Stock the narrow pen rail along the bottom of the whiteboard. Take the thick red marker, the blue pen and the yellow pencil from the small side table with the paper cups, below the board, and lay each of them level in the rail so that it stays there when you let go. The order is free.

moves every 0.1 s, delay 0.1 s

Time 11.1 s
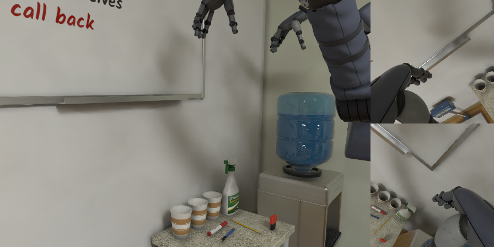C506 R597455535500600500424500565096t515488623i521606624m504606625r487607622l472604602e672435571 L524451478500600500576500435096t515512623i521394624m504394625r487393622l472396602e564443397

hold
Lm500502500
Li498500500m500519499r500511501l500502501
Li496500500m500544485r500542494l502524507
Li495500500m501554462r502563467l506554496
Lm502540457r503550448l507560468
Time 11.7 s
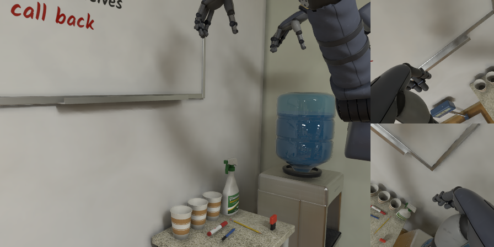C506 R597455536500600500424500565096t515488623i521606624m504606625r487607622l472604602e672435571 L524451478500600500576500436080t515512623i517394624m504440608r488439612l474425609e564443397

Li498500500m502516470l505537455
Lm501504488l501510466
Lm500501494l500500486
Lm500500495r500499495l500499494
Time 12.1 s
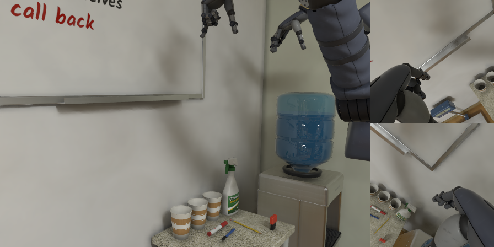C506 R597455535500600500424500565096t515488623i521606624m504606625r487607622l472604602e672435571 L524451478500600500576500436072t515512623i515395624m506456578r490461570l478462563e564443397

hold
L498503499501499499500m500500499r500500498
L496507497502498498500r500500499
L493512495503497496500
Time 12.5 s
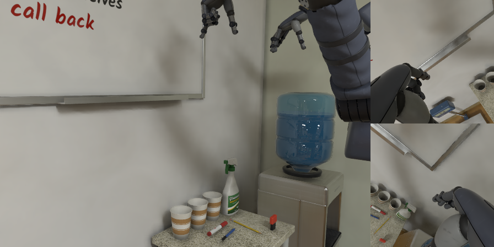C506 R597455536500600500424500565096t515488623i521606624m504606625r487607622l472604602e672435571 L523453478502600502578500437072t515512623i515394624m506456575r490460566l479461560e563445396

L490516494504496495500
L487522493505495494500
L486528492505494492500e495516487
L487533492506493490500e495519485
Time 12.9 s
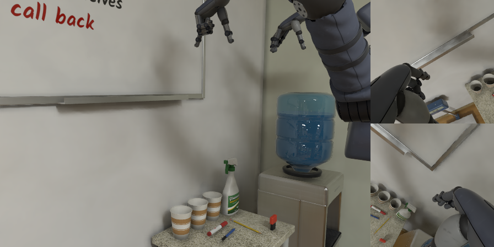C506 R597455536500600500424500565096t515488623i521606624m504606625r487607622l472604602e672435571 L518464475512599510582495443072t515512623i515394624m506456575r490460566l479461560e561450391

L488538492508493488500e492524484
L488544493509492487500e491530482
L490550494510491485500e491533482
L494555497510491483500e491537482
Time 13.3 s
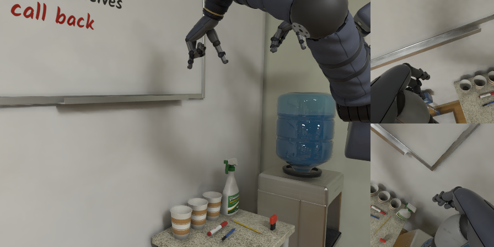C506 R597455536500600500424500565096t515488623i521606624m504606625r487607622l472604602e672435571 L514480473528593523586487451072t515512623i515394624m506456575r490460566l479461560e557463384

L499558500511492481500e491542483
L503560504512492480500e492546485
L507560508512491480500e494550486
L510559512513491481500e496551489
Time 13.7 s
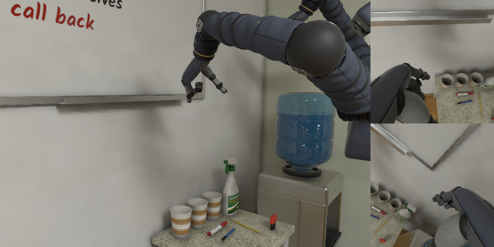C506 R597455535500600500424500565096t515488623i521606624m504606625r487607622l472604602e672435571 L516505475549576542585469458072t515512623i515394624m506456575r490460566l479461560e554482377

L512557516514492482500
L515553520514493483500
L519550526515493483500e501562500
L526546532516494482500e503562505
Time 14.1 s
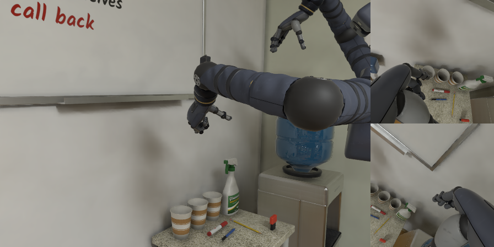C506 R597455535500600500424500565096t515488623i521606624m504606625r487607622l472604602e672435571 L524529486561547564579454459072t515512623i515394624m506456575r490460566l479461560e553506375

L534539538517495481500e506563509
L540534541516497481500e507562515
L542536542513499485500e509560521
L537547539505501494500e508555526
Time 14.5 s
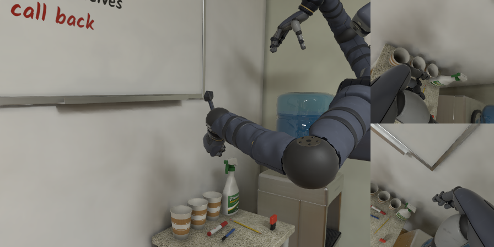C506 R597455535500600500424500565096t515488623i521606624m504606625r487607622l472604602e672435571 L541544504567517572567445450072t515512623i515394624m506456575r490460566l479461560e556533381

L528560531494504505500e505544528
L518567523487506513500e502533528
L511567517484507517500e500524526
L510564513483507518500e499521526
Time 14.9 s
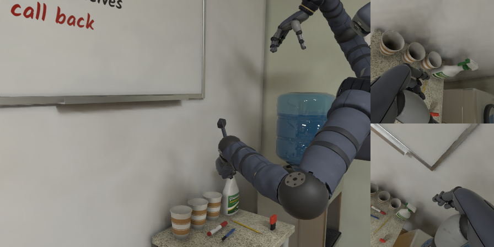C506 R597455536500600500424500565096t515488623i521606624m504606625r487607622l472604602e672435571 L549573513568541561573450453072t515512623i515394624m506456575r490460566l479461560e558549393

L509559512483508519500e498519527
L509554513483508520500e498517528
L508547513484508521500e498515529
L507541512486508521500e499514528
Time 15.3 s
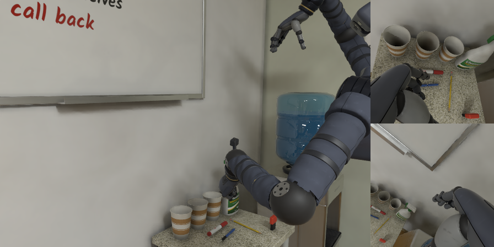C506 R597455535500600500424500565096t515488623i521606624m504606625r487607622l472604602e672435571 L552594517559568543579460454072t515512623i515394624m506456575r490460566l479461560e557556405

L505536512487509521500e499512528
L504530513488509521500e498510528
L503523513490508521500e499508527
L502518513491507520500e499507525
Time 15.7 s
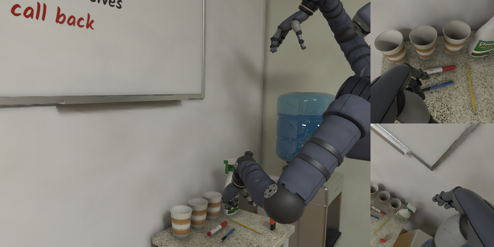C506 R597455536500600500424500565096t515488623i521606624m504606625r487607622l472604602e672435571 L553608522539589523583476449072t515512623i515394624m506456575r490460566l479461560e557561417

L500513513492507520500e499505524
L500509513494506519500e500504522
L500506512495505517500e500503519
L500503512496505515500e500503518
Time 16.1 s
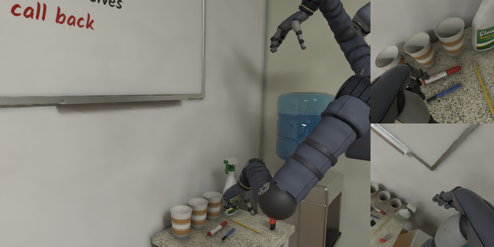C506 R597455536500600500424500565096t515488623i521606624m504606625r487607622l472604602e672435571 L552613527515598511582494443072t515512623i515394624m506456575r490460566l479461560e556562426

L499501511497505514500e500502515
L500499510498504512500e500501513
L500499508498503510500e500501511
L500499506499502508500e500501508
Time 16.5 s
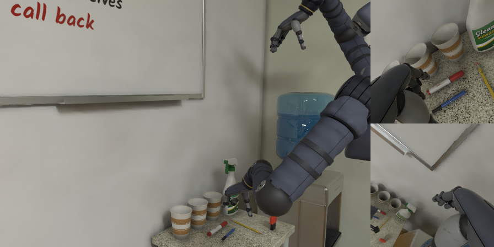C506 R597455536500600500424500565096t515488623i521606624m504606625r487607622l472604602e672435571 L551613531496600507578507438072t515512623i515394624m506456575r490460566l479461560e556563432

L500499504499502505500
L500499502500501503500
hold
L501500500
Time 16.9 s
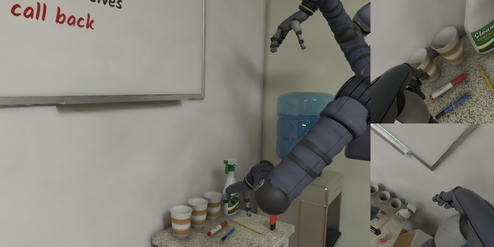C506 R597455536500600500424500565096t515488623i521606624m504606625r487607622l472604602e672435571 L551613532492599507577510437072t515512623i515394624m506456575r490460566l479461560e556563434

hold
hold
L495505504t500497501i500503501
L491509507t500489502i500511502
L489511509t500489501i500511501
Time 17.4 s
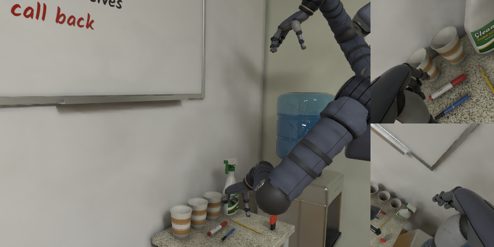C506 R597455535500600500424500565096t515488623i521606624m504606625r487607622l472604602e672435571 L549615534492599507577510437065t515508624i515399625m506456575r490460566l479461560e557563435

L489511509t500488500i500513500
L489511509t500491500i500511500
L489510508500499500500t500489500i500512500
L489511508t500487500i500512500
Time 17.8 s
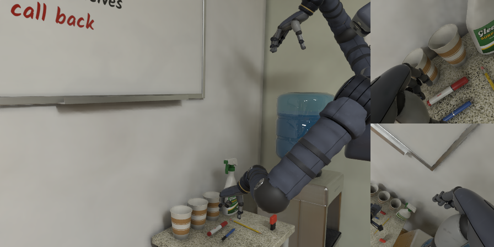C506 R597455536500600500424500565096t515488623i521606624m504606625r487607622l472604602e672435571 L544620537492600506577510437043t515494625i515416626m506456575r490460566l479461560e557564438

L490511509i500512500
L490511509t500490500i500505500
L489510508t500492500i500505500
L491509507t500498499i500505499m500500499
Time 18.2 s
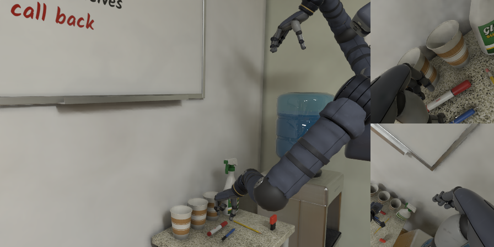C506 R597455536500600500424500565096t515488623i521606624m504606625r487607622l472604602e672435571 L540624541493600506577510437024t515481625i516426626m506456574r490460566l479461560e558564443

L494506505t501488497i501517496m500500497r500499498l500500498
L497503502t500498500i500503500m501500500r500499500l501500500
Lt501488498i501509498m500500499r500500498l500500498e498497501
Lt499504501i499492502m500500502r500500501l500500501
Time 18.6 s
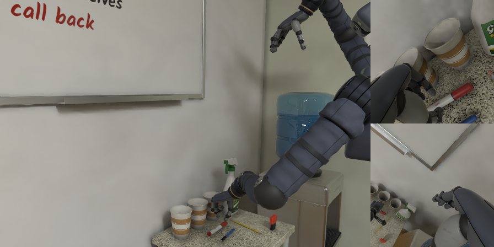C506 R597455536500600500424500565096t515488623i521606624m504606625r487607622l472604602e672435571 L538626542492600506577510437012t516474623i516435624m507457573r490459565l479461559e558564444

hold
L500501500
L497503503
L494507505
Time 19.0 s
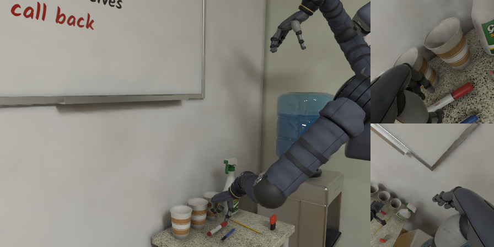C506 R597455536500600500424500565096t515488623i521606624m504606625r487607622l472604602e672435571 L538627543492600506577510437020t515478624i515429625m506457574r490460566l478461560e558563445

L494514505
L495521504
L497521502
L499518501
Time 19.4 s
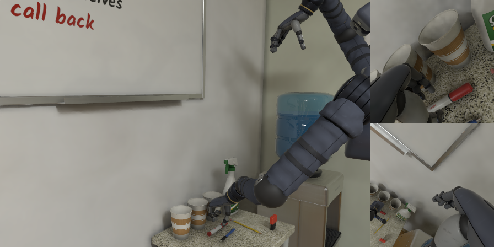C506 R597455536500600500424500565096t515488623i521606624m504606625r487607622l472604602e672435571 L535635545493600506577510437020t515478624i515429626m506457574r490459566l478461560e560565448

L500512500
L501506500
hold
hold
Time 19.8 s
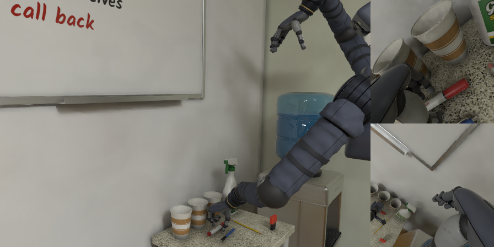C506 R597455536500600500424500565096t515488623i521606624m504606625r487607622l472604602e672435571 L536638545492600506577510438020t515478624i515429626m506457574r490459566l478461560e562565449

L500500500
hold
Lt500496500i500505500
Lt500495500
Li500506500
Lt500496500i500506500
Lt500497500i500506500
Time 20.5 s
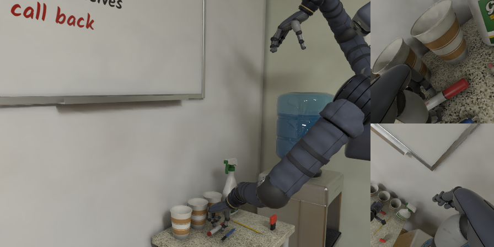C506 R597455536500600500424500565096t515488623i521606624m504606625r487607622l472604602e672435571 L536638545492600506577510438013t515473624i515434626m506457574r490459566l478461560e562565449

Lt500497500i500506500
Lt500496500i501506500
Li501506500
Lt500496500i501506500
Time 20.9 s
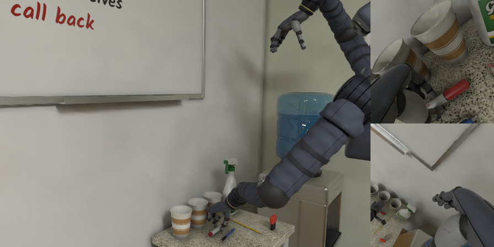C506 R597455536500600500424500565096t515488623i521606624m504606625r487607622l472604602e672435571 L536638545492600506577510437005t515469624i516441626m506457574r490459566l478461560e562565449

Lt500498499i500505498
Lt501493498i501508497m500500498r500500498l500500498
Lt501488496i502511495m500500497r500500497l501500497
Lm500500497
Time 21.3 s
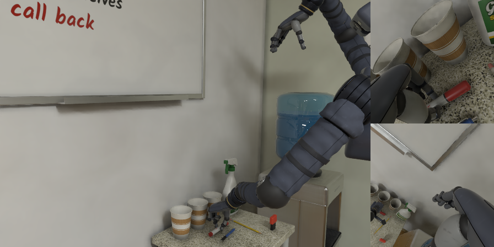C506 R597455536500600500424500565096t515488623i521606624m504606625r487607622l472604602e672435571 L536637545492600506577510438004t515469624i516444626m506457573r490459565l478461559e562565449

L500497500t501487496i502511496m500500497r500500497l501499497
L500493500t501488497m500500497r500500497
L499489500m500500497r500500497l500500498
L500486500m500500497r500500497l500500498
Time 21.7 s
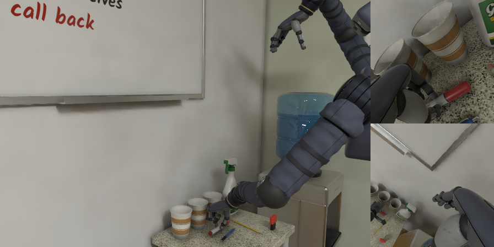C506 R597455536500600500424500565096t515488623i521606624m504606625r487607622l472604602e672435571 L536636545492599506577510438000t515466623i517446625m506456569r490460561l479460555e561565449

L500481500t500497499i500504499m500500497l500500498e491494496
L500477500t501496499i501505499m500500497r500499497l500499498e489493496
L500484500t500501502i500498502m500500507r500500507l500501506
Lt500500502i500499502
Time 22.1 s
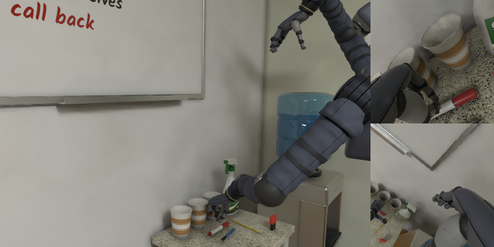C506 R597455536500600500424500565096t515488623i521606624m504606625r487607622l472604602e672435571 L536628545492599507577510438000t515462623i517451624m506456566r491459558l479460553e558563447

Lt500498501
L500500500t500495500
Lt500494500
Lt500499500i500501500
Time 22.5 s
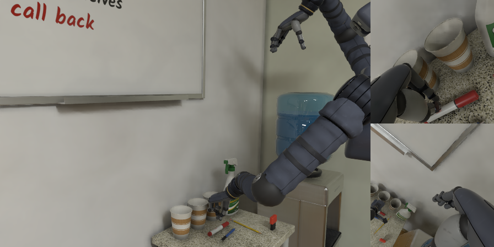C506 R597455536500600500424500565096t515488623i521606624m504606625r487607622l472604602e672435571 L536627545492600506577510438000t515462625i517450625m506456574r491460566l479461559e558563447

L500503499500501500500t500504500i499495501
L501506498499502499500t500512499i498483502
L501508497t500515499i498481500
L501507498499501499500t500512499i499485499
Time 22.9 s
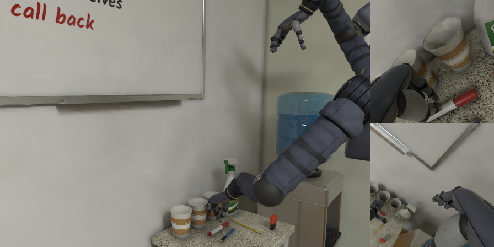C506 R597455536500600500424500565096t515488623i521606624m504606625r487607622l472604602e672435571 L536629544493600506576509436005t515468625i516439627m506456574r490460566l479461559e558563447

L501507499499502498500t500507500
L500507500499502498500
L499507500499502499500
L500507500499502499500
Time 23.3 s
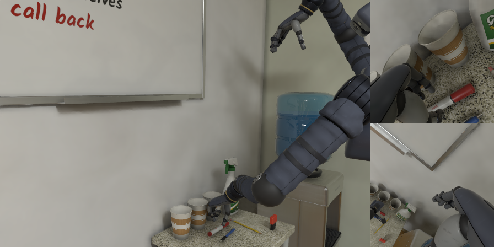C506 R597455536500600500424500565096t515488623i521606624m504606625r487607622l472604602e672435571 L536632544496600504575506434020t515478624i515429626m506456574r490460566l479461559e558563447

L500507500
L501507500
L501508500
L500508500
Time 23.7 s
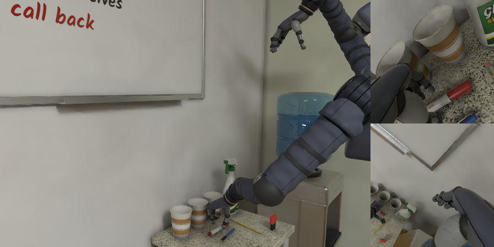C506 R597455536500600500424500565096t515488623i521606624m504606625r487607622l472604602e672435571 L536635544496600504574505433020t515478625i515428626m506456574r490460566l479461559e559564448

L500507500
L500507500
L500506500
L500505499
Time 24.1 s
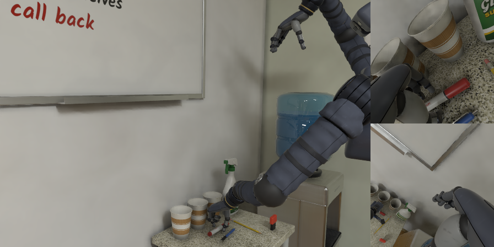C506 R597455536500600500424500565096t515488623i521606624m504606625r487607622l472604602e672435571 L536638544496600504574505433020t515478625i515428626m506456574r490460566l479461559e560564449

hold
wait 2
L500502500
L500500500
L500498500t501495500i500505500
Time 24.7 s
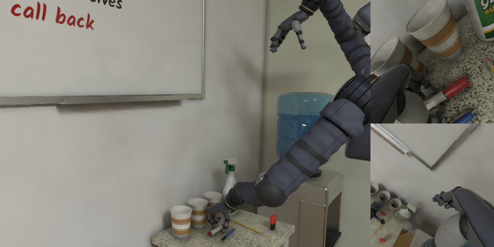C506 R597455536500600500424500565096t515488623i521606624m504606625r487607622l472604602e672435571 L536639544496600504574505433020t515478624i515429626m506456574r490460566l479461559e560564449

Lt500494500i500506500
L500498500i500506500
Lt500495500i500506500
Lt500496500i500506500
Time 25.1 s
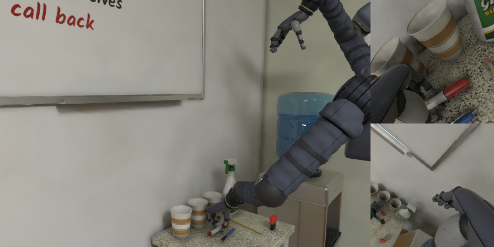C506 R597455536500600500424500565096t515488623i521606624m504606625r487607622l472604602e672435571 L536638544496600504574505433009t515471624i515436626m506456574r490460566l479461559e560564449

Lt500496500i500506500
Lt500496500i501506500
Lt500496500
Lt500497499i501505498
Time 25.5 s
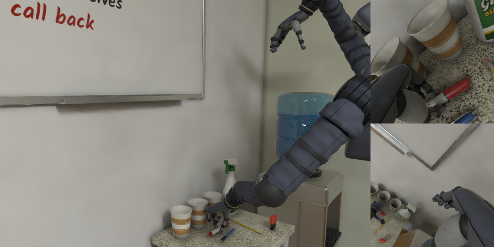C506 R597455536500600500424500565096t515488623i521606624m504606625r487607622l472604602e672435571 L536638544496600504574505433005t515468625i516440626m506456574r490460566l479461559e560564449

Lt500493498i501509497m500500498r500500498l500500498
Lt501488496i502512495m500500497r500500497l501500497
Lm500500497
Lt501487496i502512496m500500497r500500497l501499497
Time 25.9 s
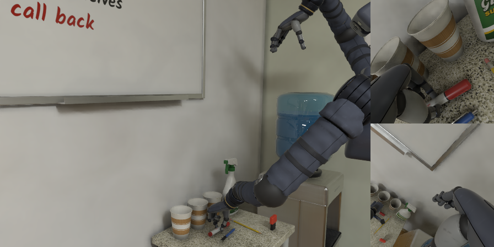C506 R597455536500600500424500565096t515488623i521606624m504606625r487607622l472604602e672435571 L536638544496600504574505433003t515468624i516442625m507456571r491460563l479461557e560564449

L500497500m500500497r499500497
L500493500m500500497l500500498
L500489500m500500497r500500497l500500498
L500486500
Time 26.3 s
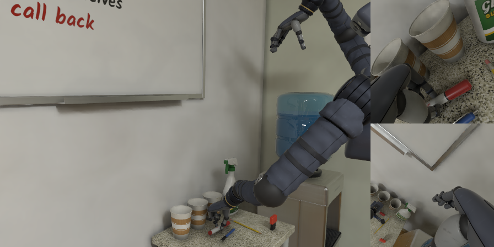C506 R597455536500600500424500565096t515488623i521606624m504606625r487607622l472604602e672435571 L536635544496600504574505433003t515467624i516442626m507456568r490460560l479460554e559564448

L500481500t502488496m500500497r500499497l500499498e491493496
L500477500
L500483500m500500497l500499498
Lm500499498r500499499
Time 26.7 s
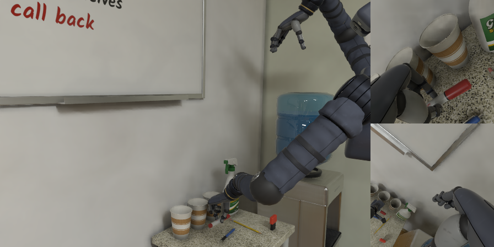C506 R597455536500600500424500565096t515488623i521606624m504606625r487607622l472604602e672435571 L536628544496600504574505433003t515467624i516442626m507456565r490459557l478459552e556561446

hold
hold
L500490499m500500499r499499499l500499500
L499478497
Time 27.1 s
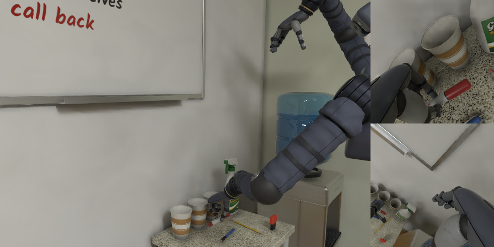C506 R597455536500600500424500565096t515488623i521606624m504606625r487607622l472604602e672435571 L536625543496600504574505433004t515467624i516442626m507455563r490458556l478459551e555561446

L497467495500500501500
L496461492500500502500
L494455489500500503500e484485486
L492450487501500504500e482482484
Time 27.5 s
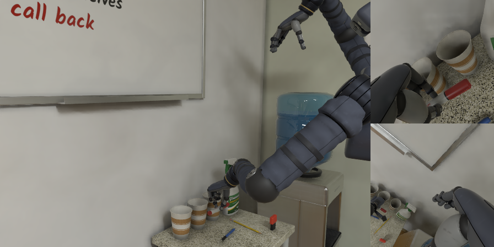C506 R597455536500600500424500565096t515488623i521606624m504606625r487607622l472604602e672435571 L534607540492600504574509433004t515467624i516442626m507455563r489458556l478458551e550557441

L490448486501501505500
L489448485501501505500
L488449484501500505500
L487449483501500504500
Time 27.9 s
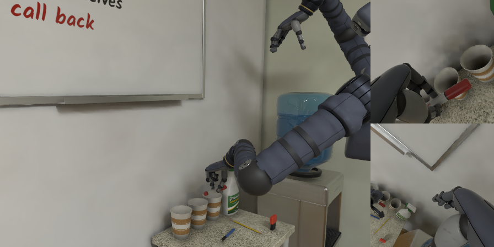C506 R597455536500600500424500565096t515488623i521606624m504606625r487607622l472604602e672435571 L529588534486599507573515433004t515467624i516442626m507455563r489458556l478458551e544549434

L486450483501500504500e485477485
L484450483501500505500e485475485
L483451482501500505500
L483451482501500505500
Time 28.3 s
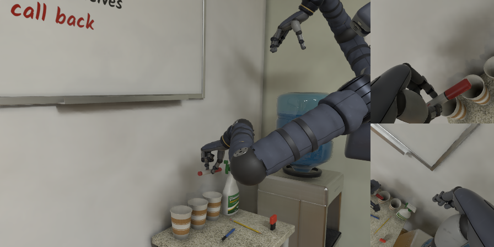C506 R597455536500600500424500565096t515488623i521606624m504606625r487607622l472604602e672435571 L522566527479597508571521433004t515467624i516442626m507455563r489458556l478458551e538540427

L482452482501500505500
L481452482501500504500
L481452482501501504500
L480452482501500505500e493474485
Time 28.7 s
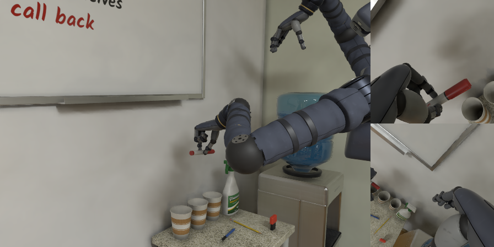C506 R597455536500600500424500565096t515488623i521606624m504606625r487607622l472604602e672435571 L514546519472596510569527433004t515467624i516442626m507455563r489458556l478458551e534530421

L478453482501500505500
L477453483501500505500
L476454483501500505500
L475454484501500505500
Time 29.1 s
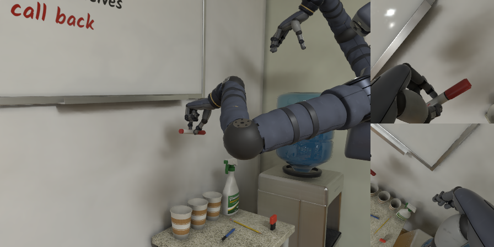C506 R597455535500600500424500565096t515488623i521606624m504606625r487607622l472604602e672435571 L504525512465593512567534434004t515467624i516442626m507455563r489458556l478458551e532521415

L473455485502500505500
L472456485502500505500
L471457486501500505500
L469457488501500505500
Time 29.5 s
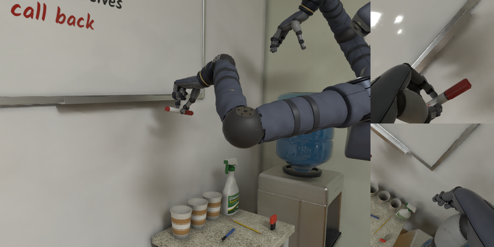C506 R597455535500600500424500565096t515488623i521606624m504606625r487607622l472604602e672435571 L490504505458590514564540435004t515467624i516442626m507455563r489458556l478458551e531514413

L465459492502500505500
L462462495502500505500e496485508
L460467500501500504500
L459473505500500503500
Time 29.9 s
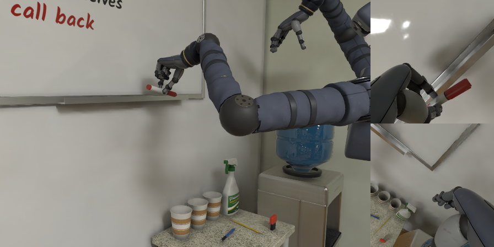C506 R597455535500600500424500565096t515488623i521606624m504606625r487607622l472604602e672435571 L473489504453587516562545435004t515467624i516442626m507455563r489458556l478458551e530507418

L463484511500500502500
L469493514
L477499514t503488496i502511496
L485501510
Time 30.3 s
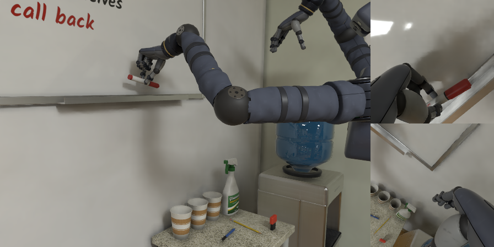C506 R597455536500600500424500565096t515488623i521606624m504606625r487607622l472604602e672435571 L462485508453587516561545435004t516467624i516442626m507455563r489458556l478458551e528503428

L493502505
hold
hold
hold
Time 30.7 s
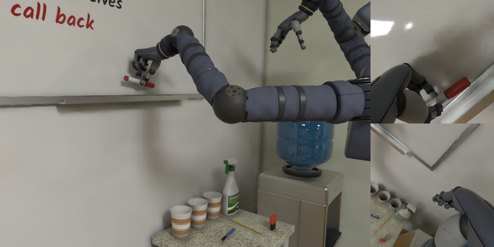C506 R597455535500600500424500565096t515488623i521606624m504606625r487607622l472604602e672435571 L460486510452586516561546435004t517467624i517442626m507455563r489458556l478458551e528503430

L499504502
L497509503
L496515504
L496518503
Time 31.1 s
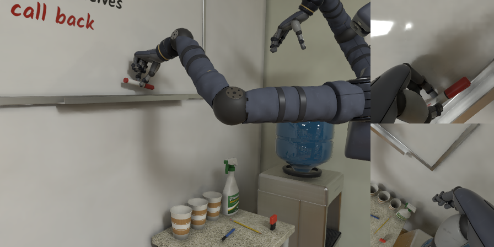C506 R597455536500600500424500565096t515488623i521606624m504606625r487607622l472604602e672435571 L459491511452586516561546435004t517467624i517442626m507455563r489458556l478458551e528505430

L497517502
L498515501
L499509501
L500505501t501491498i501509498
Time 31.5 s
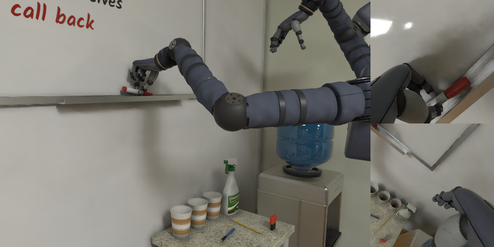C506 R597455535500600500424500565096t515488623i521606624m504606625r487607622l472604602e672435571 L458496511452586516561546435004t517467624i517442626m507455563r489458556l478458551e528508429

Lt500497499i500503499
L501500500t500501500i500499500
Lt500502500i500498500
Lt500503500i500497500
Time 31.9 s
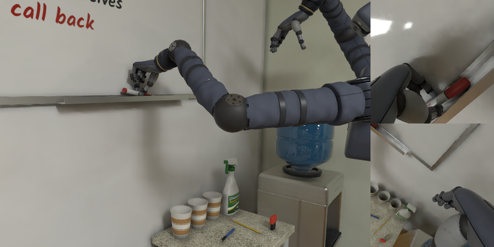C506 R597455536500600500424500565096t515488623i521606624m504606625r487607622l472604602e672435571 L458496512452586516561546435007t517469624i516440626m507455562r489458556l478458551e528509429

Lt500504500i500496500
Lt499503500i499495499m500501505r500500503l501502502
Lm500501504r500501504l500501503
Lt498502501m500500506r500500505l501502506
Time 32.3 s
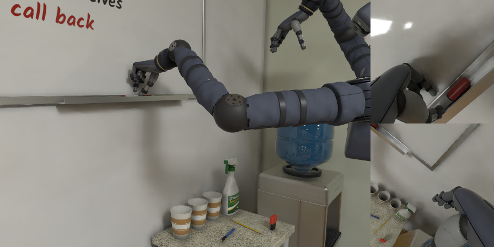C506 R597455536500600500424500565096t515488623i521606624m504606625r487607622l472604602e672435571 L458496512452586516561546435009t516471624i516437625m507456566r490458559l478460554e528509429

Lt498503501i499496501m500500503r500500504l500500504
Lr500500503l500500502
L500500499t499504500i499496501m499500502r500500502l500500502
L500499499r500500502
L500498499t499505500i499496500m500500502
L501498499m500500502r500501501l501500501
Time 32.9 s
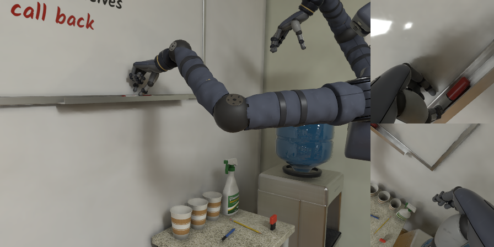C506 R597455536500600500424500565096t515488623i521606624m504606625r487607622l472604602e672435571 L458496511452586516561546435010t515471624i516436625m506456571r490458564l478460558e528509429

L501497499t498506501m500500502
L501496499i498495501m500500502r500501501
Lt498507501i498494501m500500502l500501501
Lm500500502r500501501
Lt500503501
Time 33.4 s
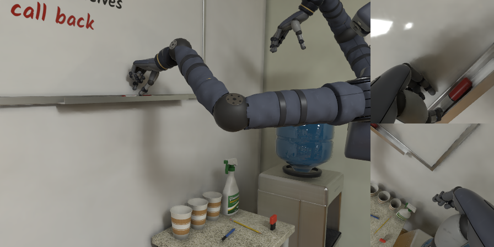C506 R597455535500600500424500565096t515488623i521606624m504606625r487607622l472604602e672435571 L459495511452586516561546435015t514474624i515432626m506456573r490459565l478461559e528508429

hold
L500501501t501505501i500495500
L501498500t501506500
L502494499
L504489497t501506500
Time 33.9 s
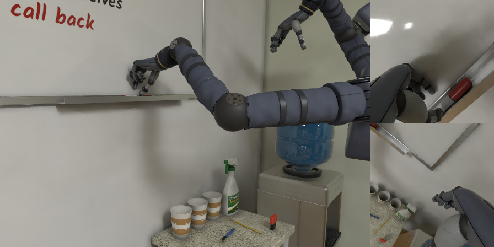C506 R597455535500600500424500565096t515488623i521606624m504606625r487607622l472604602e672435571 L459494511452586516561546435018t514477625i515430625m506456574r490460566l478461560e528508429

L507485495t501499500
L514482490t501496500i500501500
L521482486t500496500i500503500e501493486
L529492483i500503500e503498477
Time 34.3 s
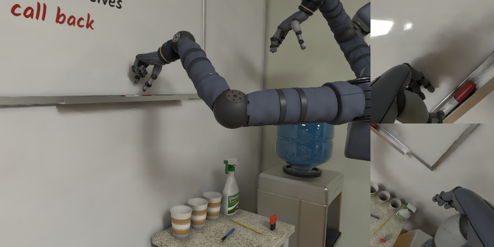C506 R597455536500600500424500565096t515488623i521606624m504606625r487607622l472604602e672435571 L464487507452586516561546435019t515477625i515428626m506456574r490460566l478461560e528505426

L534505484
L531513489
L524514494
L513510499
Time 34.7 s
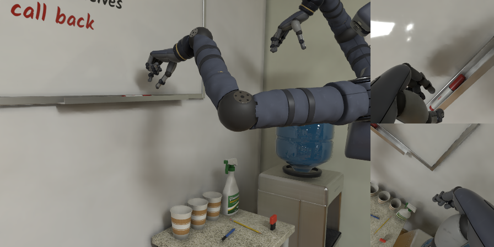C506 R597455535500600500424500565096t515488623i521606624m504606625r487607622l472604602e672435571 L476489502451586516561546436018t515476625i515430626m506456574r490460566l478461560e530508416

hold
hold
L500500500
hold
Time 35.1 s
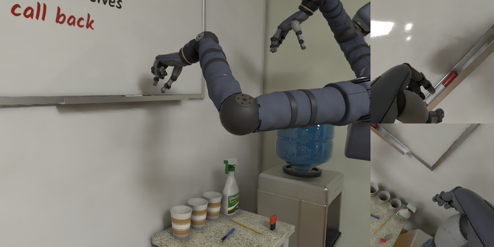C506 R597455536500600500424500565096t515488623i521606624m504606625r487607622l472604602e672435571 L478491502452586516561546435018t515476625i515430626m506456574r490460566l478461560e530508415

Lt500504501i500495501
Lt500514502i500484502
Lt500527501i500472500
Lt500529498i500472497
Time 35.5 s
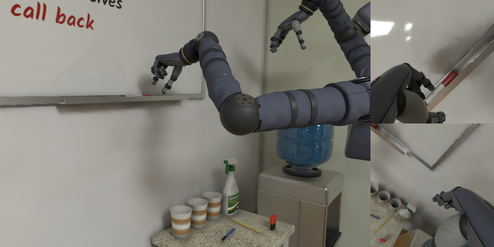C506 R597455535500600500424500565096t515488623i521606624m504606625r487607622l472604602e672435571 L478491502452586516561546435041t515490627i515412628m506456574r490460566l478461560e530508415

Lt500522496i500482496
hold
hold
hold
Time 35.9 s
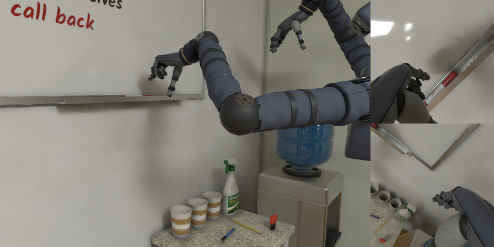C506 R597455535500600500424500565096t515488623i521606624m504606625r487607622l472604602e672435571 L478491502452586516561546435071t515512623i515395624m506456574r490460566l478461560e530508415

hold
L508506500t500487502i500507502
L516513500500500499500t500484501i500511502
L522521500500499497500t500485497i500512501
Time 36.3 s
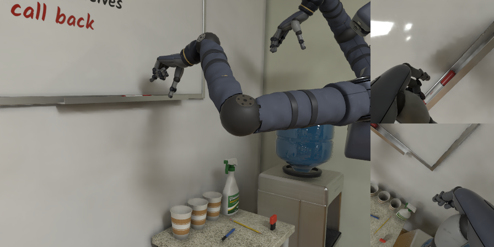C506 R597455536500600500424500565096t515488623i521606624m504606625r487607622l472604602e672435571 L481494502452586516561545435057t515502624i515402626m506456574r490460566l478461560e531509414

L526527501499499496500t500489491i500511495
L530534504499499495500t501488483i500510490
L531539506498498494500t501491486i501512483
L530542508498498494500t501489491i501511487
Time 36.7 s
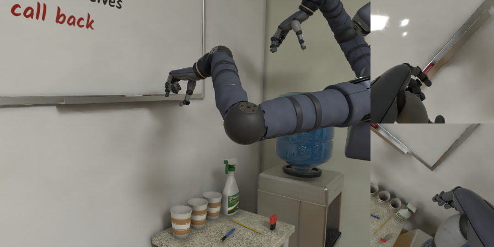C506 R597455535500600500424500565096t515488623i521606624m504606625r487607622l472604602e672435571 L494508503458590514566540436033t516485609i515418615m506456574r490460566l478461560e532514411

L529543510498499494500t501489497i502510493e502512500
L527544511499499494500t501489499i501510498
L526545511499498494500i501505500
L525545512498498494500i501505500
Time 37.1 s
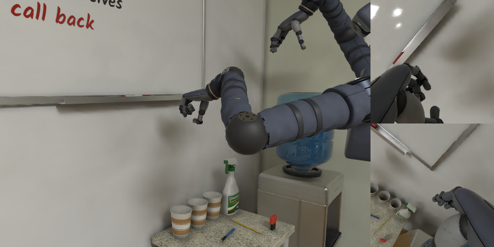C506 R597455536500600500424500565096t515488623i521606624m504606625r487607622l472604602e672436571 L506527507465593511570534437015t517473606i517431608m506456574r490460566l478461560e533520412

L524545512498499494500t499506500i500501499
L523545513498499494500t500503499i501505498m500500498r500500498l501499498
L522546513499499494500t500499500i500502500m500500501r501500500l501500500
L521546513499498495500t501497500m500500501r500500501e505520512
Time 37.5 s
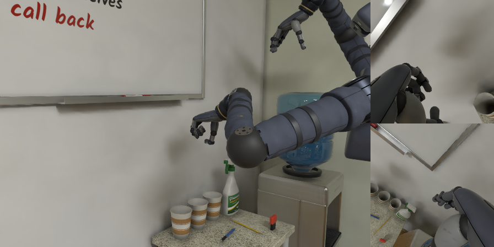C506 R597455536500600500424500565096t515488623i521606624m504606625r487607622l472604602e672436571 L516546513473596508574526438014t517475606i518434607m506456573r490460565l479461559e535530416

L521547513498498495500t500499500m500500501r500500501l500500501
L520547513498499494500t500499499i500503499m500500499l500500499
L519547513499499494500t500498500i500501500m499500500l500499500
L518547513499498494500i500502500m500500499
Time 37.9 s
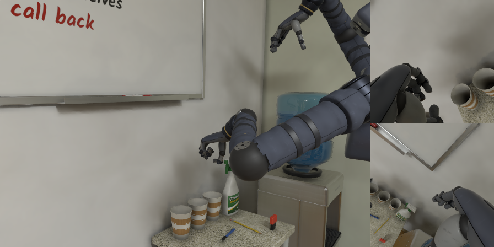C506 R597455536500600500424500565096t515488623i521606624m504606625r487607622l472604602e672436571 L525567518481598505577518439011t517473606i518436607m506457574r490460566l479461559e538539422

L518548513499498495500i500499501m500500501l500500501
L518548513499499495500e511520513
L517548513499499494500e511518513
L515549512499498494500e513519513
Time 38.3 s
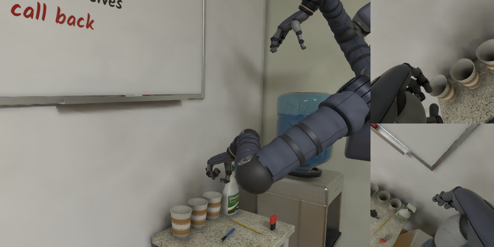C506 R597455536500600500424500565096t515488623i521606624m504606625r487607622l472604602e672435571 L532587523489599503580510440011t517471606i518435608m506457575r490460566l479461560e543548427

L515550511499498495500e514520513
L514550511498499495500
L513549510499499495500
L511548509499499496500
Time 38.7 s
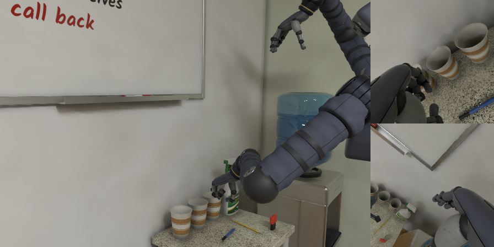C506 R597455536500600500424500565096t515488623i521606624m504606625r487607622l472604602e672436571 L539609528497600500582503442011t517471606i518435608m506457575r490460566l479461560e549557433

L510547507500499497500
L508542505e513512509
L506534503
L503524502500500500500
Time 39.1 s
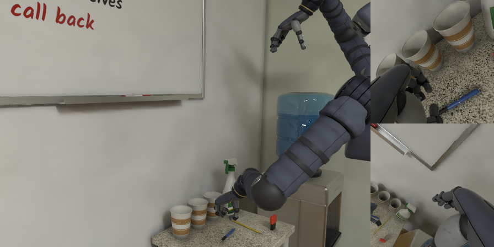C506 R597455536500600500424500565096t515488623i521606624m504606625r487607622l472604602e672435571 L542628531500600500582500443011t517471606i518435608m506457575r490460566l479461560e555562437

L502517501
L501509500
hold
hold
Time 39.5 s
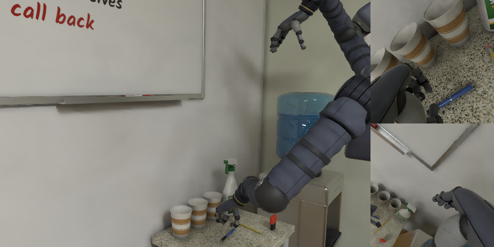C506 R597455536500600500424500565096t515488623i521606624m504606625r487607622l472604602e672435571 L543632531500600500582500443011t517471606i518435608m506457575r490460566l479461560e557564438

L500499500
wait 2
L500505501
L500511501
L501518501
L501521501
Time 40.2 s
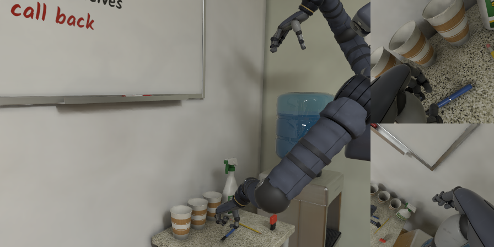C506 R597455536500600500424500565096t515488623i521606624m504606625r487607622l472604602e672435571 L543635531500600500582500443011t517471606i518435608m506457575r490460566l479461560e559565439

L500520500
L500517499
L500511500
L500506500
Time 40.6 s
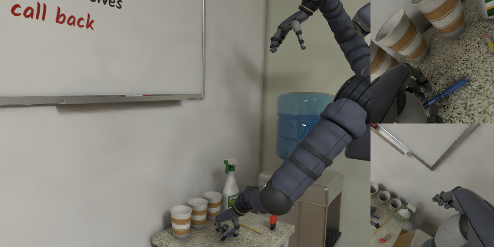C506 R597455536500600500424500565096t515488623i521606624m504606625r487607622l472604602e672435571 L543643531500600500582500443011t517471606i518435608m506457575r490460566l479461560e561567441

hold
hold
hold
Lt500495500i500505500
hold
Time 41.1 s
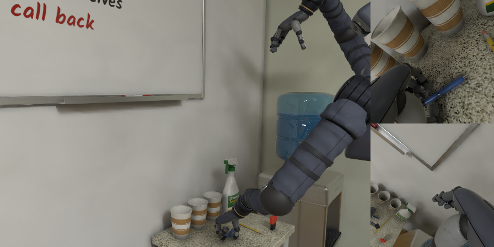C506 R597455536500600500424500565096t515488623i521606624m504606625r487607622l472604602e672435571 L543644531500600500582500443007t517469606i518437608m506457575r490460566l479461560e562567441

Li500505500
Li501505500
Li501505500
Lt501498500i501505500
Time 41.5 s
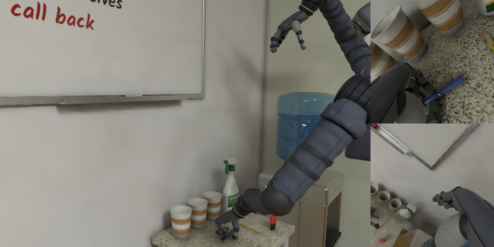C506 R597455536500600500424500565096t515488623i521606624m504606625r487607622l472604602e672435571 L543644531500600500582500443001t517466606i519443608m506457575r490460566l479461560e562567441

Lt500497500i500505500
Lt500501500i500501500
Lt500499499i500502498m500500498r500500499l500500498
Lm500500497r500500497l501500497
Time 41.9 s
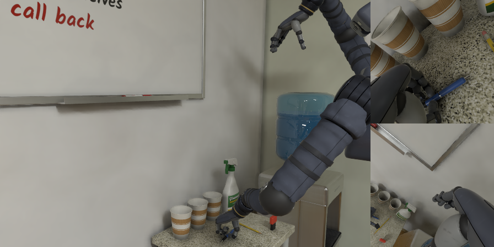C506 R597455536500600500424500565096t515488623i521606624m504606625r487607622l472604602e672435571 L543643531500600500582500443001t517466606i519444608m506457574r490460566l478461560e562567441

L500499500t501497499i501503499m500500497
L500495500m500500497r500500497l501500497
L500491500t500497499m500500497r500500497e495496498
L500488500i500503499m500500497r500499498l500499498e494495498
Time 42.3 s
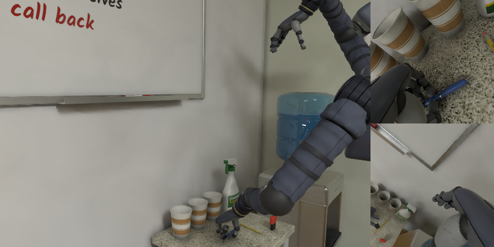C506 R597455536500600500424500565096t515488623i521606624m504606625r487607622l472604602e672435571 L543642531500600500582500443000t518466606i519445608m506457570r490460562l479461556e561566440

L500484500r500499498e493495497
L500478500
L500479500
L500489500
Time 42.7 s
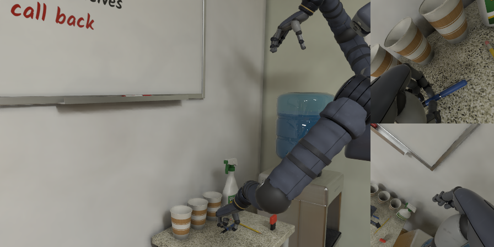C506 R597455536500600500424500565096t515488623i521606624m504606625r487607622l472604602e672435571 L543634531500600500582500443000t517465606i519445608m506457568r490459560l479460555e558564438

hold
hold
L499489500
L498478500
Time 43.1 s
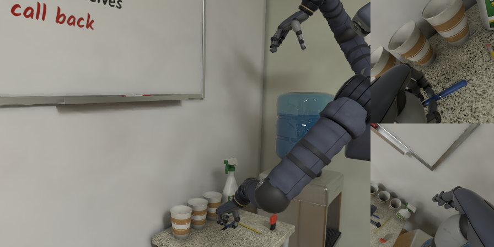C506 R597455536500600500424500565096t515488623i521606624m504606625r487607622l472604602e672435571 L543632531500600500582500443000t517465606i519445608m506457568r490459560l479460555e557564438

L497467499501500502500
L497460498501500503500e488489494
L495452498501501504500e485486494
L493447497501501506500e484485494
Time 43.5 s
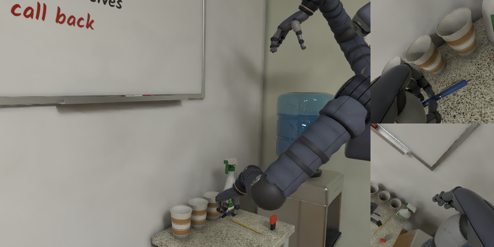C506 R597455535500600500424500565096t515488623i521606624m504606625r487607622l472604602e672435571 L541612530495600502581505442000t517465606i519445608m506457568r490459560l479460555e552559435

L493445496501501507500e485484494
L492445496502502506500e486483495
L491445496502502506500e486483496
L491446495502501506500e486483498
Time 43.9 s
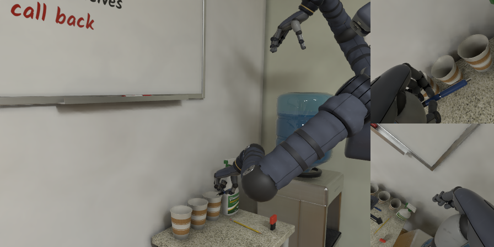C506 R597455536500600500424500565096t515488623i521606624m504606625r487607622l472604602e672435571 L537591529486599505580514441000t517465606i519445608m506457568r490459560l479460555e546552432

L490446495501501507500e486481499
L489446496501501507500e486480500
L488446496502501506500e487480501
L487446495502501506500e487479500
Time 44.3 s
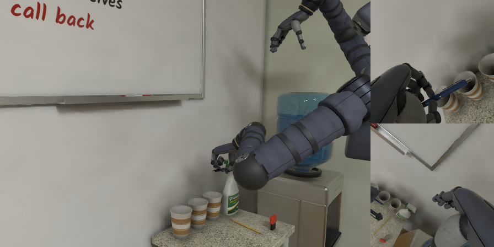C506 R597455536500600500424500565096t515488623i521606624m504606625r487607622l472604602e672435571 L531565527476597508577524440000t517465606i519445608m506457568r490459560l479460555e540544432

L487446496502501507500e487478501
L486446496502501507500
L485447496501502506500
L485447497501502506500
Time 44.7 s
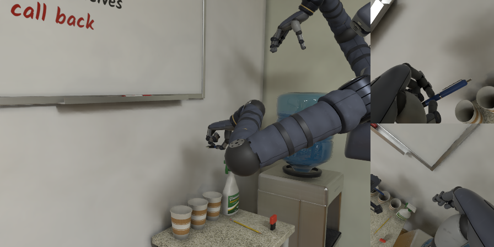C506 R597455536500600500424500565096t515488623i521606624m504606625r487607622l472604602e672435571 L525542525467594511572533439000t517465606i519445608m506457568r490459560l479460555e535535433

L483447498502501507500
L482448498502501507500e491476503
L480449499502501507500e491474502
L479449500502501507500e492474503
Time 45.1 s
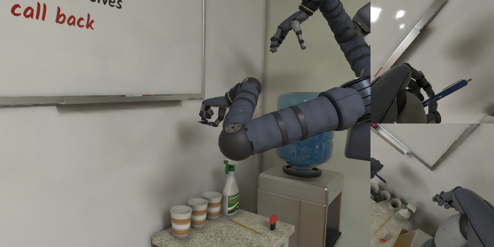C506 R597455536500600500424500565096t515488623i521606624m504606625r487607622l472604602e672435571 L518522525459590514568541439000t517465606i519445608m506457568r490459560l479460555e531524434

L477450502502501506500
L475451504502501506500
L472453507502502507500
L469457509502502507500
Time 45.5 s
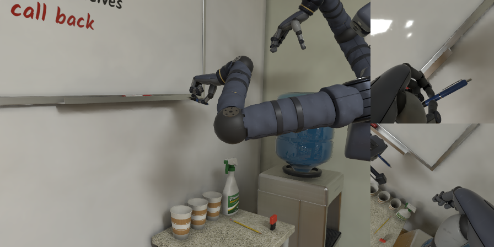C506 R597455535500600500424500565096t515488623i521606624m504606625r487607622l472604602e672436571 L507501527451586517563548439000t517465606i519445608m506457568r490459560l479460555e529515437

L465463513502501506500
L463470517502500504500
L466481519
L471491519e501491515
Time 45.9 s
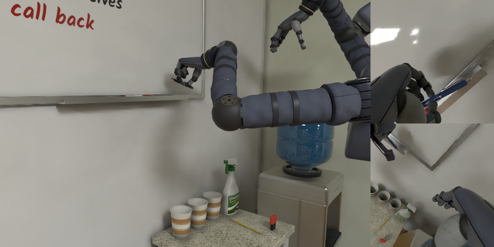C506 R597455535500600500424500565096t515488623i521606624m504606625r487607622l472604602e672435571 L491488533447583519560553440000t517465606i519445608m506457568r490459560l479460555e528508444

L479499516e501495511
L486502511e501499508
L493503506e500500502
hold
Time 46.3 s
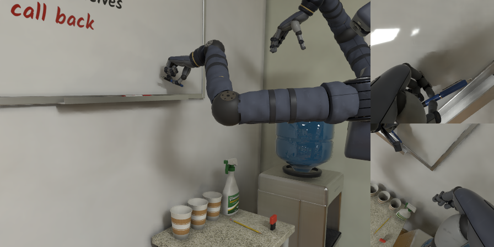C506 R597455536500600500424500565096t515488623i521606624m504606625r487607622l472604602e672436571 L485488539447582519560553440000t517465606i519445608m506457568r490459560l479460555e529506448

hold
hold
L499504501500499501500
L498509503499498501500
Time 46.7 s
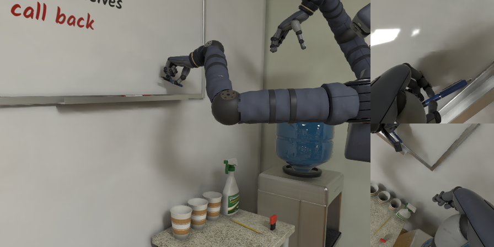C506 R597455535500600500424500565096t515488623i521606624m504606625r487607622l472604602e672436570 L484489538446582519560554440000t517465606i519445608m506457568r490459560l479460555e529507447

L497516505498497501500
L496519505498496501500
L496518503
L497515502
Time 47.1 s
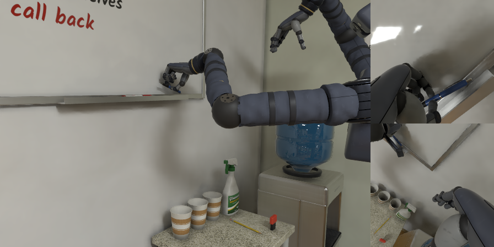C506 R597455536500600500424500565096t515488623i521606624m504606625r487607622l472604602e672436570 L483496540444582515562553441000t517465606i519445608m506457568r490459560l479460555e529510449

L499510500
L500505500m500500499
Lt500499500i500501500
L501500500t500501500i500499500m500500501
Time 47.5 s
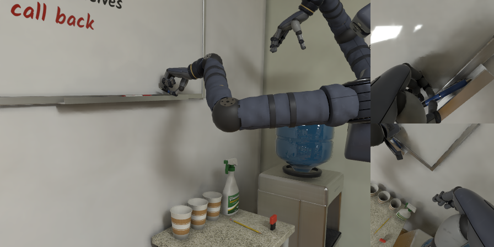C506 R597455535500600500424500565096t515488623i521606624m504606625r487607622l472604602e672436570 L482499540444582515562553442000t517466606i519445609m506457567r490459560l479460555e529511448

Lt500503500i500498500m500500501
Lt500504501i500497500
L500500499t500505500i499496499
Lt500502500i499493500m500500501r500500501l500500501
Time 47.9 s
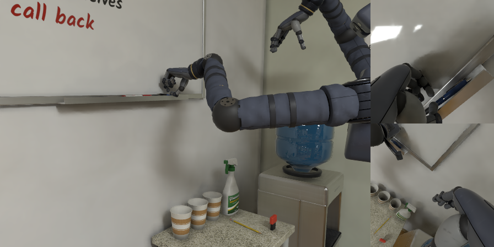C506 R597455536500600500424500565096t515488623i521606624m504606625r487607622l472604602e672436570 L483499540444581515561553442005t517469607i519442608m506457568r490459560l479460555e529511448

Li499493499
hold
Li499496500
L499500501t501499500i500498500m500500505r500500505l500501504
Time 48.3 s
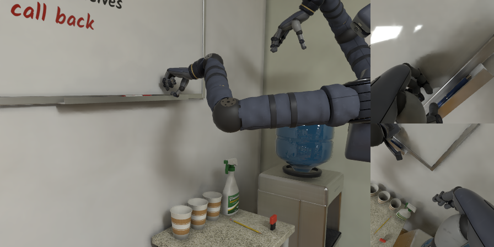C506 R597455535500600500424500565096t515488623i521606624m504606625r487607622l472604602e672436570 L483499540444581515561553442008t517470606i518437607m506457569r490459561l478460556e529512448

Lt501498499i500502499m500500504r500500504
L500500500t501498499m500499500r500500501l501500500
L500499500t500498499m500500497r500500497
Li500502500m500500497
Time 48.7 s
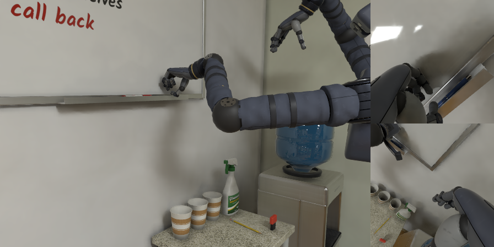C506 R597455536500600500424500565096t515488623i521606624m504606625r487607622l472604602e672436570 L483498540444581515561553442004t518468605i518439606m506456570r490460563l479460557e529511448

Lt500500501i500499501m500500502r500500502l500500502
Lm500500502r500500502l500500502
Lt500501501m500500502r500500502
Lm500500502r500500502l500501501
L500499500
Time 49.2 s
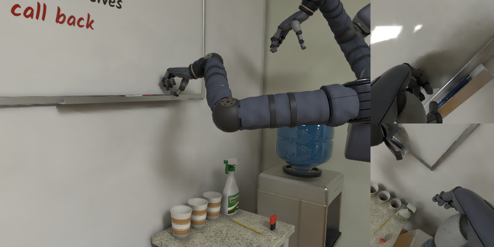C506 R597455536500600500424500565096t515488623i521606624m504606625r487607622l472604602e672436570 L483498540444582515561553442005t518468607i518438607m506457573r490460566l479461559e529511448

L501496499m500500502l500500501
L502493498
L504489497
L507486495t500502500i500498500
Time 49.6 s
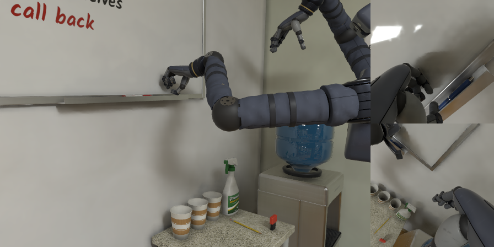C506 R597455536500600500424500565096t515488623i521606624m504606625r487607622l472604602e672436570 L484495539444582515561553442006t518468607i518438608m506457574r490460566l479461560e529510448

L513482491
L519481487
L529491484
L538504483499501500500
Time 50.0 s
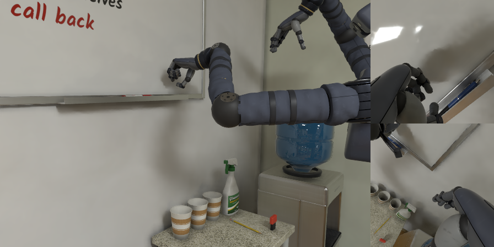C506 R597455536500600500424500565096t515488623i521606624m504606625r487607622l472604602e672436570 L494490533444581515561553441008t518470607i518436608m506457574r490460566l479461560e529508446

L541518486497507499500
L540527491495513497500e500512478
L536534496493516496500
L534538500493518496500
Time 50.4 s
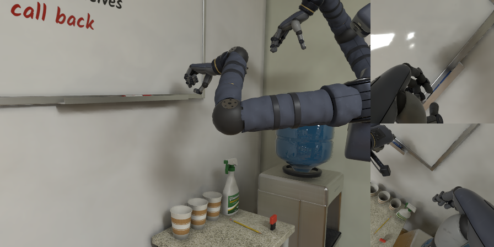C506 R597455535500600500424500565096t515488623i521606624m504606625r487607622l472604602e672436571 L509499530448584519552548430008t518470607i518436608m506457574r490460566l479461560e529513438

L532541503493518496500
L530540505493518497500
L528541506493518497500
L527542507493518496500
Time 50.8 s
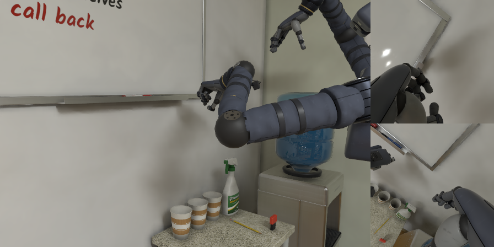C506 R597455536500600500424500565096t515488623i521606624m504606625r487607622l472604602e672436571 L522517532457588522533538414008t518470607i518436608m506457574r490460566l479461560e530521432

L526543508493518496500
L524543509493518497500
L523544510494518497500
L522544510494518496500e504510496
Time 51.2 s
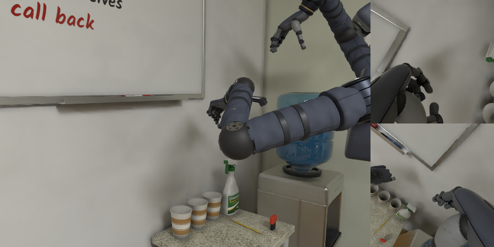C506 R597455535500600500424500565096t515488623i521606624m504606625r487607622l472604602e672436571 L533535536467592523511528405008t518470607i518436608m506457574r490460566l479461560e532528429

L521544510493518496500e504510500
L520544510493517497500e504512504
L520546511494517497500e505513507
L519545512494518497500
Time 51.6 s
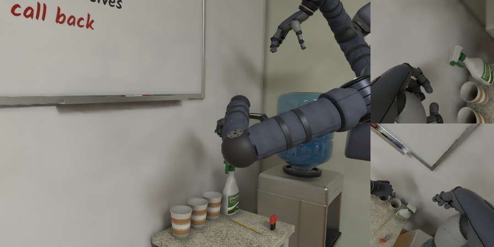C506 R597455535500600500424500565096t515488623i521606624m504606625r487607622l472604602e672435571 L543557540479596520484517403008t518470607i518436608m506457574r490460566l479461560e534532431

L518545512494518497500
L518545512494518497500
L517546511493517497500
L517547511493517497500
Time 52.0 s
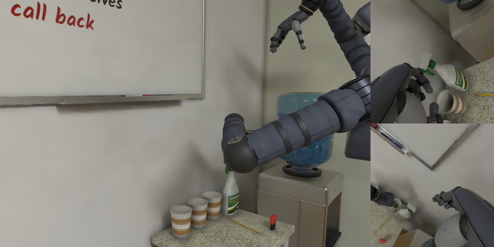C506 R597455536500600500424500565096t515488623i521606624m504606625r487607622l472604602e672435571 L550574545487598516462510408008t518470607i518436608m506457574r490460566l479461560e536537438

L516547511494518497500
L515546512494518497500
L514547511494517497500
L514547510493517497500
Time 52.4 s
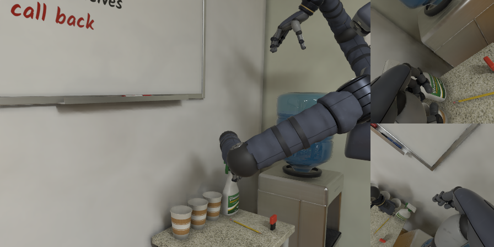C506 R597455536500600500424500565096t515488623i521606624m504606625r487607622l472604602e672435571 L557595549495599509440504420008t518470607i518436608m506457574r490460566l479461560e541543449

L513548510493518497500
L512548510494517497500
L511548508496512498500
L509545506
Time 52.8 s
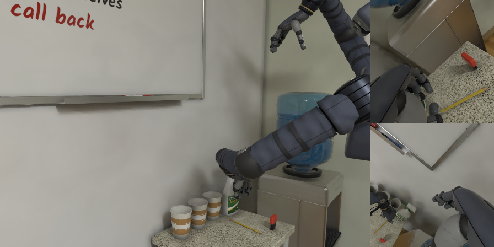C506 R597455536500600500424500565096t515488623i521606624m504606625r487607622l472604602e672435571 L562616553500600500423500436008t518470607i518436608m506457574r490460566l479461560e551549464

L507539504500502501500
L505532502
L503524502
L502517500
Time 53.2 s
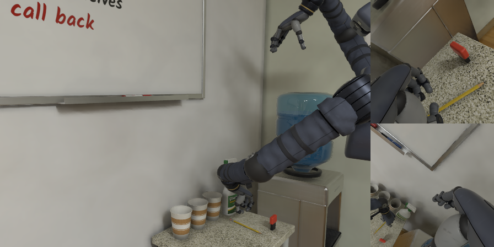C506 R597455535500600500424500565096t515488623i521606624m504606625r487607622l472604602e672435571 L565630554500600500422500437008t518470607i518436608m506457574r490460566l479461560e558554470

L500508500
hold
L500500500
hold
L500501500
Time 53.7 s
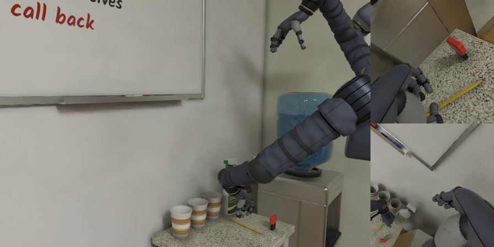C506 R597455536500600500424500565096t515488623i521606624m504606625r487607622l472604602e672435571 L565632554500600500422500437008t518470607i518436608m506457574r490460566l479461560e559555471

L500504500
L500509501
L500516500
L500521500500499500500
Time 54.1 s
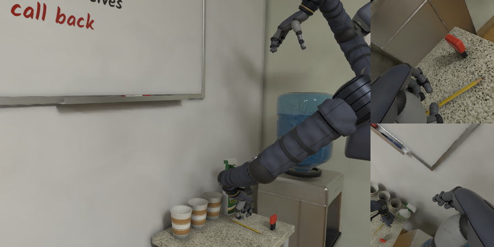C506 R597455536500600500424500565096t515488623i521606624m504606625r487607622l472604602e672435571 L565636554500600500422500437008t518470607i518436608m506457574r490460566l479461560e562555473

L500520500
L500516500500500500500
L500510500
L500505500
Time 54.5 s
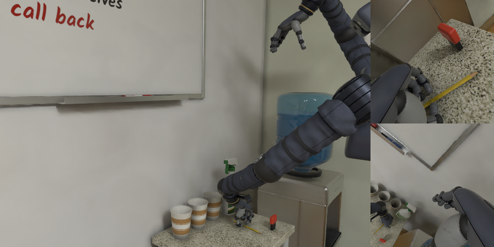C506 R597455536500600500424500565096t515488623i521606624m504606625r487607622l472604602e672435571 L565643554500600500422500437008t518470607i518436608m506457574r490460566l479461560e567556478

L500502500
hold
L500500500
hold
Lt500496500i500504500
Lt500495500i500505500
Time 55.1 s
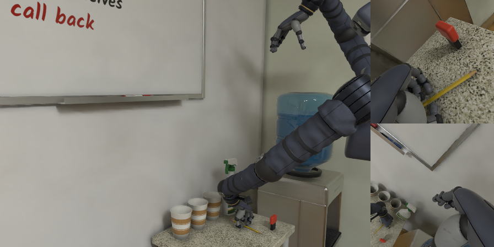C506 R597455536500600500424500565096t515488623i521606624m504606625r487607622l472604602e672435571 L565644554500600500422500437008t518470607i518436608m506457574r490460566l479461560e567556478

Li500505500
Li501505500
Lt500499500i501505500
Lt500499500i501505500
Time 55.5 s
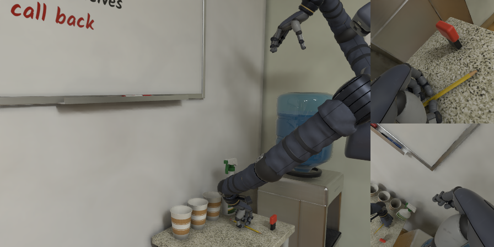C506 R597455536500600500424500565096t515488623i521606624m504606625r487607622l472604602e672435571 L565644554500600500422500437000t518465607i519444608m506457574r490460566l479461560e567556478

Lt500498500i500505500
Lt500499500i499500500
Lt500499499i500501499m500500499r500500499l500500499
Lt500498498i500502498m500500497r500500497l500500497
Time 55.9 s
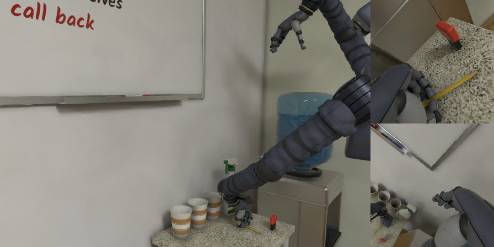C506 R597455536500600500424500565096t515488623i521606624m504606625r487607622l472604602e672435571 L565643554500600500422500437000t518464607i519445608m507457574r490460566l479461560e567556478

L500500500t500497498i501504498
L500497500m500500497r500500497l501500497
L500493500m500500497r500500497
L500490500m500500497l501499498
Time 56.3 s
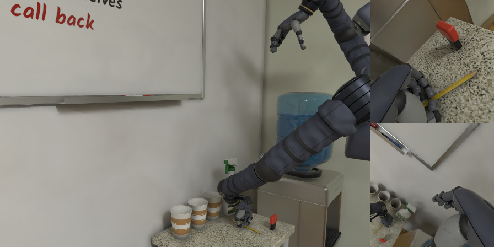C506 R597455536500600500424500565096t515488623i521606624m504606625r487607622l472604602e672435571 L565643554500600500422500437000t518464606i519446608m507456571r490460563l479461556e566556477

L500486500m500500497r500499497l500499498e487497490
L500480500m500500497
L500477500
L501484500
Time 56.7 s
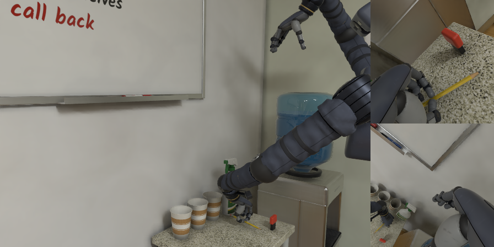C506 R597455536500600500424500565096t515488623i521606624m504606625r487607622l472604602e672435571 L565636555500600500422500437000t518464606i519446608m507456567r491459560l479460554e560555472

hold
hold
L500500500
L499498500
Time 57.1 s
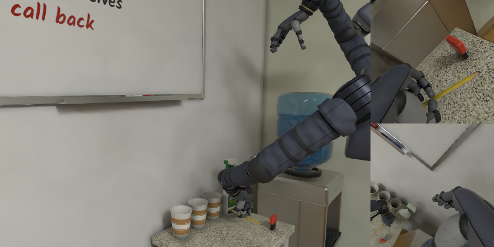C506 R597455536500600500424500565096t515488623i521606624m504606625r487607622l472604602e672435571 L565633554500600500422500437000t518464606i519446608m507456566r491459560l479460554e559554471

L498490498
L496480496
L492470493501498500500
L488463489501496500500
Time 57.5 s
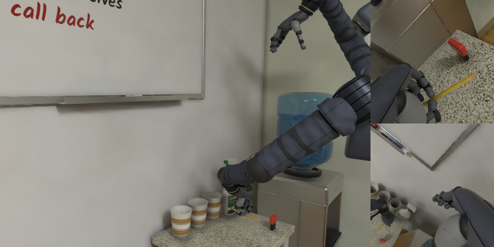C506 R597455536500600500424500565096t515488623i521606624m504606625r487607622l472604602e672435571 L564627553500600500423500437000t518464606i519446608m507456566r491459560l479460554e554553466

L484457484503492500500
L481454481504489501500e472485458
L478454479505487501500e474482456
L477455477505486500500
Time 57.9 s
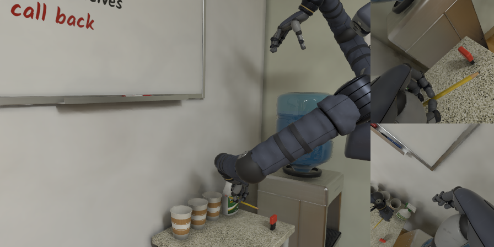C506 R597455536500600500424500565096t515488623i521606624m504606625r487607622l472604602e672436571 L556609547498600505431502427000t518464606i519446608m507456566r491459560l479460554e543546449

L476457476505486500500
L476457476505486501500
L475458476505486501500
L474459475505486501500
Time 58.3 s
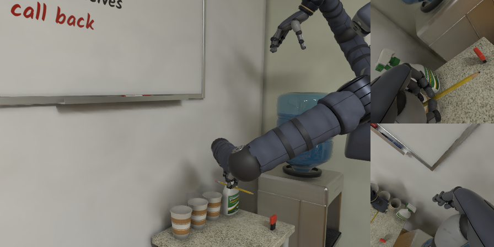C506 R597455536500600500424500565096t515488623i521606624m504606625r487607622l472604602e672435571 L546590537495599512448508415000t518464606i519446608m507456566r491459560l479460554e537539431

L473460474505487501500
L472460473505487501500
L471461473505486501500
L471462474505486501500
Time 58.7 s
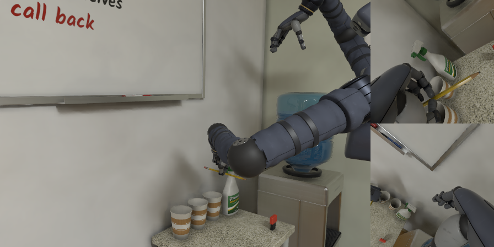C506 R597455536500600500424500565096t515488623i521606624m504606625r487607622l472604602e672435571 L534573526490598518466514407000t518464606i519446608m507456566r491459560l479460554e536531415

L472462474505486501500
L471462474505486501500
L470463473505487501500e505476470
L469463473505487501500
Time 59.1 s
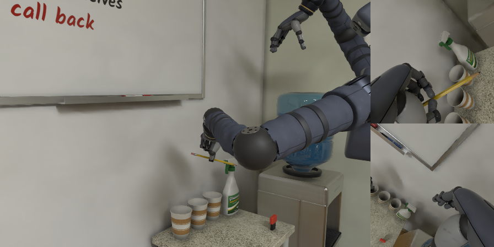C506 R597455536500600500424500565096t515488623i521606624m504606625r487607622l472604602e672435571 L519554514483596524488522403000t518464606i519446608m507456566r491459560l479460554e538522402

L469463473505486501500t500498500m500499500r499499499
L469464474505486501500
L468465474505486501500
L467465474505486502500
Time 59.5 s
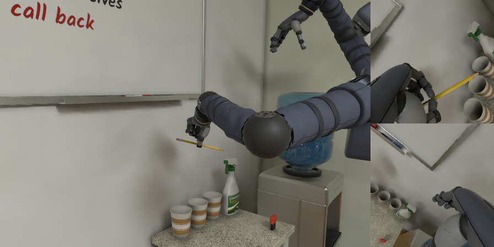C506 R597455535500600500424500565096t515488623i521606624m504606625r487607622l472604602e672435571 L508541504478594527505529404000t518464607i519446608m507456566r490458559l479460554e541514392

L467465474505486502500
L467465475505486501500
L466466475505486501500
L465467475505486501500
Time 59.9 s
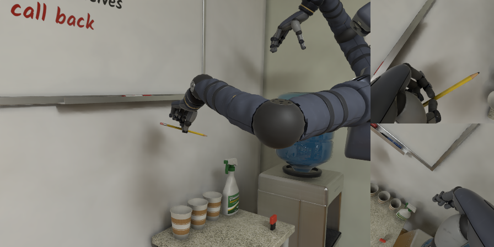C506 R597455535500600500424500565096t515488623i521606624m504606625r487607622l472604602e672435571 L491524492469591529526537411000t518464607i519446608m507456566r490458559l479460554e544508387

L464467476505486502500
L464467476505486502500
L463467477505486502500
L462468478505486501500
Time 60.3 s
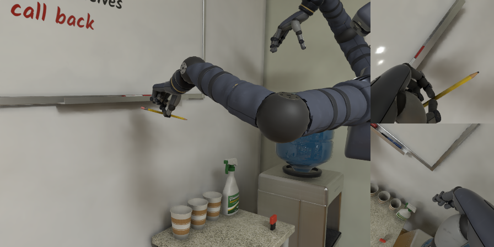C506 R597455535500600500424500565096t515488623i521606624m504606625r487607622l472604602e672435571 L475510481462588528543544421000t518464607i519446608m507456566r490458559l479460554e544506386

L461469480505486501500
L459471482505486502500
L457472484505486502500e488496518
L455473486505488502500e486497524
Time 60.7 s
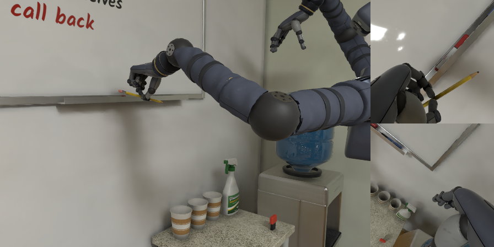C506 R597455535500600500424500565096t515488623i521606624m504606625r487607622l472604602e672435571 L460498474456585527555550433000t518464607i519446608m507456566r490458559l479460554e539506393

L454476490503492501500e482495533
L454482496
L458487504
L466494509
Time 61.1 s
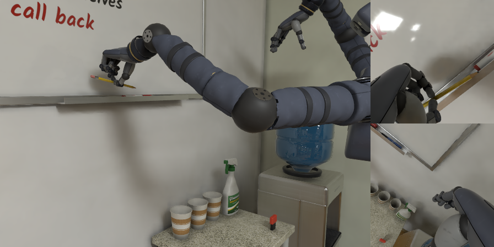C506 R597455535500600500424500565096t515488623i521606624m504606625r487607622l472604602e672436571 L440489470453585526561552441000t518464607i519446608m507456566r490458559l479460554e532503409

L476499511
L485500510
L493500506
hold
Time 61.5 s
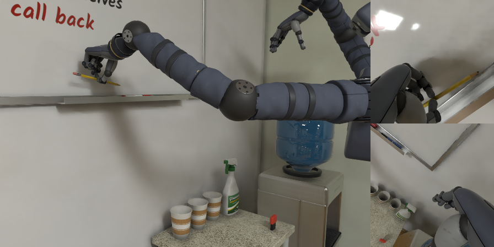C506 R597455536500600500424500565096t515488623i521606624m504606625r487607622l472604602e672436571 L431488475453584526561552440000t518464607i519446608m507456566r490458559l479460554e529500418

hold
L500501500500500501500
hold
hold
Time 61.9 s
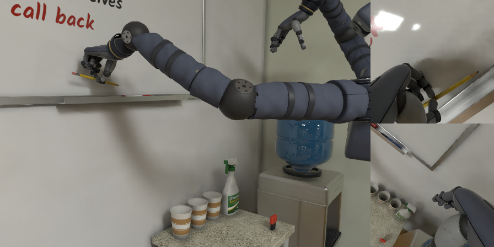C506 R597455535500600500424500565096t515488623i521606624m504606625r487607622l472604602e672436571 L430489475452584526560553440000t518464607i519446608m507456566r490458559l479460554e529500418

hold
L501499500t501497499i500504498
L500501500
L498506501499500501500
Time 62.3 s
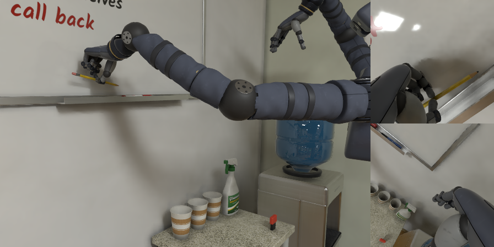C506 R597455536500600500424500565096t515488623i521606624m504606625r487607622l472604602e672436571 L430489475452584526560553440000t518464607i519447608m507456566r490458559l479460554e529500418

L497512503498500502500
L496517505497501502500
L496519504497500502500
L497517503
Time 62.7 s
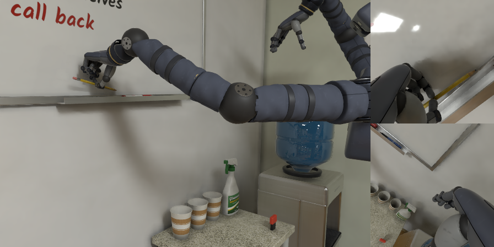C506 R597455535500600500424500565096t515488623i521606624m504606625r487607622l472604602e672436571 L429494476450583523559552438000t518464607i519447608m507456566r490458559l479460554e529503418

L498513502
L499506501
L501503500t500498499i500502499
Lt499500500i500501500
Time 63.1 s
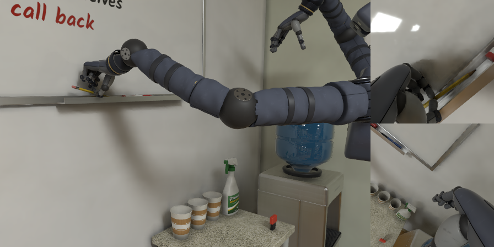C506 R597455535500600500424500565096t515488623i521606624m504606625r487607622l472604602e672436571 L428499477449583522559552438000t518464607i519447608m507456566r490458559l479460554e529505418

Lt500502500i500498500
Lt500503500i499497500
Lt500504500i499496499
Lt500505500i499493500m500500502r500500502l500500501
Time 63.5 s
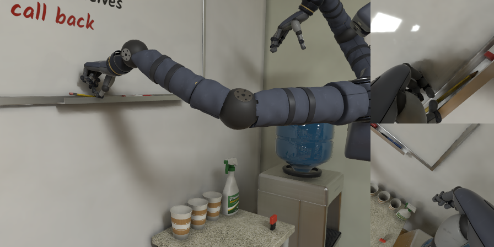C506 R597455536500600500424500565096t515488623i521606624m504606625r487607622l472604602e672436571 L428499477449583522559552438001t518466607i519444608m507456566r490458559l479460554e530505418

Lt500505500m500502504r500500503l500500502
L500500500m500501504r500499503
Li500497500m500501504r500500502l500500502
Lr500500502
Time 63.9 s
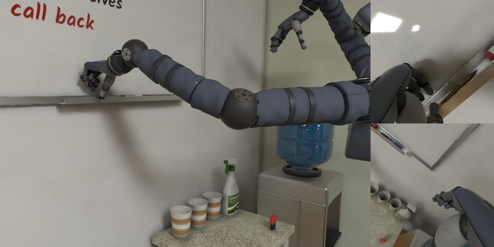C506 R597455535500600500424500565096t515488623i521606624m504606625r487607622l472604602e672436571 L429499476449583523559553438007t518471606i518439608m507457571r490458562l478460556e530505417

L500500500i500499500m499499503r500502504l501501503
Lt500497499i500502499m500499500r500501502l501501501
L500500500m500500498r500500498l501500499
L501499500m500500497r500500497
Lt500499501i500498501m500500502r500500502l500500502
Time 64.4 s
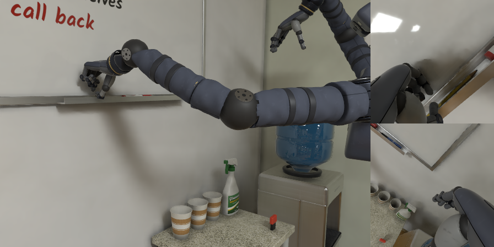C506 R597455536500600500424500565096t515488623i521606624m504606625r487607622l472604602e672436571 L429499476449583523559553438004t518468605i518441607m506457571r490459563l479460557e530505417

Lm500500502r500501503l500500502
Lm500500502r500500502
L500500500m500500502r500500501l500500501
hold
L500498500
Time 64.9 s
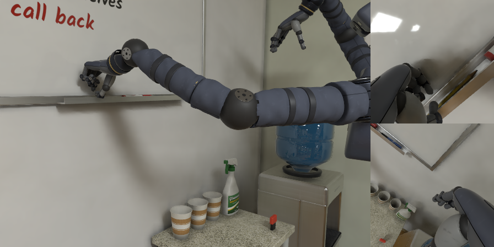C506 R597455535500600500424500565096t515488623i521606624m504606625r487607622l472604602e672436571 L429498476449583523559552438005t518468606i518438608m507457574r490459566l478460560e530505417

L502495499
L503491498
L505488496
L509486493t499508500i498492500
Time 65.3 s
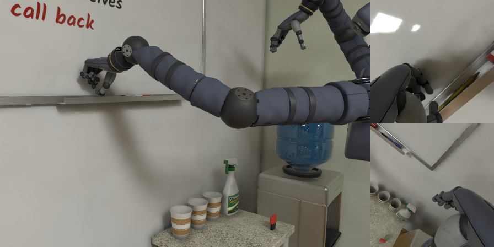C506 R597455536500600500424500565096t515488623i521606624m504606625r487607622l472604602e672436571 L430494475449583522559552438006t518468607i518438608m507457574r490459566l478460560e530504416

L514484489t499512500i498487500
L520483484t499511501
L526483478
L530486474t500502500e514498463
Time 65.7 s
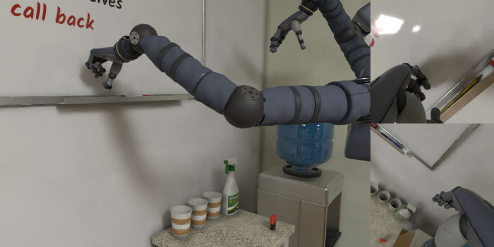C506 R597455536500600500424500565096t515488623i521606624m504606625r487607622l472604602e672436571 L438488469449583522559553438024t517480607i516426608m507457575r490459566l478460560e532504407

L532489473
L530493475500501499500
L526495479
L520497484
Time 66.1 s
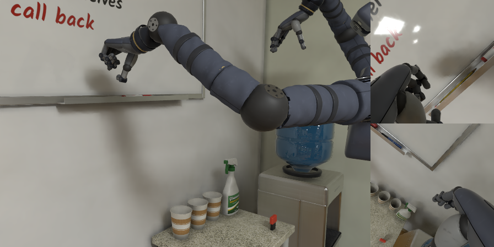C506 R597455535500600500424500565096t515488623i521606624m504606625r487607622l472604602e672435571 L450485458449583523558553438024t517480607i516425608m507457575r490459566l478460560e539503392

L514499490
L508499494
hold
hold
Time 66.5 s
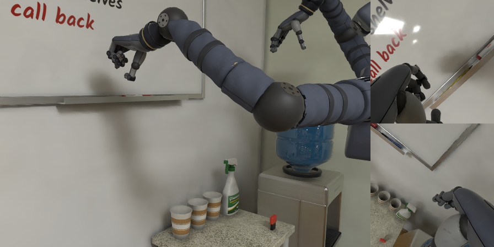C506 R597455535500600500424500565096t515488623i521606624m504606625r487607622l472604602e672435571 L454484455450583523559552438024t517480607i516425608m507457575r490459566l478460560e542502388

hold
hold
hold
hold
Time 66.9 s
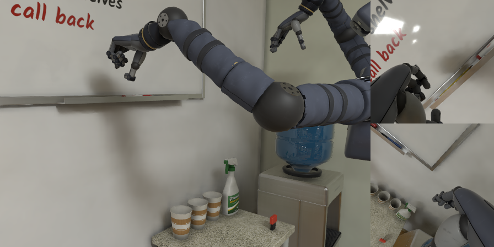C506 R597455536500600500424500565096t515488623i521606624m504606625r487607622l472604602e672435571 L454484455450583523559552438024t517480607i516425608m507457575r490459566l478460560e542502388

hold
hold
hold
hold
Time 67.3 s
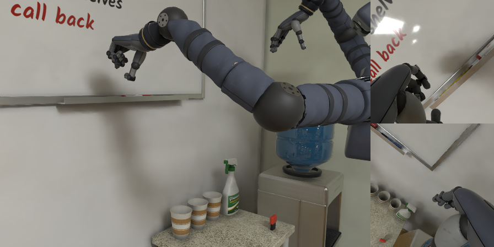C506 R597455535500600500424500565096t515488623i521606624m504606625r487607622l472604602e672435571 L454484455450583523559552438024t517480607i516425608m507457575r490459566l478460560e542502388

hold
hold
hold
hold
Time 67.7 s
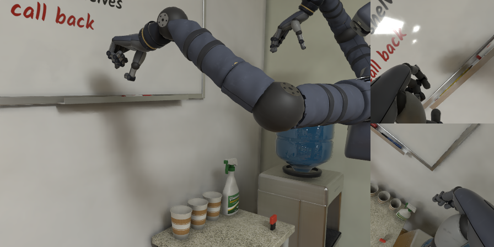C506 R597455536500600500424500565096t515488623i521606624m504606625r487607622l472604602e672435571 L454484455450583523559552438024t517480607i516425608m507457575r490459566l478460560e542502388

done
